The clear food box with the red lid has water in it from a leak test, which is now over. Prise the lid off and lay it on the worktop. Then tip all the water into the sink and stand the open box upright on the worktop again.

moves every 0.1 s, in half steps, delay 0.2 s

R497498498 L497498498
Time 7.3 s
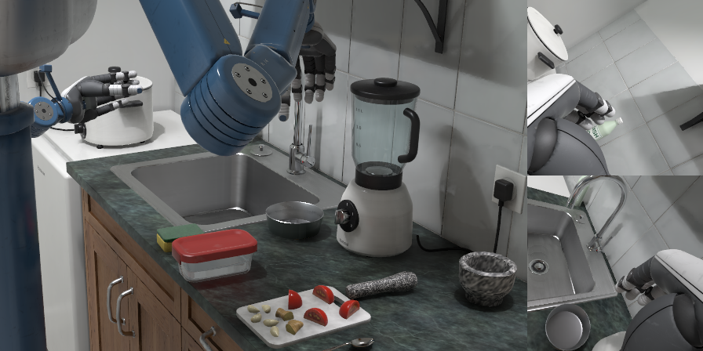C520 R519613663499600500528500596136t521485675i530648677m506649678r482650673l460647646e490579530 L422628762597488522522495402136t521515675i530352677m506351678r482350673l460353646e293619644

hold
Li501500500m501500500r500515502l500503502
Li503500500m502500500r501559491l502531509
Li503500500m503500500r502583458l509576494
Lr503568425l510585454
Lr502529436l506552436
Lr501505468l501513452
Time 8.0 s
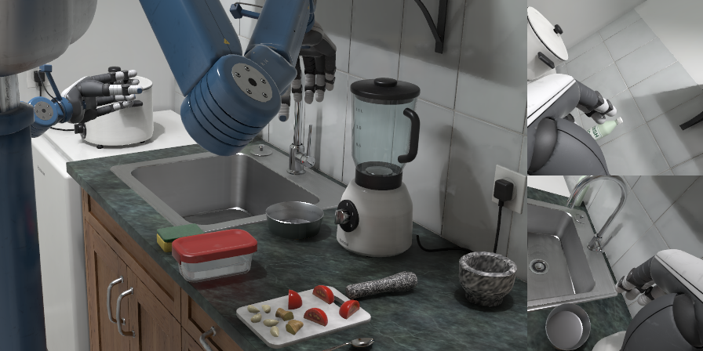C520 R519613663499600500528501596136t521485675i530648677m506649678r482650673l460647646e490579530 L422628762597489522522495402136t521515675i533352677m508351678r484429644l467415649e293619644

Lr501500493l500499483
Lr501500497l501500495
Ll501500497
Ri501500500m501500500r500485502l500497502 Ll501500497
Ri503500500m502500500r501441491l502469509 Ll501499498
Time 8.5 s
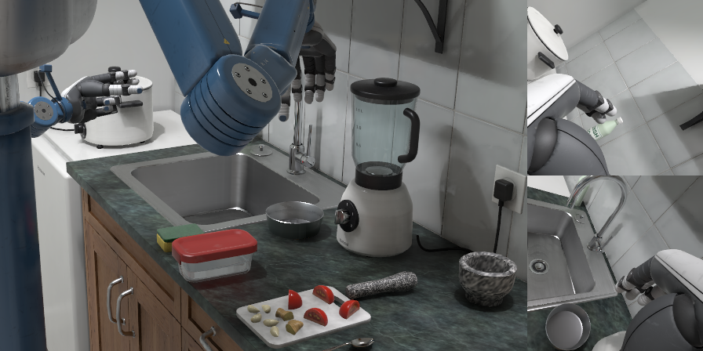C520 R519613663499600500528501596136t521485675i530648677m506649678r482650673l460647646e490579530 L422628762597489522522495402136t521516675i533352677m509351678r486443595l470446588e293620644

Ri503500500m503500500r502417458l508424494
Rr503432425l510415454 Ll500499499
Rr502470437l507448436 Ll500499499
Rr501494473l501487452
Rr501500497l500501482
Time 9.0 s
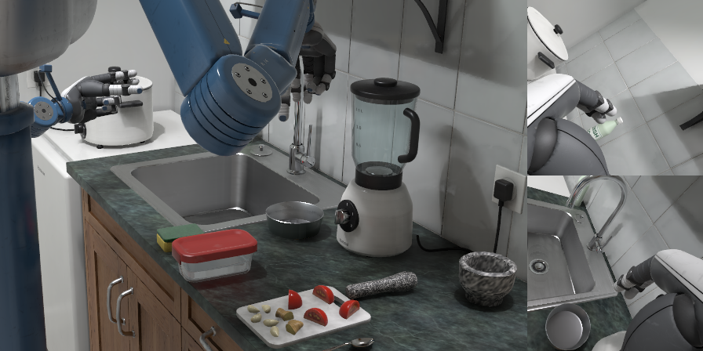C520 R519613663499600500528501596136t521484675i533648677m509649678r485557612l469557620e490579530 L422628762597489522522495402136t521516675i533352677m509351678r486443594l470445585e293619644

Ri501498501r501501495l501502493 Li501502501
R490508493500496500500t500504501i501493501m500496500r500501494l501501496 L508504479504508505500t500496501i501507501m500504500
R480524480500488503500t500507502m500493500 L525512447508518513500t500493502i500510501m500507500
R472534471499482504500t500508501i500495500m500490500 L535516424508524519500t500492501i500510500m500510500
R470536467499482504500t500506500i500496500m500495500 L538516416509528522500t500494500i500504500m500505500
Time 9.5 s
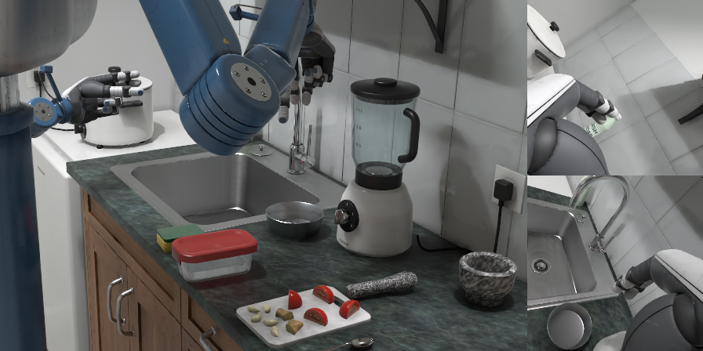C520 R518614662499600499526501597136t521487676i534643678m509647678r486557594l470555586e490579530 L424629759598491518518498402136t521513676i534358678m509353678r486443594l470444585e291619645

R470536467502482504500t500504500m500495500 L540516417509528522500t500496500i500502500m500505500
R469536469501482506500i500499500m500498500l500500499e467490475 L540518420510528520500t500496500m500504500
R469536471501484506500t500508501i500496500m500494500r500501497l500501497e455508486 L540518420510530520500i500502500m500502500l500500499
R468534473501484506500t500502500i499500500m500499500r500501500l500500499e458508489 L540518420510530523500t500491501i500505500m500504500r499500497l500500497
R465532471499482504500t500506500i500498500m500497500r500500498l501500499e461504488 L542518421510530523500t500499500i500500499m500501500r499500500l501500500
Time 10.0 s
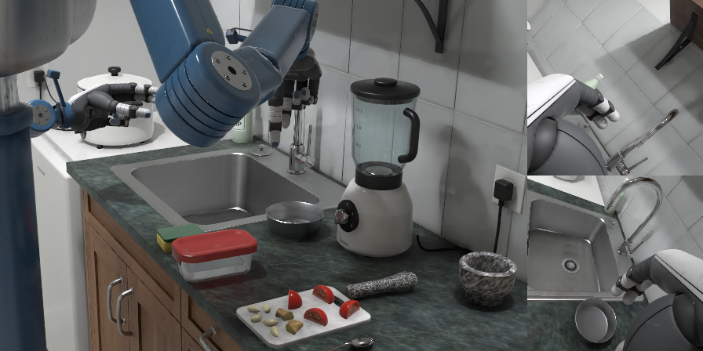C520 R511625654495600499508502600121t522495677i534638678m509638678r486557594l470555585e483573521 L435635736599510494494507400119t522504677i534365678m509363678r486443594l470444585e283616651

R464532468499482504500t500497499i500502500m500502500r500500501l501500502e456510495 L542518419509530522500t500496500i500501500m500503500r499500500l501500500
R466532469499482504500r500500501e462508494 L543516420510530520500t500503499i500497500m500499500r500500502l500500501
R466532469499482504500l500500501e480494490 L542516419510530520500
R466532469498482506500e482494491 L542516421509530522500
R467534470498482506500t500499500e468508499 L542516421510530523500
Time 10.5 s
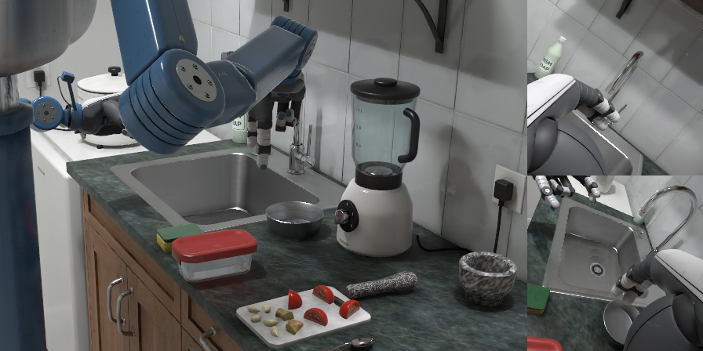C520 R502634647492600498491501600119t521497676i534637678m509637678r486557594l470556585e471575519 L447642713591530471466512407113t522500677i534366678m509365678r486443593l470444584e280614661

R469536471499482504500e469512501 L543516420510530523500
R469538474499482504500e485500496 L543516420510528523500
R469540474498484506500e499492494 L545514421509528522500
R472540474499484504500e505490494 L545514421510530520500
R474542478499484504500e504496495 L545522421510530523500
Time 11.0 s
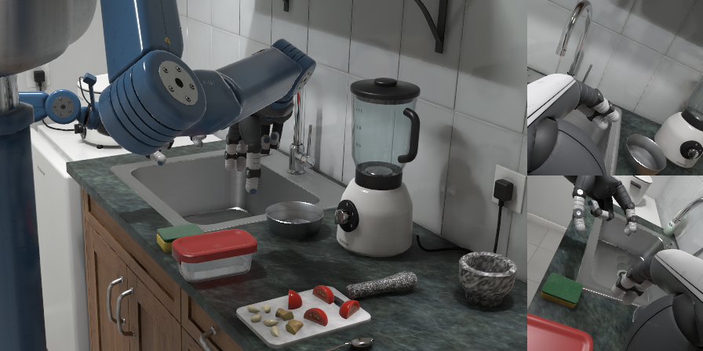C520 R493644639488599496474501597120t521496676i534638678m509637678r486557594l470556585e464575517 L458648691573550453442510420116t522502676i534365678m509365678r486443594l469444584e287615671

R478544483499486504500 L546526422510528523500
R479548484499488504500 L548534423510528520500
R481548486500488503500 L547546428510528520500
R486534489500492503500 L534538448508520516500
R494514495 L514514478504510508500
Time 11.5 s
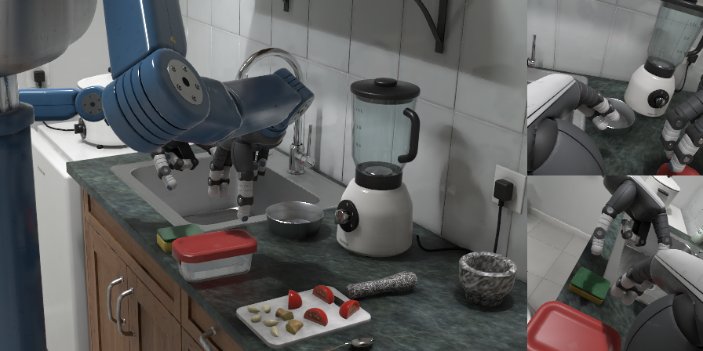C520 R487657634485599493461501592120t521496676i534638678m509637678r486557594l470556585e465574517 L469658669548567443421503438116t522502676i534365678m509365678r486443594l469444584e303616680

L498500496
hold
hold
hold
hold
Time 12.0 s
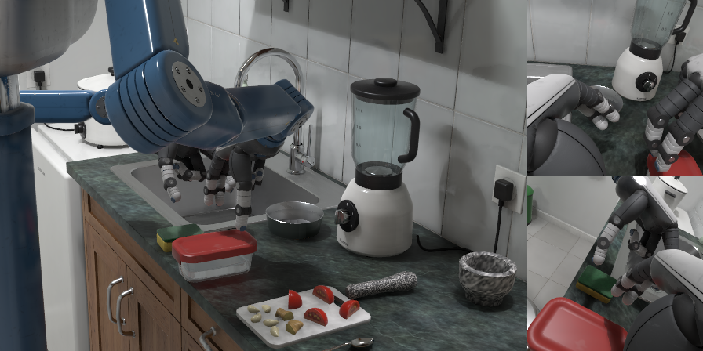C520 R486661633484598493459500591120t521496676i534638678m509637678r486557594l470556585e466575517 L472662664540571442417500444116t522502676i534365678m509365678r486443594l469444584e311616684

R498498496 L500496497
R497496498
hold
hold
hold
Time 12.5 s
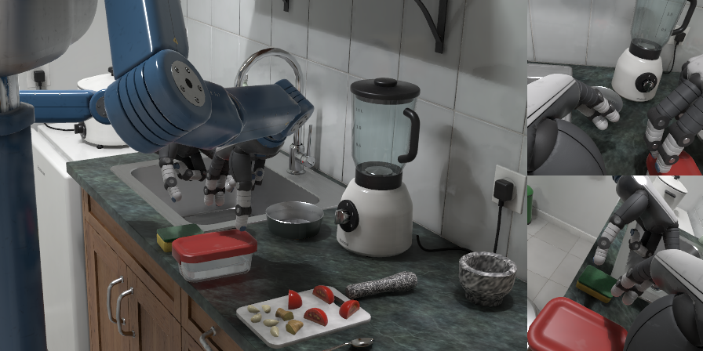C520 R486660633484598493459500591120t521496676i534638678m509637678r486557594l470556585e466575517 L472661664540571442417500444116t522502676i534365678m509365678r486443594l469444584e311616683

R489524502 L497498500
R482550504 L496498502
R483556502e482524514
R488546499501500498500e482518511 L495498504
R490538497e487514508 L493500502
R491534496e491512506 L493500502
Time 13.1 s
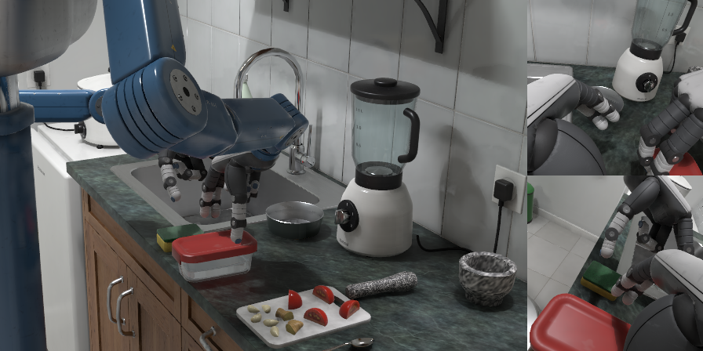C520 R484669634484598492459500591120t521496676i534638678m509637678r486557594l470556585e464578520 L472661665540571442417500444116t522502676i534365678m509365678r486443594l469444584e311616684

R492530494e492510507 L494500501
R494524495 L496498502
R497514498
hold
hold
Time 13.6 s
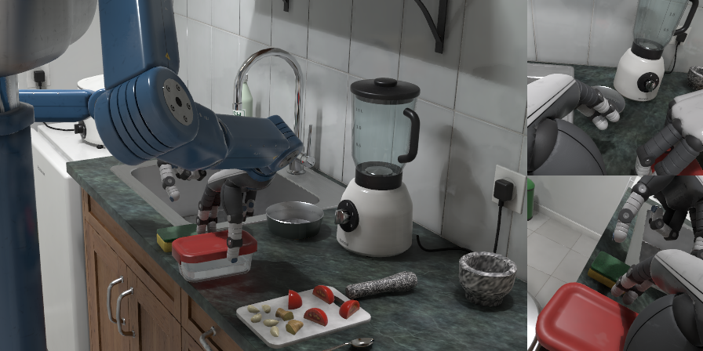C520 R482679633484598493459500591120t521496676i534638678m509637678r486557594l470556585e461581522 L471662666540571442417500444116t522502676i534365678m509365678r486443594l469444584e310616685

hold
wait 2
L494498498
hold
hold
R496498499
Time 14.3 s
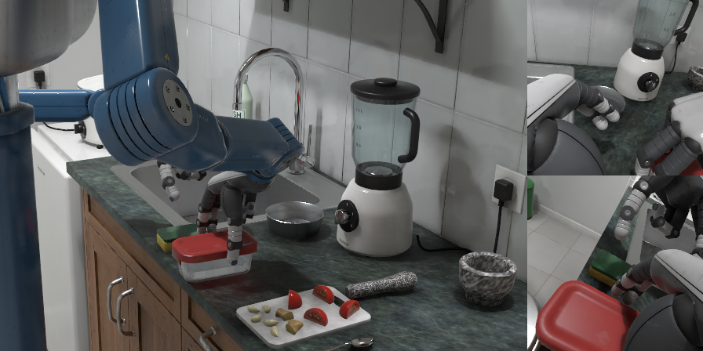C520 R482679633484599493459500591120t521496676i534638678m509637678r486557594l470556585e461582522 L471662666540571442417500444116t522502676i534365678m509365678r486443594l469444584e310616685

hold
Rt500503500i500499500m500498500
Rt500506500i500496500m500495500
Rt500509500i500493500m500492500
Rt500510500i500491500m500490500
Rt500511500i500490500m500489500
Rt500511500i500489500m500489500
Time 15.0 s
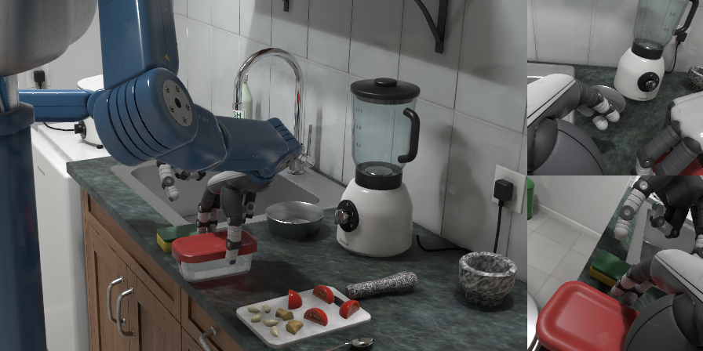C520 R482679633484599493459500591109t522502676i534633678m509632678r486557594l470556585e461582522 L471662666540571442417500444116t522502676i534365678m509365678r486443594l469444584e310616685

Rt500499500i500489500m500495500
Rt500505501i500499500m500498500
Rt500518500i499496500m500494499r500500497l501500497
Rt501531498i499492500m500489498r500500496
Rt502532497i499488500m500486498r500500496l501501496
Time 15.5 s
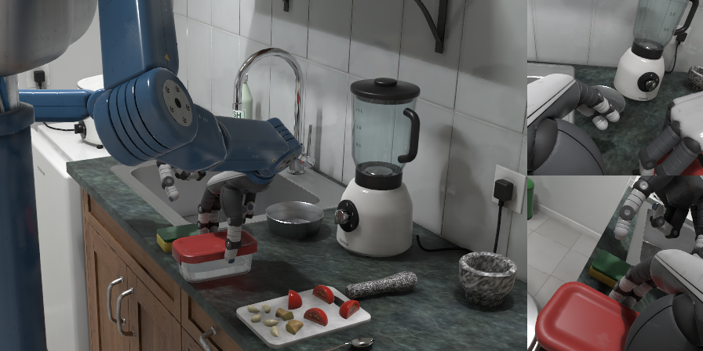C520 R482679633484599493459500591095t521506676i534622678m509622678r486557594l470556585e461582522 L471662666540571442417500444116t522502676i534365678m509365678r486443594l469444584e310616685

Rt502531497i499486500m500484498r500500496l501501496
Rr500500496
Rr500501496l500501497
Rr500501496l500501497
hold
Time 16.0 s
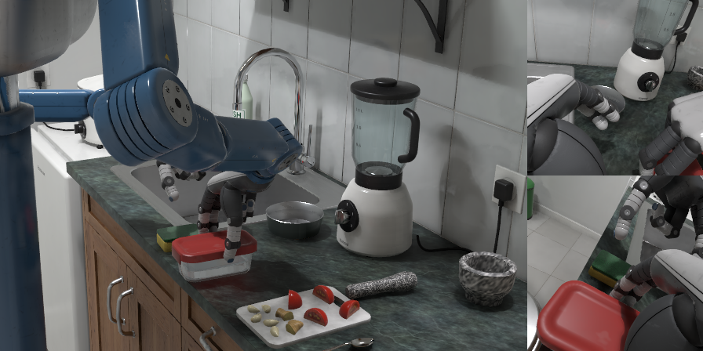C520 R482679633484599493459500591091t522510677i533623678m509623678r486557587l470557579e461582522 L471662666540571442417500444116t522502676i534365678m509365678r486443594l469444584e310616685

Rr500501496l500501497
hold
Rr499501497l500501497
hold
Rr499502498
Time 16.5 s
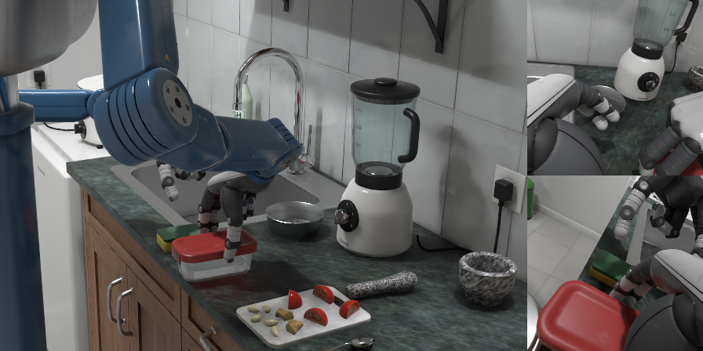C520 R482679633484599493459500591091t522510677i533623678m509623678r486558582l469558574e461582522 L471662666540571442417500444116t522502676i534365678m509365678r486443594l469444584e310616685

hold
hold
Re515492496
Re542478491
Re561468489
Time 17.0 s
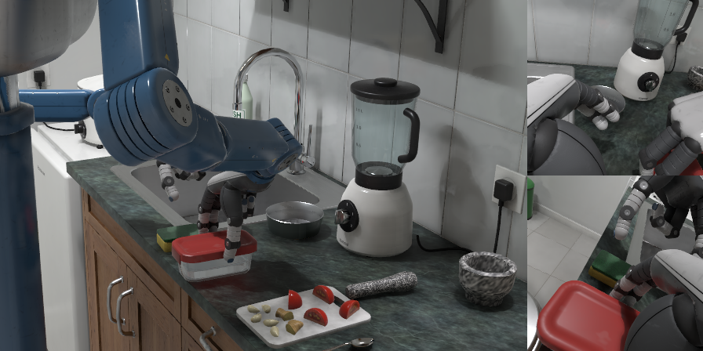C520 R482679633484599493459500591091t522510677i533623678m509623678r485560580l469559572e461582522 L471662666540571442417500444116t522502676i534365678m509365678r486443594l469444584e310616685

Re566464489
Re566462492
Re568462496
R497496498e568460499
Re568462503
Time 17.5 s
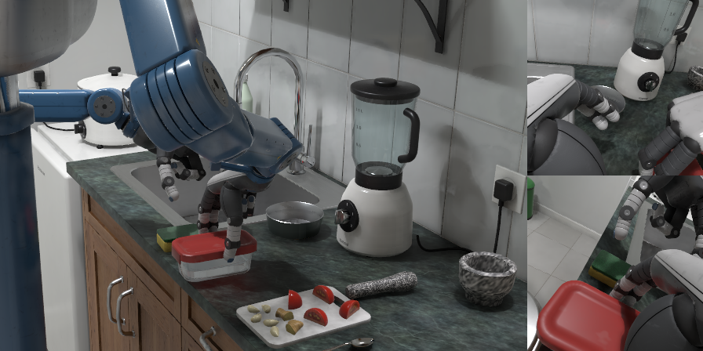C520 R482679634484599493459500591091t522511677i533623678m509623678r485560579l469559572e476574519 L471662666540571442417500444116t522502676i534365678m509365678r486443594l469444584e310616685

Re565462507
R497498500e566462509
R497498500e568462513
Re566462515
Re564464518
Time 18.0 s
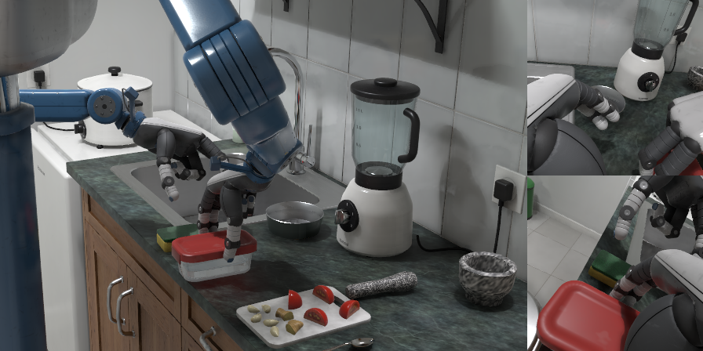C520 R482679633484599493459500591091t522510677i533623678m509623678r485560579l469559572e493564520 L471662666540571442417500444116t522502676i534365678m509365678r486443594l469444584e310615685

Re563464523
Re562464527
Re563464530
Re560466533
Re559466535
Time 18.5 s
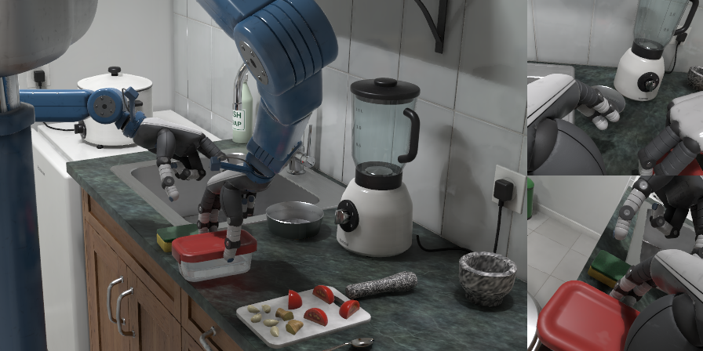C520 R482679633484599493459500591091t522511677i533623678m509623678r485560579l469559572e510554525 L471662666540571442417500444116t522502676i534365678m509365678r486443594l469444584e310616685

Re557468538
R497496500e554470538
Re550472540
Re547474541
Re544474541
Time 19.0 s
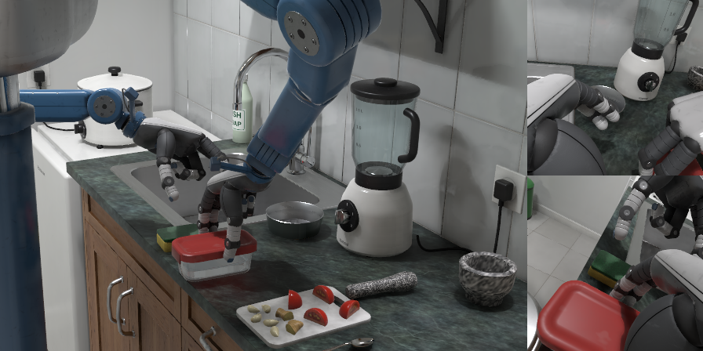C520 R482679633484599493459500591091t522511677i533623678m509623678r485560579l469559572e525545534 L471662666540571442417500444116t522502676i534365678m509365678r486443594l469444584e310616685

Re541476541
Re537478538
Re533480535
hold
Re526486532
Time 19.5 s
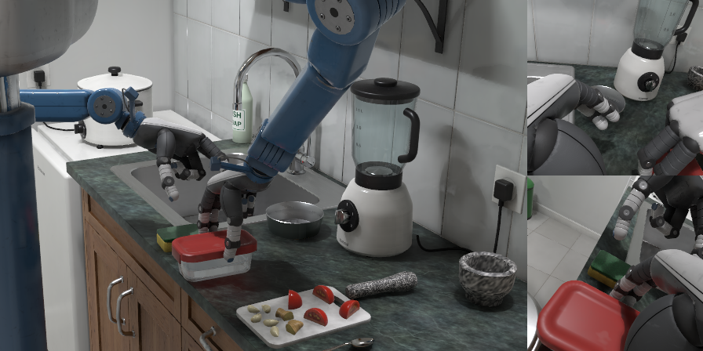C520 R482679634485599493459500591091t522511677i533623678m509623678r485560579l469559572e535540543 L471662666540571442417500444116t522502676i534365678m509365678r486443594l469444584e310616684

hold
R496496499e524484528
hold
hold
Re518490523
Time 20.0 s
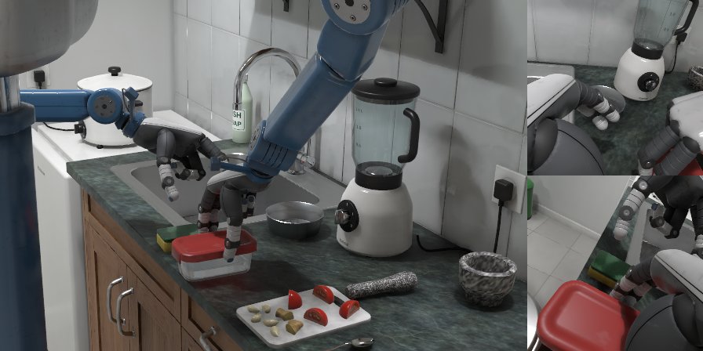C520 R482679633485599493459500591091t522511677i533623678m509623678r485560579l469559572e540537548 L471662666540571442417500444116t522502676i534365678m509365678r486443594l469444584e309616684

hold
hold
Re513492520
hold
hold
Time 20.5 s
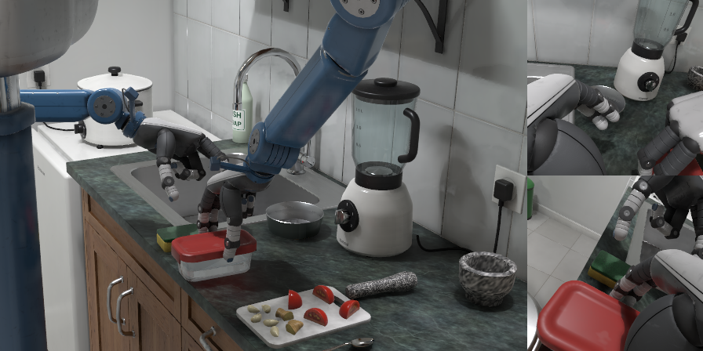C520 R482679633484599493459500591091t522511677i533623678m509623678r485560579l469559572e542536551 L471662666540571442417500444116t522502676i534365678m509365678r486443594l469444584e309616684

hold
Re512492517
hold
hold
hold
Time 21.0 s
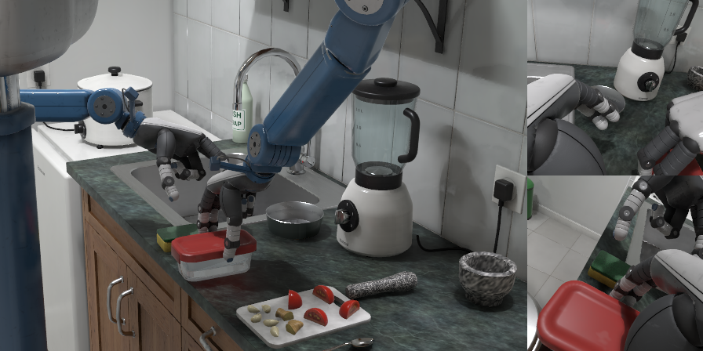C520 R482679633485599493459500591091t522511677i533623678m509623678r485560579l469559572e544535554 L471662666540571442417500444116t522502676i534365678m509365678r486443594l469444584e309616684

Re509494514
hold
hold
hold
Re509494514
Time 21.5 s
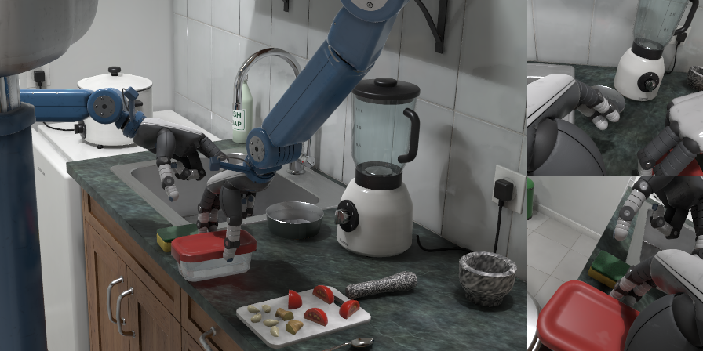C520 R482679634485599493459500591091t522511677i533623678m509623678r485560579l469559572e545534556 L471662666540571442417500444116t522502676i534365678m509365678r486443594l469444584e309616684

hold
hold
hold
R499496494502510501500
R503494490502524501500e464506438
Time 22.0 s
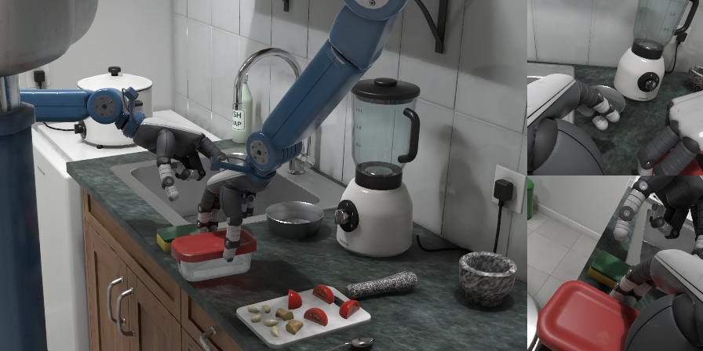C520 R482679634485599493459500591091t522511677i533623678m509623678r485560579l469559572e546534557 L471662666540571442417500444116t522502676i534365678m509365678r486443594l469444584e309616684

R506494482500530500500e449510421
R508494483501530498500e440514420
R504496488500524497500t500530497i500486499r500501500e451512438 L497498498
R502498494500514497500e466510459
R502496497501510498500
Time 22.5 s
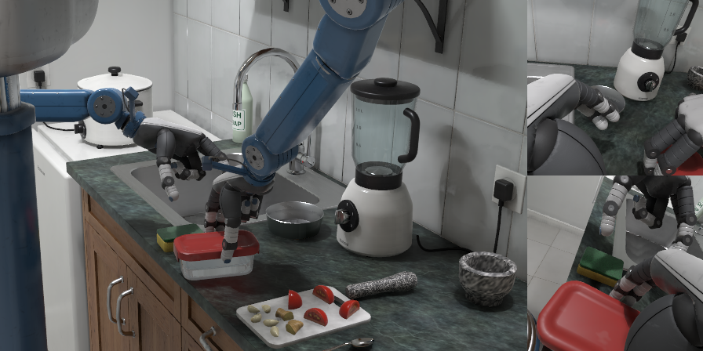C520 R483679631482598496478500597091t522511677i533623678m509623678r485560579l469559572e536536542 L471662666540571441417500444116t522502676i534365678m509365678r486443594l469444584e309616685

R502498494500510500500e488500486 L499498502500498500500
R502498494498510499500e505494504
R500498493498508499500e512492511
R499496494500508500500e516488515
R500496493500510500500e523486525
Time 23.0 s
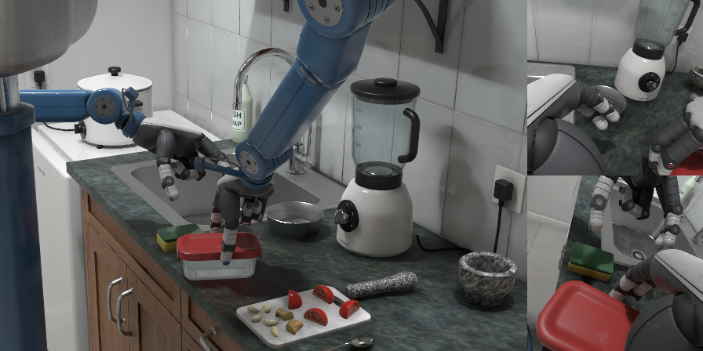C520 R485679630483599498489500599091t521511677i534623678m509623678r486561580l469559572e530537536 L471662666540571442418500443116t522502676i534365678m509365678r486443594l469444584e309616684

R499496494500512500500t502530497i499486500e530484533
R501496496501512498500e527486531
R501496496500512500500e521490526 L498500499
R500494493500516500500e514492518
R503496490500524500500e510494513 L497498498
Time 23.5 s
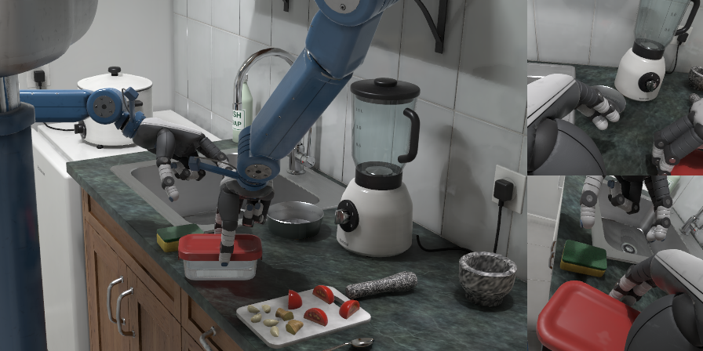C520 R486679629483599500499500600091t521511677i534623678m509624678r486561580l469559572e536533541 L471662666540571442418500443116t522502676i534365678m509365678r486443594l469444584e309616684

R504496485500528500500e505496506
R505496486500530500500e498500499
R504498485500530500500t503530497e495504496
R505498486500530500500e494506495
R505498486498530499500e488508489
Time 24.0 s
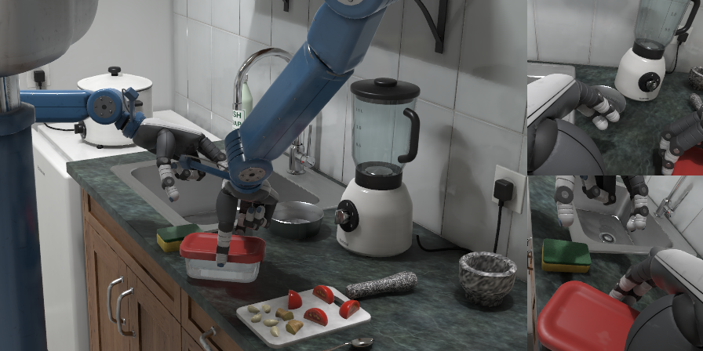C520 R487678627483598504521500598091t521511677i534623678m509624678r486561580l469559572e537532543 L471662666540571442418500443116t522502676i534365678m509365678r486443594l469444584e309616684

R505498486500530497500e485510484
R504498485501530498500e485512486 L501504488
R504498485500530500500e492510494 L507518460
R504498488498530499500e499510502 L513532437
R504498485498530499500e499512504 L517536428
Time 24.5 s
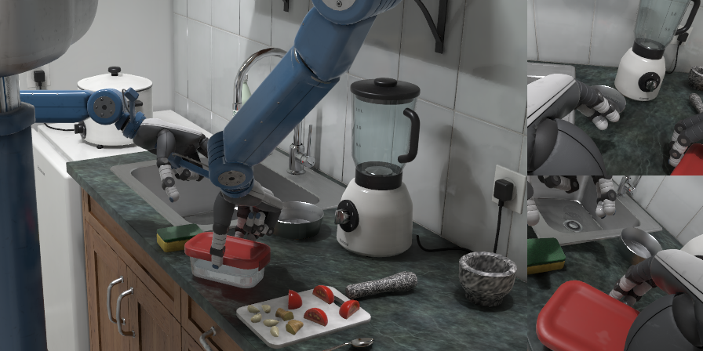C520 R489678624485598509548499588091t522511677i534623678m509623678r486561580l469559572e534534539 L471662665540571442418500443116t522502676i534365678m509365678r486443594l469444584e310616683

R505498486500530500500e498514506 L519536429
R502498487500530500500e500514507 L517536430
R501498488498530499500e501516508 L516538432
R501498488498530499500e498520509 L517540438
R502500491500526500500e500516507 L518540446
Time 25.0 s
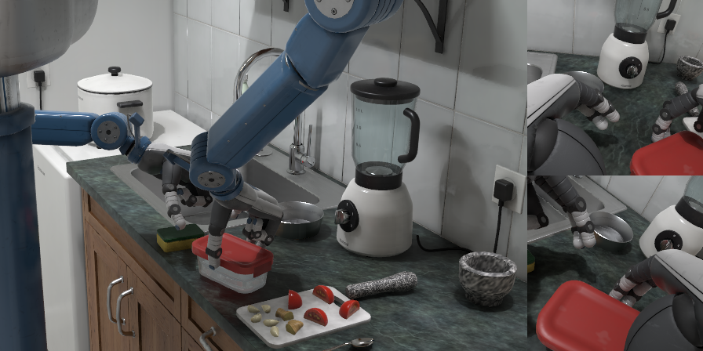C520 R491679620488598513571500570091t522511677i534623678m509623678r486561580l469559572e533538539 L476672647540571442417500444116t522502676i534365678m509365678r486443594l469444584e315620669

Re501508506 L520538457
L518534466
R498496499498500499500 L515528474
R498496499 L511522478
L510518483
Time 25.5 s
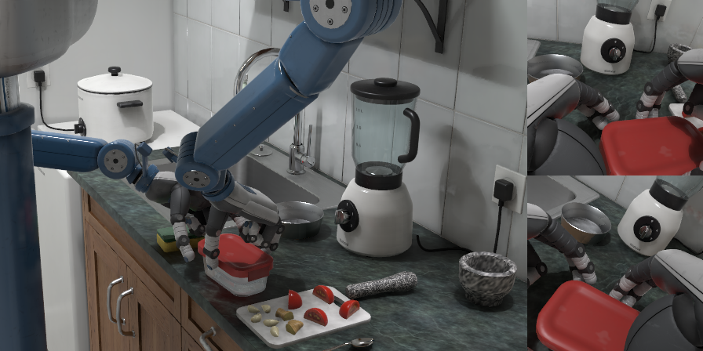C520 R492679619490598515583500557091t522511677i534623678m509623678r486561580l469559572e532541540 L482683634540570441417500444116t522502676i534365678m509365678r486443594l469444584e322623658

L506514485
L500508493
hold
hold
hold
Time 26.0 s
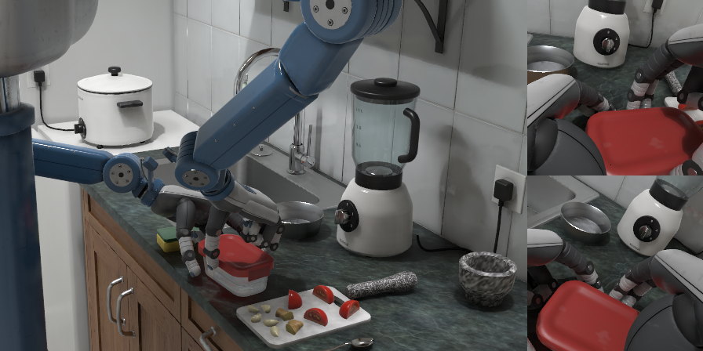C520 R492679619491599514583500556091t522511677i534623678m509623678r486561580l469559572e532541540 L484688630540571442418500443116t522502676i534365678m509365678r486443594l469444584e326623654

hold
L498498499
hold
hold
Lt500498500i500501500m500501500
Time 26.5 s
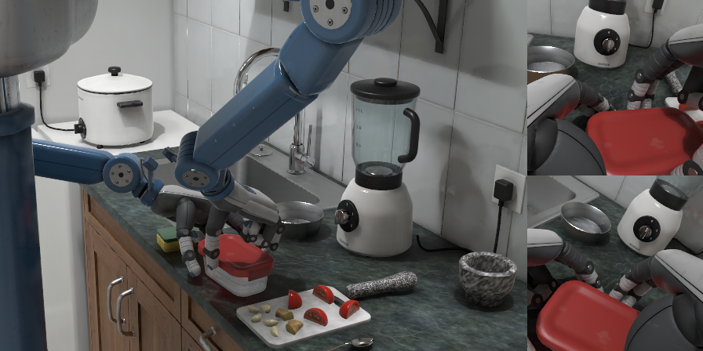C520 R492679619491599514583500556091t522511677i534623678m509623678r486561580l469559572e532541540 L484688630540571442418500443116t522502676i534365678m509365678r486443594l469444584e326623654

Lt500494500i500504500m500505500
Lt500491500i500508500m500508500
Lt500490500i500510500m500510500
Lt500489500i500510500m500510500
Lt500489500i500510500m500511500
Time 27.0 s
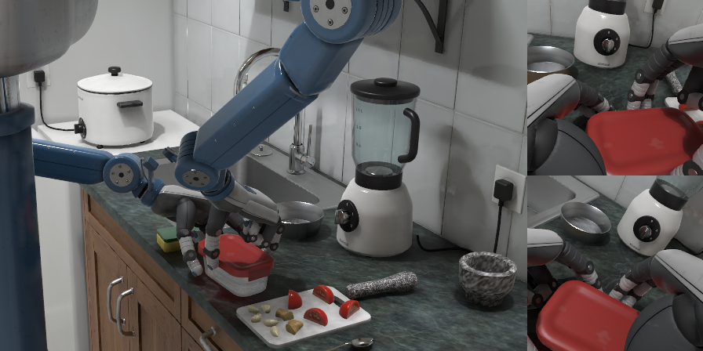C520 R492679619491599514583500556091t522511677i534623678m509623678r486561580l469559572e532541540 L485688630540571442418500443106t522496676i534369678m509369678r486443594l469444584e326623654

Lt499489500i500510500m500511500
Lt499490500i500511500m500511500
Lt500490500i500499500m500510500
Lt500499500i500501500m500501500
Lt501488499i499507500m500505499r500499497l501500498
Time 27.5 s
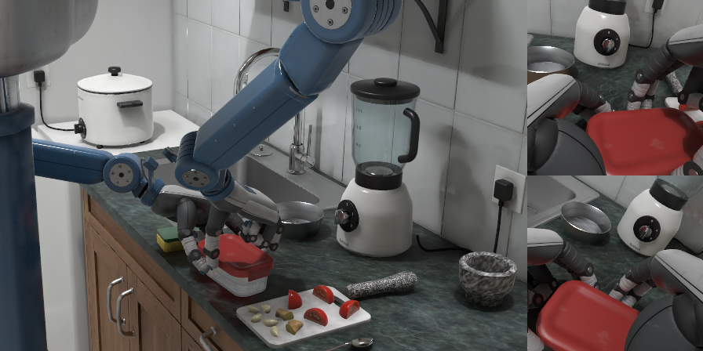C520 R492679619491599514583500556091t522511677i534623678m509623678r486561580l469559572e532541540 L485688630540571442418500443075t521481677i534384678m509386678r486443594l469444584e326623654

L498498499t502478497i499514499m500510497r500500496l501499496
Lt502472496i499516499m500513497r500500496
Lm500513497r500500496l501499496
Lt502471495i499516498m500516496r500500496l501499497
Lr500499496l501499497
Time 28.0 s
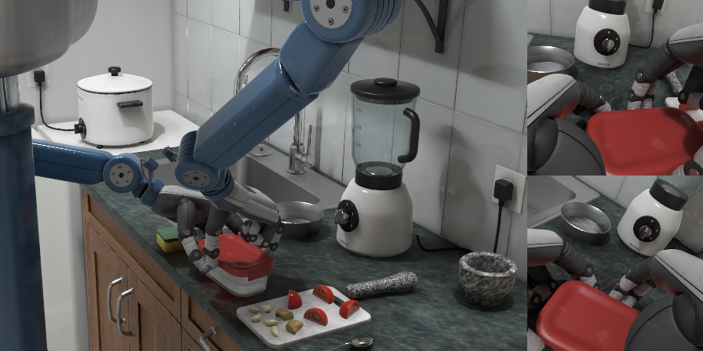C520 R492679619490599514583500556091t522511677i534623678m509623678r486561580l469559572e532541540 L485688630540571442418500443072t521479676i534385678m509387678r486443590l470444581e326623654

Lr500499496l500499497
hold
R497496500498500503500e515492516 Lm500515497r500499496l500499497
R499494502497500508500e532482534
R500492503497500510500e539476542 Lr499499497l500499497
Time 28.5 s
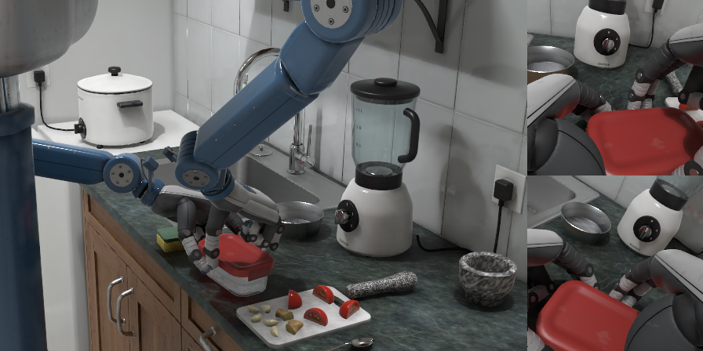C520 R492679619490599514583500556091t522510677i534623678m509623678r486561580l469559572e532541540 L485688630540571442418500443071t521479676i534386678m509388678r486442584l470442576e326623654

R502490501499500512500e539472545
R501488498502500511500e536470542 Lr499498498
R500488497507500510500e527472531
R500486497511500508500e522474524
R499482494512500507500e521476526
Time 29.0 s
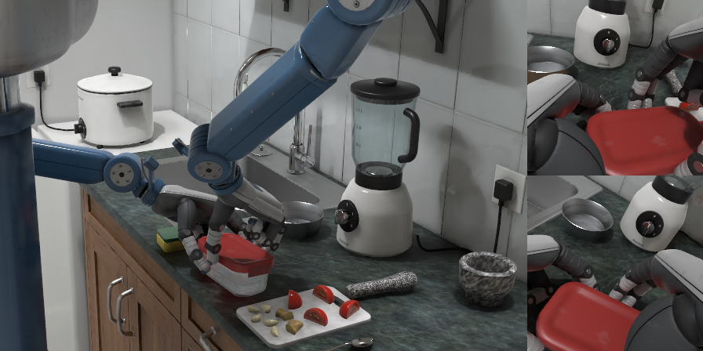C520 R492677619482597513582508556091t522510677i534623678m509623678r486561580l469559572e541535549 L485688630540571442418500443071t521479676i534386677m509388678r485441580l469441572e326623654

R499480494510500503500e518480523
R498482496507500498500e511490516
R496478495500500493500e508494513
R498476493498502489500e507496510
R498484493497502490500e504500508 L497498500500500500500
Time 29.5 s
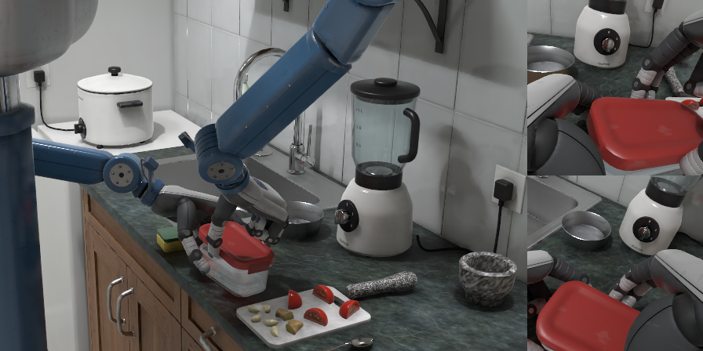C520 R493673618478595521582506557091t522511677i534623678m509623678r486561580l469559572e545530555 L485688630540571442418500443071t521479676i534386677m509388678r485440579l469441572e326623654

R498494496e502500504
R497498498
hold
R500498497
R517490480498500496500e517484530
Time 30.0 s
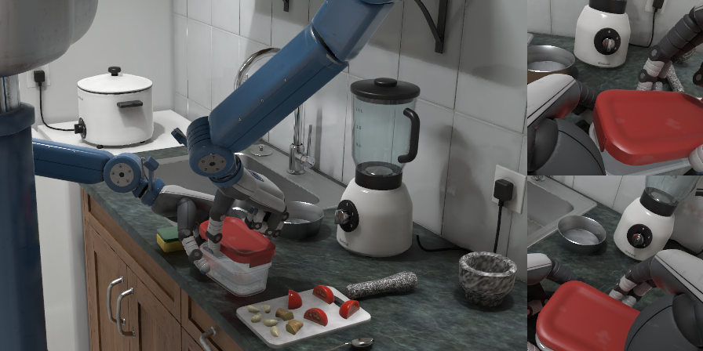C520 R493670617484597520583502556091t522510677i534623678m509623678r486561580l469559572e546530556 L485688630540571442418500443071t521479676i534386677m509388678r485440579l469441572e326623654

R541482459493504490500e532470557
R558484483493512490500e532468554
R564492531495518494500
R561498561497522498500
R558498572497524498500
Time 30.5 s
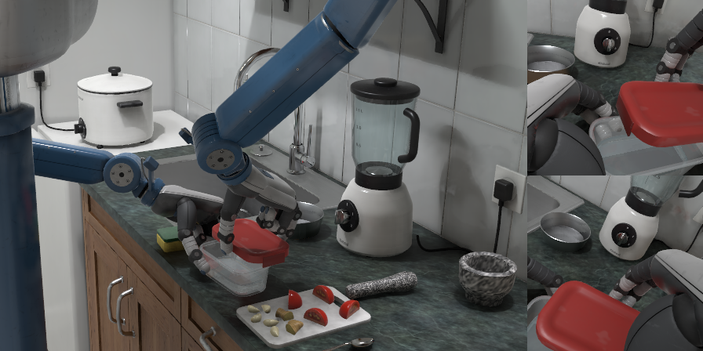C520 R501668613489598518585500553091t522511677i534623678m509623678r486561580l469559572e551526564 L485688630540571442418500443071t521479676i534386677m509388678r485440579l469441572e326623654

R554498574497524498500
R553498573498524499500
R549514565498522499500
R542536554497518498500e475560471
R525552534495510496500e463578459 Lt503471495i498514499r500499500
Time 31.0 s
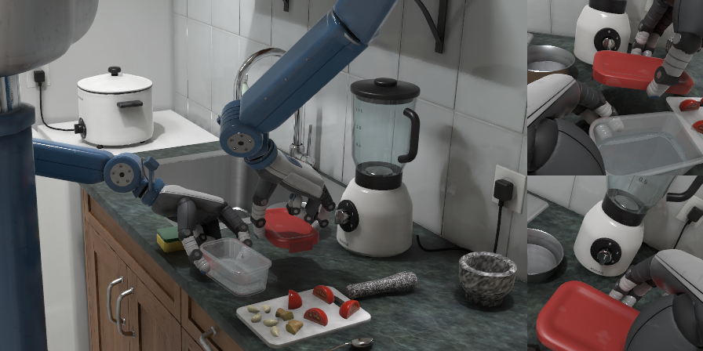C520 R518668631494598517594500533091t522511677i534623678m509623678r486561580l469559572e553525569 L485688630540571442418500443071t521479676i534386677m509388678r485440579l469441572e326623654

R509560512495504496500e463578467
R499556502498500496500e467566475
R496548499498500496500e473554482
R497536498
R497530498498500499500t500530497m499484498
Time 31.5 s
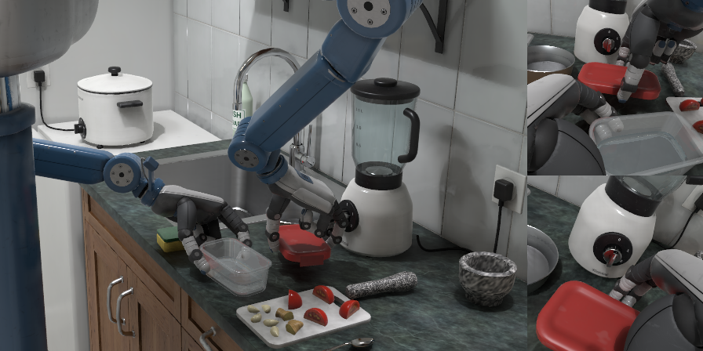C520 R525683639496599513597500525091t522511677i534623678m509623678r486561580l469559572e545543562 L485688630540571442418500443071t522479676i533386678m509388678r486439580l469441572e326623654

R497518498
hold
hold
R498498499t501526498i499488500m500486498
Rt500511500i500495500m500494500
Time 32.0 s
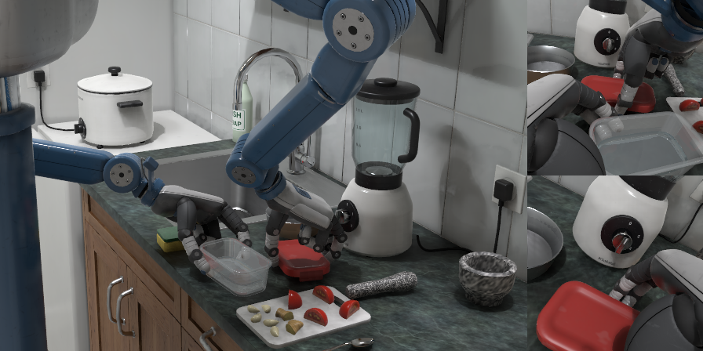C520 R525690639497599512597500525091t522511677i534623678m509623678r486561580l469559572e541550560 L485688630540571442418500443071t522479676i533386678m509388678r486439580l469441572e326623654

Rt500499500i500501500m500500501
Rm500501500
Ri500501500
Rt500501500i500501500m500501499
Rt500499500i500502500m500502500
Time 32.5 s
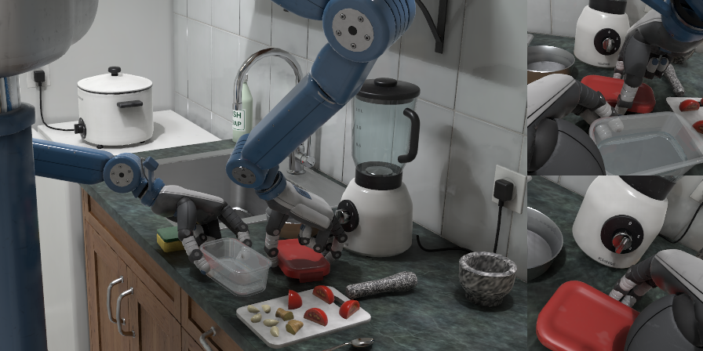C520 R525690639497599512597500525095t522508677i534625678m509625679r486561580l469559572e541550560 L485688630540571442418500443071t522479676i533386678m509388678r486439580l469441572e326623654

Rt500493500i500506500m500506500r500499502l500499502
Rt500489500i500509500m500509500l501498505
Ri500509500r500497509l500498504
Rt500496500i500504500r500498506l501498507
Rl501500505
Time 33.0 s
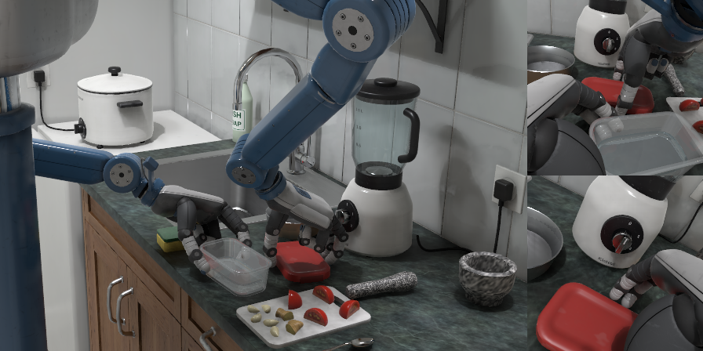C520 R525690639497599512597500525109t521502677i534631678m509631678r486560582l469558575e541550560 L485688630540571442418500443071t522479676i533386678m509388678r486439580l469441572e326623654

Rr500500503l501500504
Rl500500502
R497494498r500500503l500500502
R499464494r500500503l501500502
R504424491r500500503
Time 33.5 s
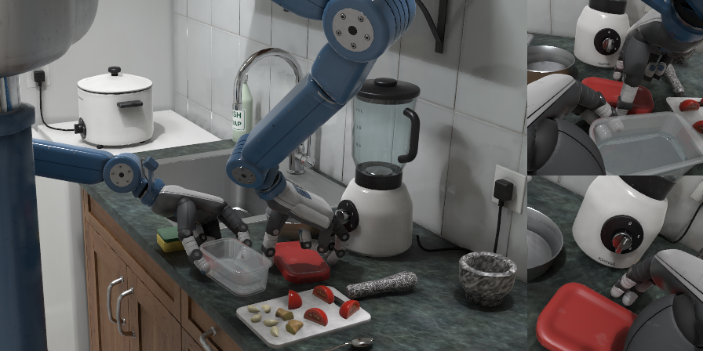C520 R525690639497599512597500525116t521498677i534636678m509635678r486558590l469556582e541550560 L485688630540571442418500443071t522479676i533386678m509388678r486439580l469441572e326623654

R513406482499502494500l501499501
R521410468497504488500
R533428453496508479500r500500501
R545444441493510472500 L497496498
R551456433494510468500 L497484498
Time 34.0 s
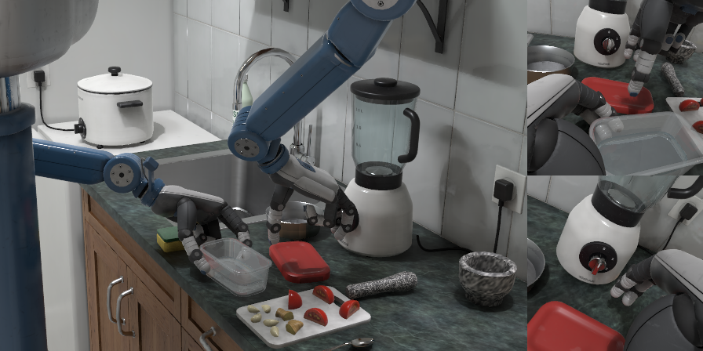C520 R528672635502599512597495523116t521498677i534636678m509635678r486557593l470556584e550533566 L485688630540571442418500443071t522479676i533386678m509388678r486439580l469441572e326623654

R553460430494512468500 L498468499
R553464430493512467500 L498460499
R555464431492512464500 L498458499
R555464431492512464500 L497458498
R553464433494512465500 L498458499e501498508
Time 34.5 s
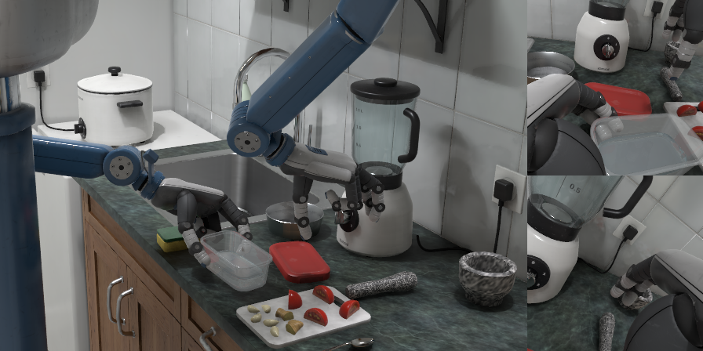C520 R544660618529596505594471515116t521498677i534636678m509635678r486557594l470555584e553524569 L485683630540571442418500443071t522479676i533386678m509388678r486439580l469441572e325623653

R535474454497510475500 L498470499e503498510
R512490477 Le505498506
hold
hold
L489472524498498499500
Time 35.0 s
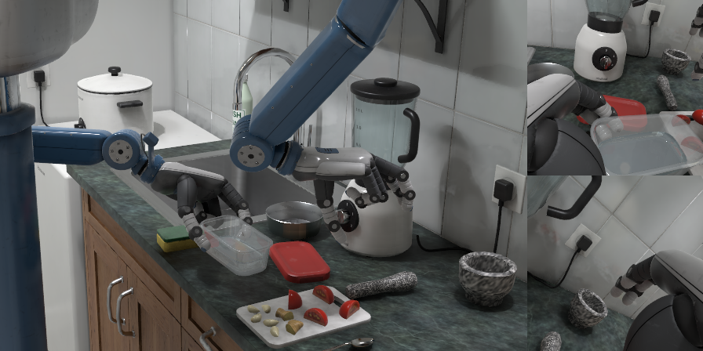C520 R556652604550587499587451509116t521498677i534636678m509635678r486557594l470555584e552525567 L485676630540571442418500443071t522479676i533386678m509388678r486439580l469441572e324623653

L480450550498494499500
L473456575500492500500
L471480588500490500500
L469494597498488499500
L469496597498488499500
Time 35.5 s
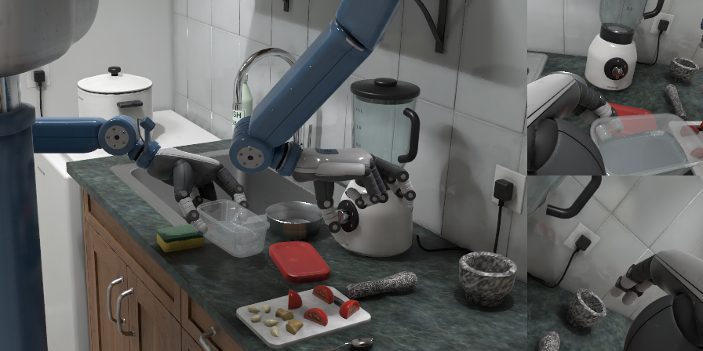C520 R556652604550587498586450509116t521498677i534636678m509635678r486557594l470555584e552526566 L482669640542571444420500440071t522479676i533386678m509388678r486439580l469441572e320623656

L469498597500488500500
L468498596501488498500
L469498594500488497500e476490542
L468496596498488499500
L468496596500488500500
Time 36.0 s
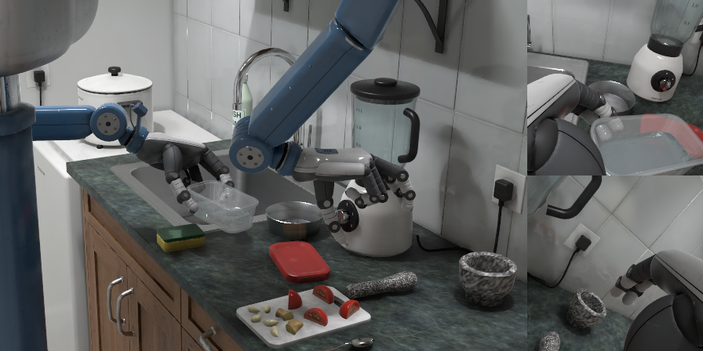C520 R556652604550586498586450509116t521498677i534636678m509635678r486557594l470555584e552526566 L475669667548571449427500431071t522479676i533386678m509388678r486439580l469441572e312621665

L468498596500488500500
L469496594500488500500
L468496596500488500500
L468498596501488498500
L468498596501488498500
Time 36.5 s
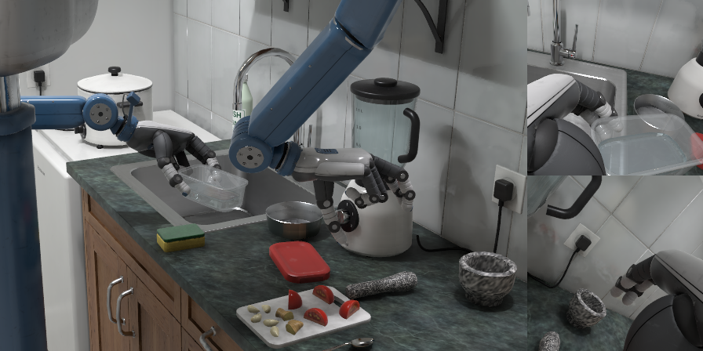C520 R556652604550586498586450509116t521498677i534636678m509635678r486557594l470555584e552525566 L467668693554571454435499424071t522479676i533386678m509388678r486439580l469441572e305618676

L469496594500488500500e489486537
L470494595500486500500e492486537
L469496594500486500500
L468496596503488500500
L468496596504488501500
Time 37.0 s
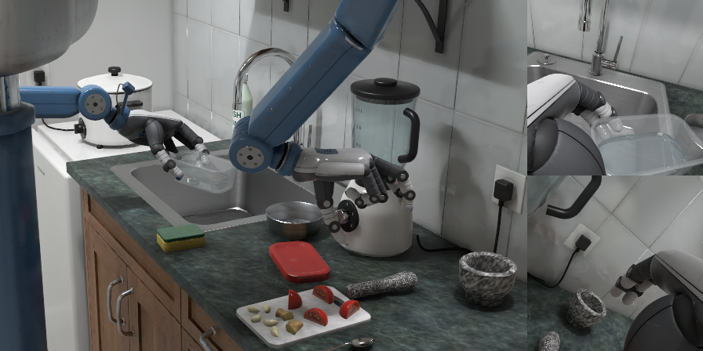C520 R556652604550586498586450509116t521498677i534636678m509635678r486557594l470555584e552525566 L460668720559571460444499417071t522479676i533386678m509388678r486439580l469441572e301614686

L469494594508490503500t501471495i500514499m499515497
L470492590516490509500
L472486587522492514500
L474488578525494517500
L476486575530494517500
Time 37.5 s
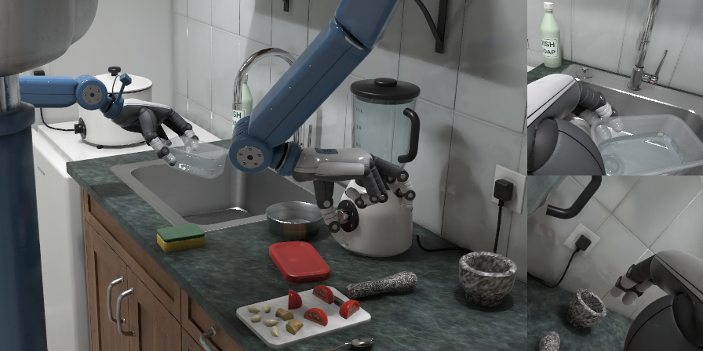C520 R556652604550586498586450509116t521498677i534636678m509635678r486557594l470555584e552525566 L452668747560575471453503412071t521479676i534386678m508388678r486439580l469441572e300610694

L482486564530496517500e521500508
L487488550528496519500e524502505
L494488528528496519500
L501488506530498520500t504471495
L504488491530500520500
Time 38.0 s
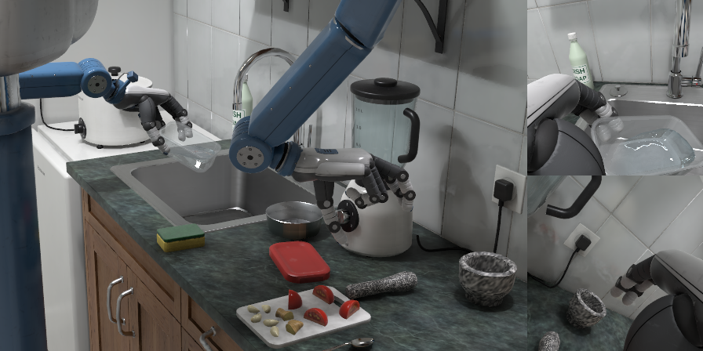C520 R556652604550586498586450509116t521498677i534636678m509635678r486557594l470555584e552525566 L447666768547588493454517413071t520479676i534386678m508388678r486439580l469441572e303610696

L508488483528500519500
L510490480528500519500
L512490477528500519500
R497496500 L514488475528500519500
L515488474528500519500
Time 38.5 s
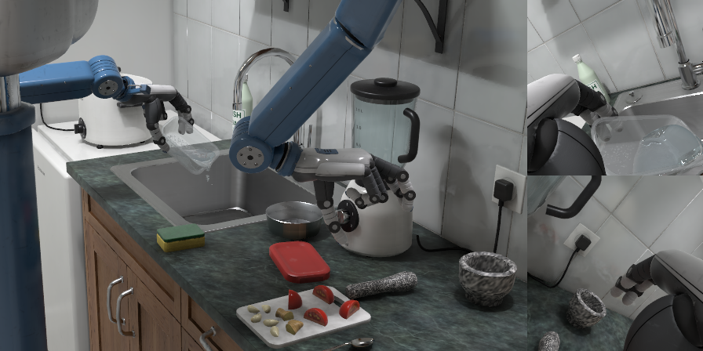C520 R556652604550586498586450509116t521498677i534636678m509635678r486557594l470555584e552525566 L447664768530594517450531419071t521479676i534386678m508388678r486439580l469441572e310614689

L515488474528500519500
L516488469528500519500e535510474
L516488469528500519500e534508478
L519488469528500519500e536508479
L519490469528500519500
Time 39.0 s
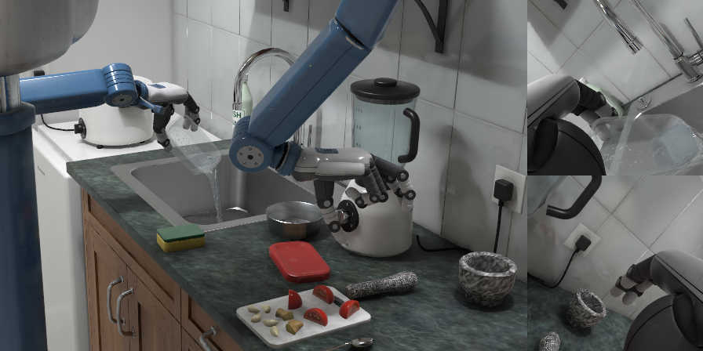C520 R556652604550586498586450509116t521498677i534636678m509635678r486557594l470555584e552525566 L450662764514590542444542429071t522479676i534386678m508388678r486439580l469441572e318618680

L520490467528500519500
L518492466528500519500
L518494466528500519500
L520494467527500521500
L521496466527500521500
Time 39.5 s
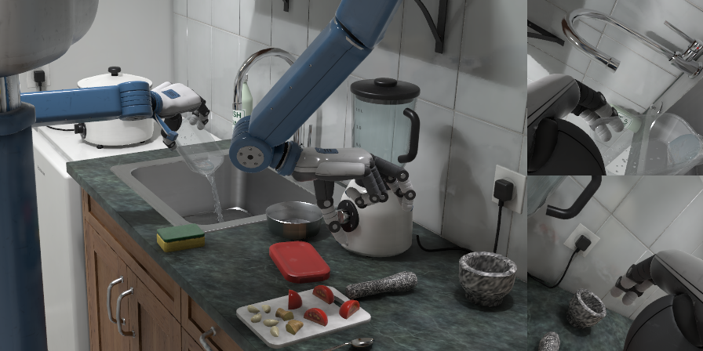C520 R556652604550586498586450509116t521498677i534636678m509635678r486557594l470555584e552525567 L455658757499576565435549441071t522479676i534386678m508388678r486439580l469441572e326620674

L521496466528500519500
L521498466527500518500
L520498467526500519500e541496499
L519498469524500518500e540494500
L510498480516500512500
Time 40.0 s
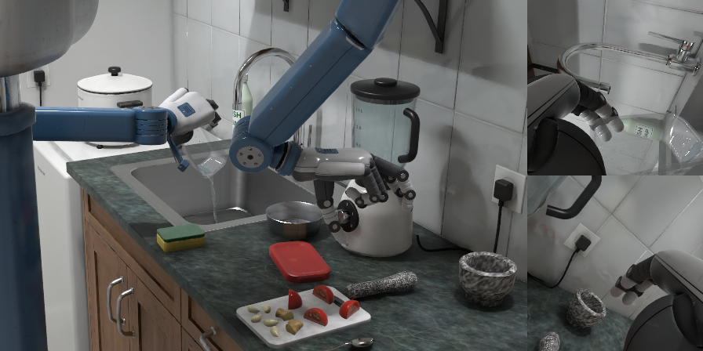C520 R556652604550586498586450509116t521498677i534636678m509635678r486557594l470555584e552525567 L460657749487555582427550454071t522479677i534386678m508388678r486439580l469441572e335620670

hold
hold
hold
hold
hold
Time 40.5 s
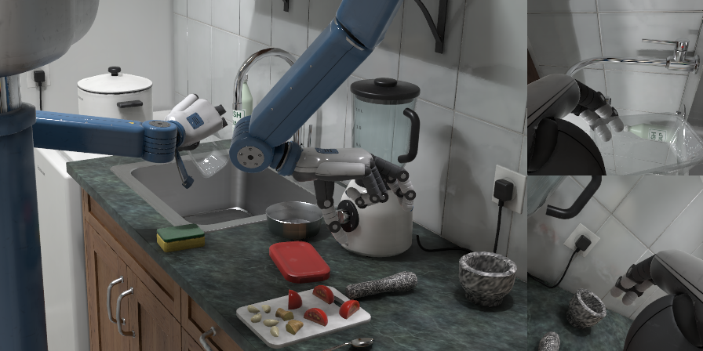C520 R556652604550586498586450509116t521498677i534636678m509635678r486557594l470555584e552525566 L463656745482544588422549460071t522479677i534386678m508388678r486439580l469441572e340619670

L489498512487500490500
L478498526474500481500
L471498535470500477500
L471498535470500477500
L472498534470500477500
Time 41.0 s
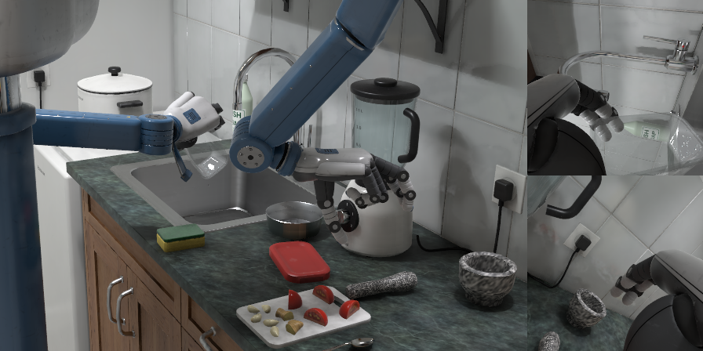C520 R556652604550587498586450509116t521498677i534636678m509635678r486557594l470555584e552525566 L461657748485553583425549455071t522479677i534386678m508388678r486439580l469441572e336620670

L472500534470500477500t501471495
L472500534470500477500e469498521
L472500534471500478500e468496526
L475496533471500478500
L474494531470500477500
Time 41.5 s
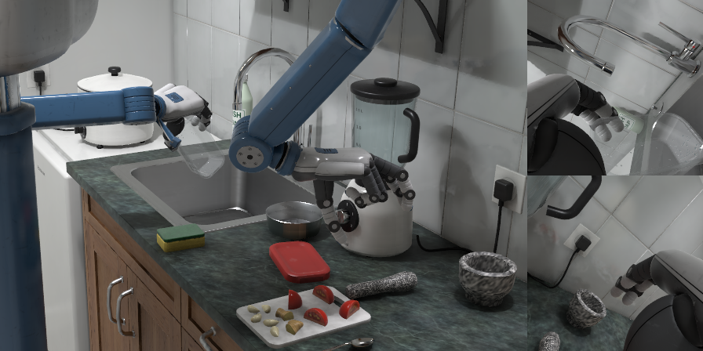C520 R556652604550586498586450509116t521498677i534636678m509635678r486557594l470555584e552525566 L455659757499577564436548440071t522479676i534386678m508388678r486439580l469441572e326620673

L477490528470500477500
R497498498 L478488526470500477500
L479486524470500477500
L478484523468500479500
L480486520468502479500
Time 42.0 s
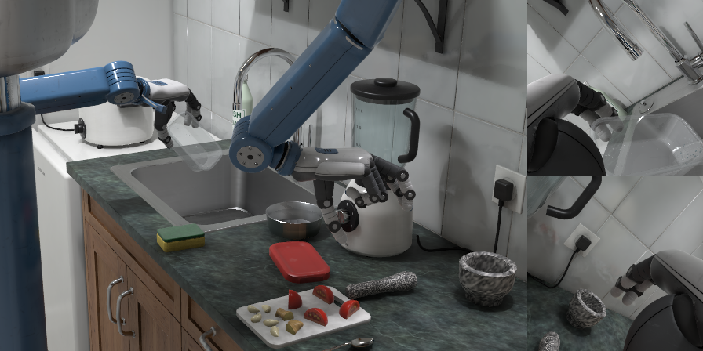C520 R556652604550586498586450509116t521498677i534636678m509635678r486557594l470555584e552525567 L451659764516591539445541427071t521479676i534386678m508388678r486439580l469441572e318618680

L486488509470502477500e468482539
L497494470473504482500
L510500430477508488500
L521506403482510491500
L526506397485512494500
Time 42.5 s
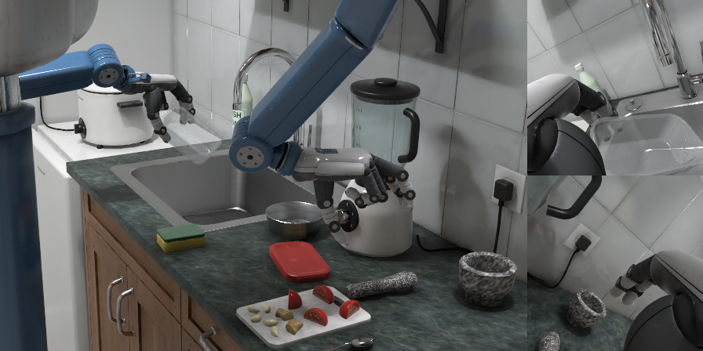C520 R556652604550586498586450509116t521498677i534636678m509635678r486557594l470555584e552525566 L448657764534593512450529418071t521479676i534386678m508388678r486439580l469441572e309614688

L527506395486512495500e502508477
L527508398488512496500e502508477
L527510398486512495500e505508476
L524508398486512495500e507508475
L524508398486512495500e508508473
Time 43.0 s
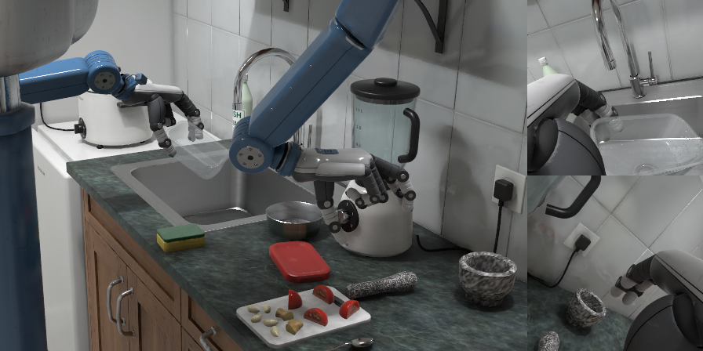C520 R556652604550586498586450509116t521498677i534636678m509635678r486557594l470555584e552525566 L456659736539592496443520420071t521479676i534386678m508388678r486439580l469441572e307617680

L526508397486512495500e511508473
L528506396486512495500e512508474
L527506398486512495500e515508474
L526508397486512495500e515508474
L524508398486510495500e515508474
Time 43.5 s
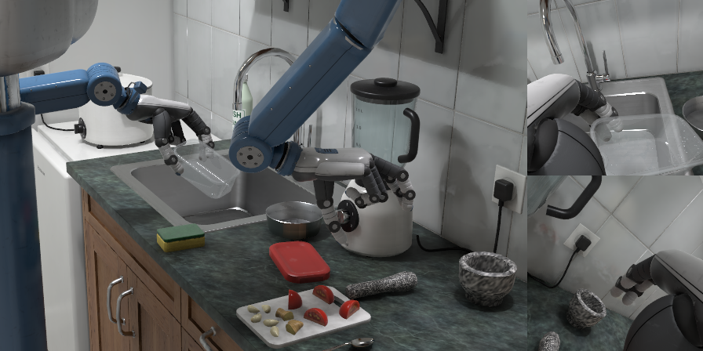C520 R556652604550586498586450509116t521498677i534636678m509635678r486557594l470555584e552525566 L463662708542589481436514424071t521479676i534386678m508388678r486439580l469441572e309619672

L526508399486510495500
L527508398486512495500
L527508398486512495500
L526510397486512495500
L527508398486512495500
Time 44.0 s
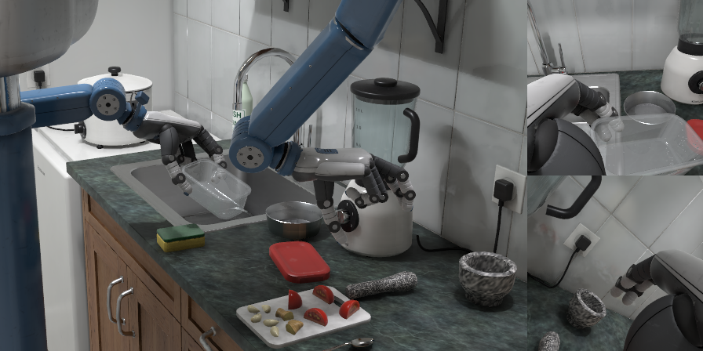C520 R556652604550586498586450509116t521498677i534636678m509635678r486557594l470555584e552525566 L471664680543584466429508430071t521479676i534386678m508388678r486439580l469441572e312621664

L527508398486512495500i498514498m500514496
L527508398486510495500e527504478
L526510399486510495500
L525518401486510495500
L523528407489510494500
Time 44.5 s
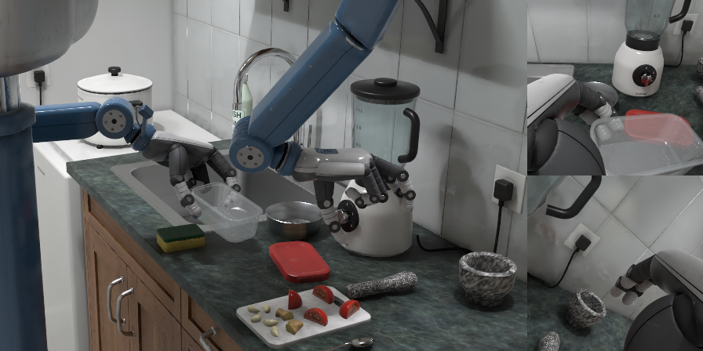C520 R556652604550586498586450509116t521498677i534636678m509635678r486557594l470555584e552525566 L479667651542577452422503437071t521479676i533387678m509388678r486439580l469441572e318623656

L514550435492508497500
L507566465494504498500
L500566490
L496552499
L495538504
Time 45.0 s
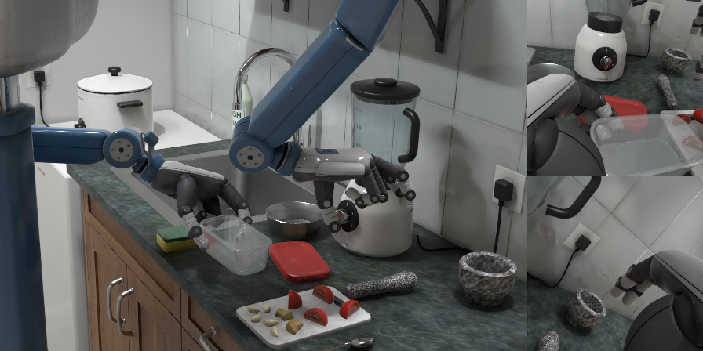C520 R556652604550587498586450509116t521498677i534636678m509635678r486557594l470555584e552525566 L485677630539571442417500444071t521479676i533387678m509388678r486439580l469441572e324623652

L496530502
L498516499
L498504499
hold
hold
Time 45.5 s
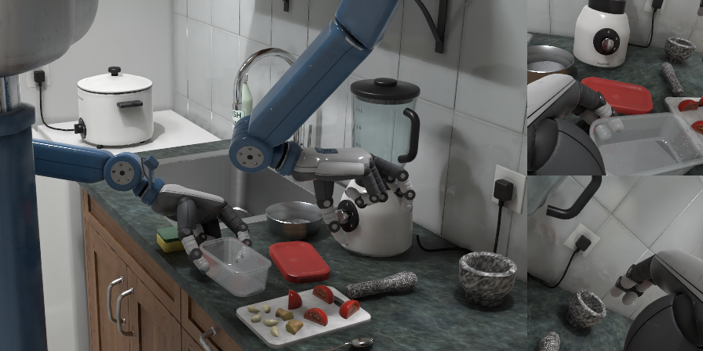C520 R556652604550586498586450509116t521498677i534636678m509635678r486557594l470555584e552525566 L485688630540570441417500444071t521479676i533387678m509388678r486439580l469441572e326623653

Lt501478497i499511499m500511498
Lt500492500i500504500m500504500
Lt500501500i500499500m500499500
hold
Li500499500
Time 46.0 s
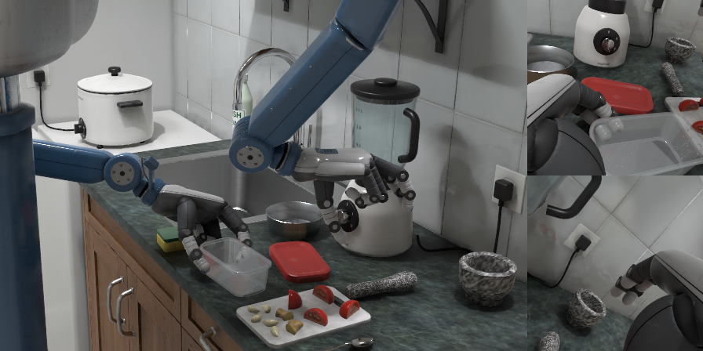C520 R556652604550586498586450509116t521498677i534636678m509635678r486557594l470555584e552526566 L485688630540571442418500443072t521480677i533386678m509388678r486439580l469441572e326623652

Lt501500500i500499500m500499500
Lt500502500i500497500m500497500
Lt500507500i500493500m500493500r500501502l501502503
Lt500510500i500491500m500491500r501505505l500502505
Lt500510500i500490500m500490500r500503508l501504505
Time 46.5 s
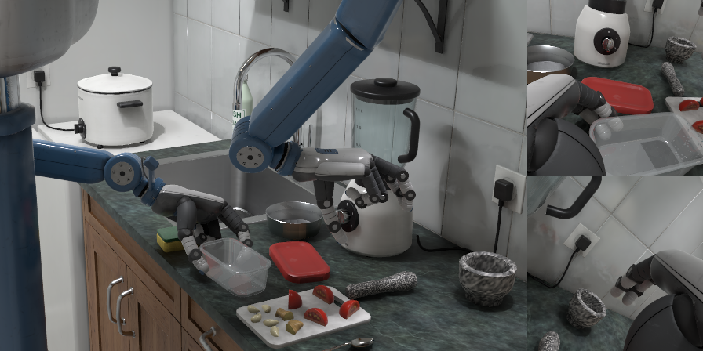C520 R556652604550586498586450509116t521498677i534636678m509635678r486557594l470555584e552526566 L485688630540571442418500443077t521482677i534384678m509385678r486439580l469441572e326623652

Lt500510500i500490500m500490500r500501505l501502507
Lt500510500i500490500m500490500r500500504l501500505
Lt500510500i500490500m500489500r500500503l501500505
Lt500507500r500500503
Li500498500r500500503l500500502
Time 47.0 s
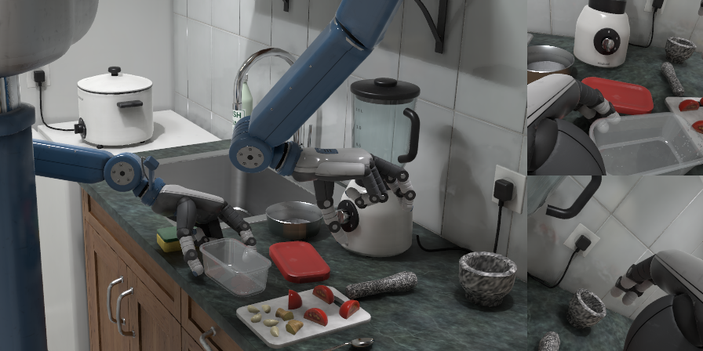C520 R556652604550586498586450509116t521498677i534636678m509635678r486557594l470555584e552525566 L485688630540571442418500443108t521498677i534368678m509370678r486443588l469444581e326623652

Lr500500503l500500501
Lr500500503
hold
hold
hold
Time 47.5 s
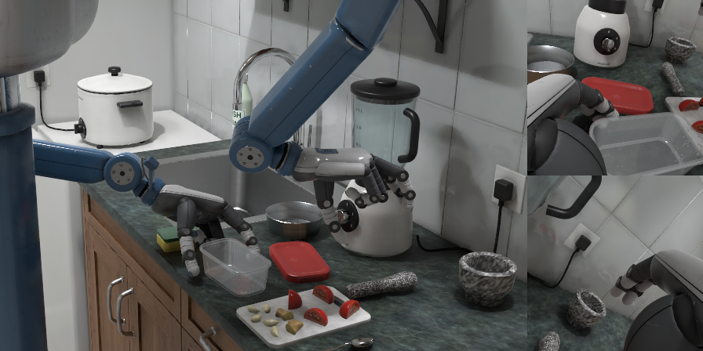C520 R556652604550586498586450509116t521498677i534636678m509635678r486557594l470555584e552525566 L485688630540571442418500443122t521505677i534362678m509362678r486443593l470445584e326623652

hold
hold
hold
hold
hold
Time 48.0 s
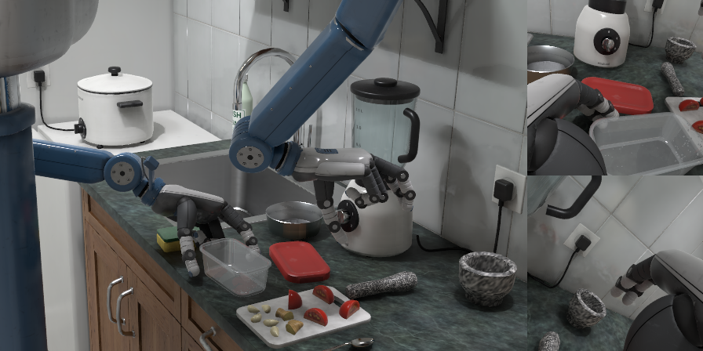C520 R556652604550586498586450509116t521498677i534636678m509635678r486557594l470555584e552525566 L485688630540571442418500443122t521505677i534362678m509362678r486443594l470445584e326623652

hold
L496494502
L484476518
L473454535
L469440541504498498500
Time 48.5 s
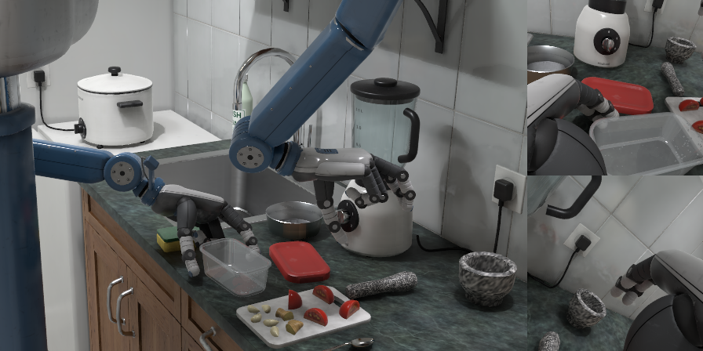C520 R556652604550586498586450509116t521498677i534636678m509635678r486557594l470555584e552525566 L484688630540571442418500443122t521505677i534362678m509362678r486443594l470445584e326623652

L469436537508496499500e465498503
L471434528513494500500
L475430523517490500500
L474430521522488501500
L476430522523488500500
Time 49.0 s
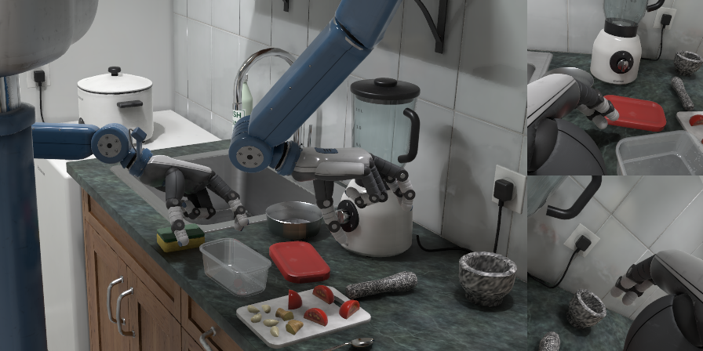C520 R556652604550586498586450509116t521498677i534636678m509635678r486557594l470555584e552525566 L478673640542574447420504441122t521505677i534362678m509362678r486443594l470445584e316623653

L478430523523488500500
L478434523520488500500
L486456515513492500500e498498473
L495484504
hold
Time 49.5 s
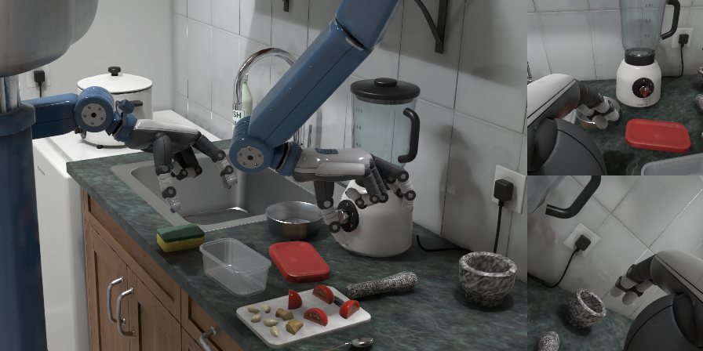C520 R556652604550586498586450509116t521498677i534636678m509635678r486557594l470555584e552525566 L472655648547582468427516434122t521505677i534362678m509362678r486443594l470445584e310622638

hold
hold
hold
L495498496
hold
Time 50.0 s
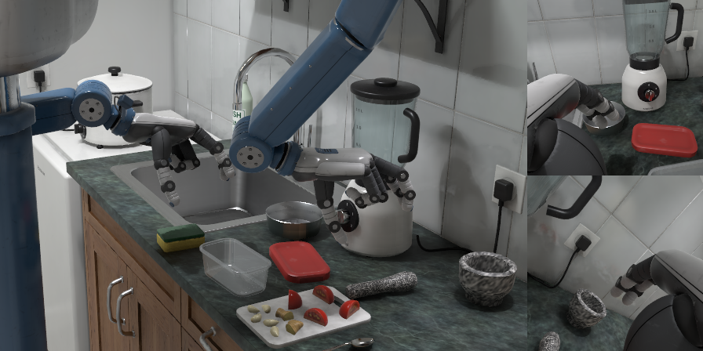C520 R556652604550586498586450509116t521498677i534636678m509635678r486557594l470555584e552526566 L472654649547583470428517433122t521505677i534362678m509362678r486443594l470445584e309622637

L497498498
hold
hold
hold
hold
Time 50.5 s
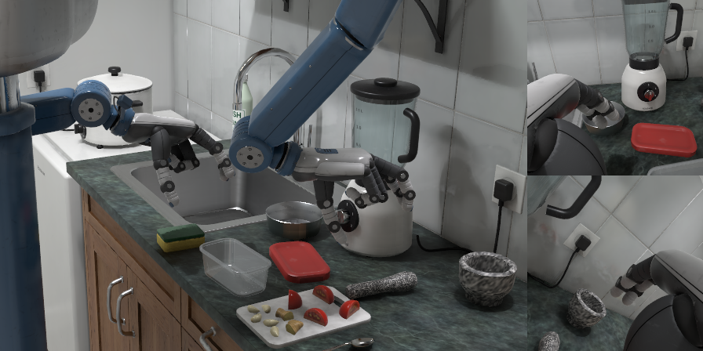C520 R556652604550586498586450509116t521498677i534636678m509635678r486557594l470555584e552525566 L471654649547583470428517433122t521505677i534362678m509362678r486443594l470445584e309622637

hold
hold
hold
L497498498
hold
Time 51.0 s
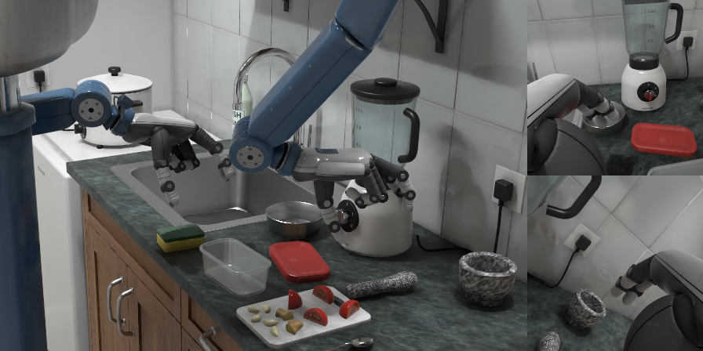C520 R556652604550586498586450509116t521498677i534636678m509635678r486557594l470555584e552525566 L472654649547583470428517433122t521505677i534362678m509362678r486443594l470445584e309622637

hold
hold
hold
hold
hold
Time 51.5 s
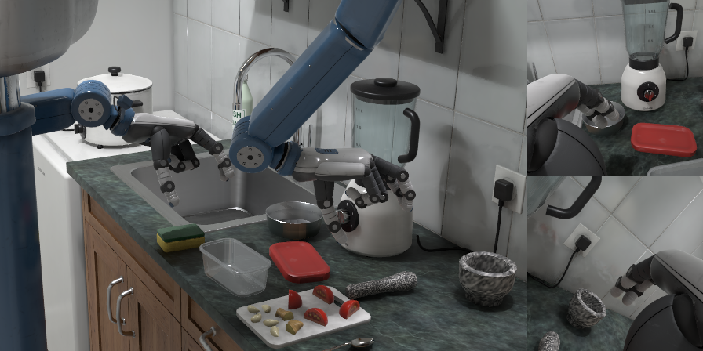C520 R556652604550586498586450509116t521498677i534636678m509635678r486557594l470555584e552525566 L471654648547583470428517433122t521505677i534362678m509362678r486443594l470445584e309622637

hold
hold
hold
hold
hold
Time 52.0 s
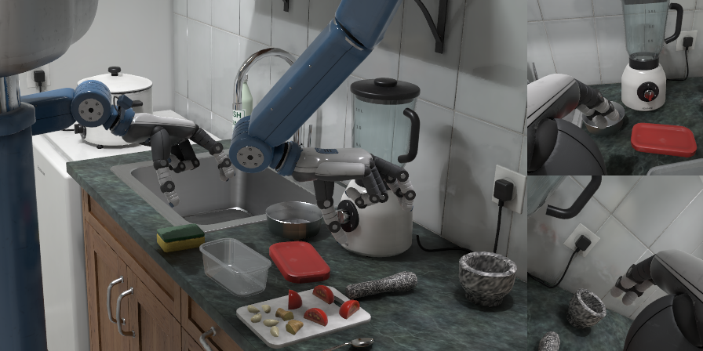C520 R556652604550586498586450509116t521498677i534636678m509635678r486557594l470555584e552525566 L471654648547583470428517433122t521505677i534362678m509362678r486443594l470445584e309622637

done
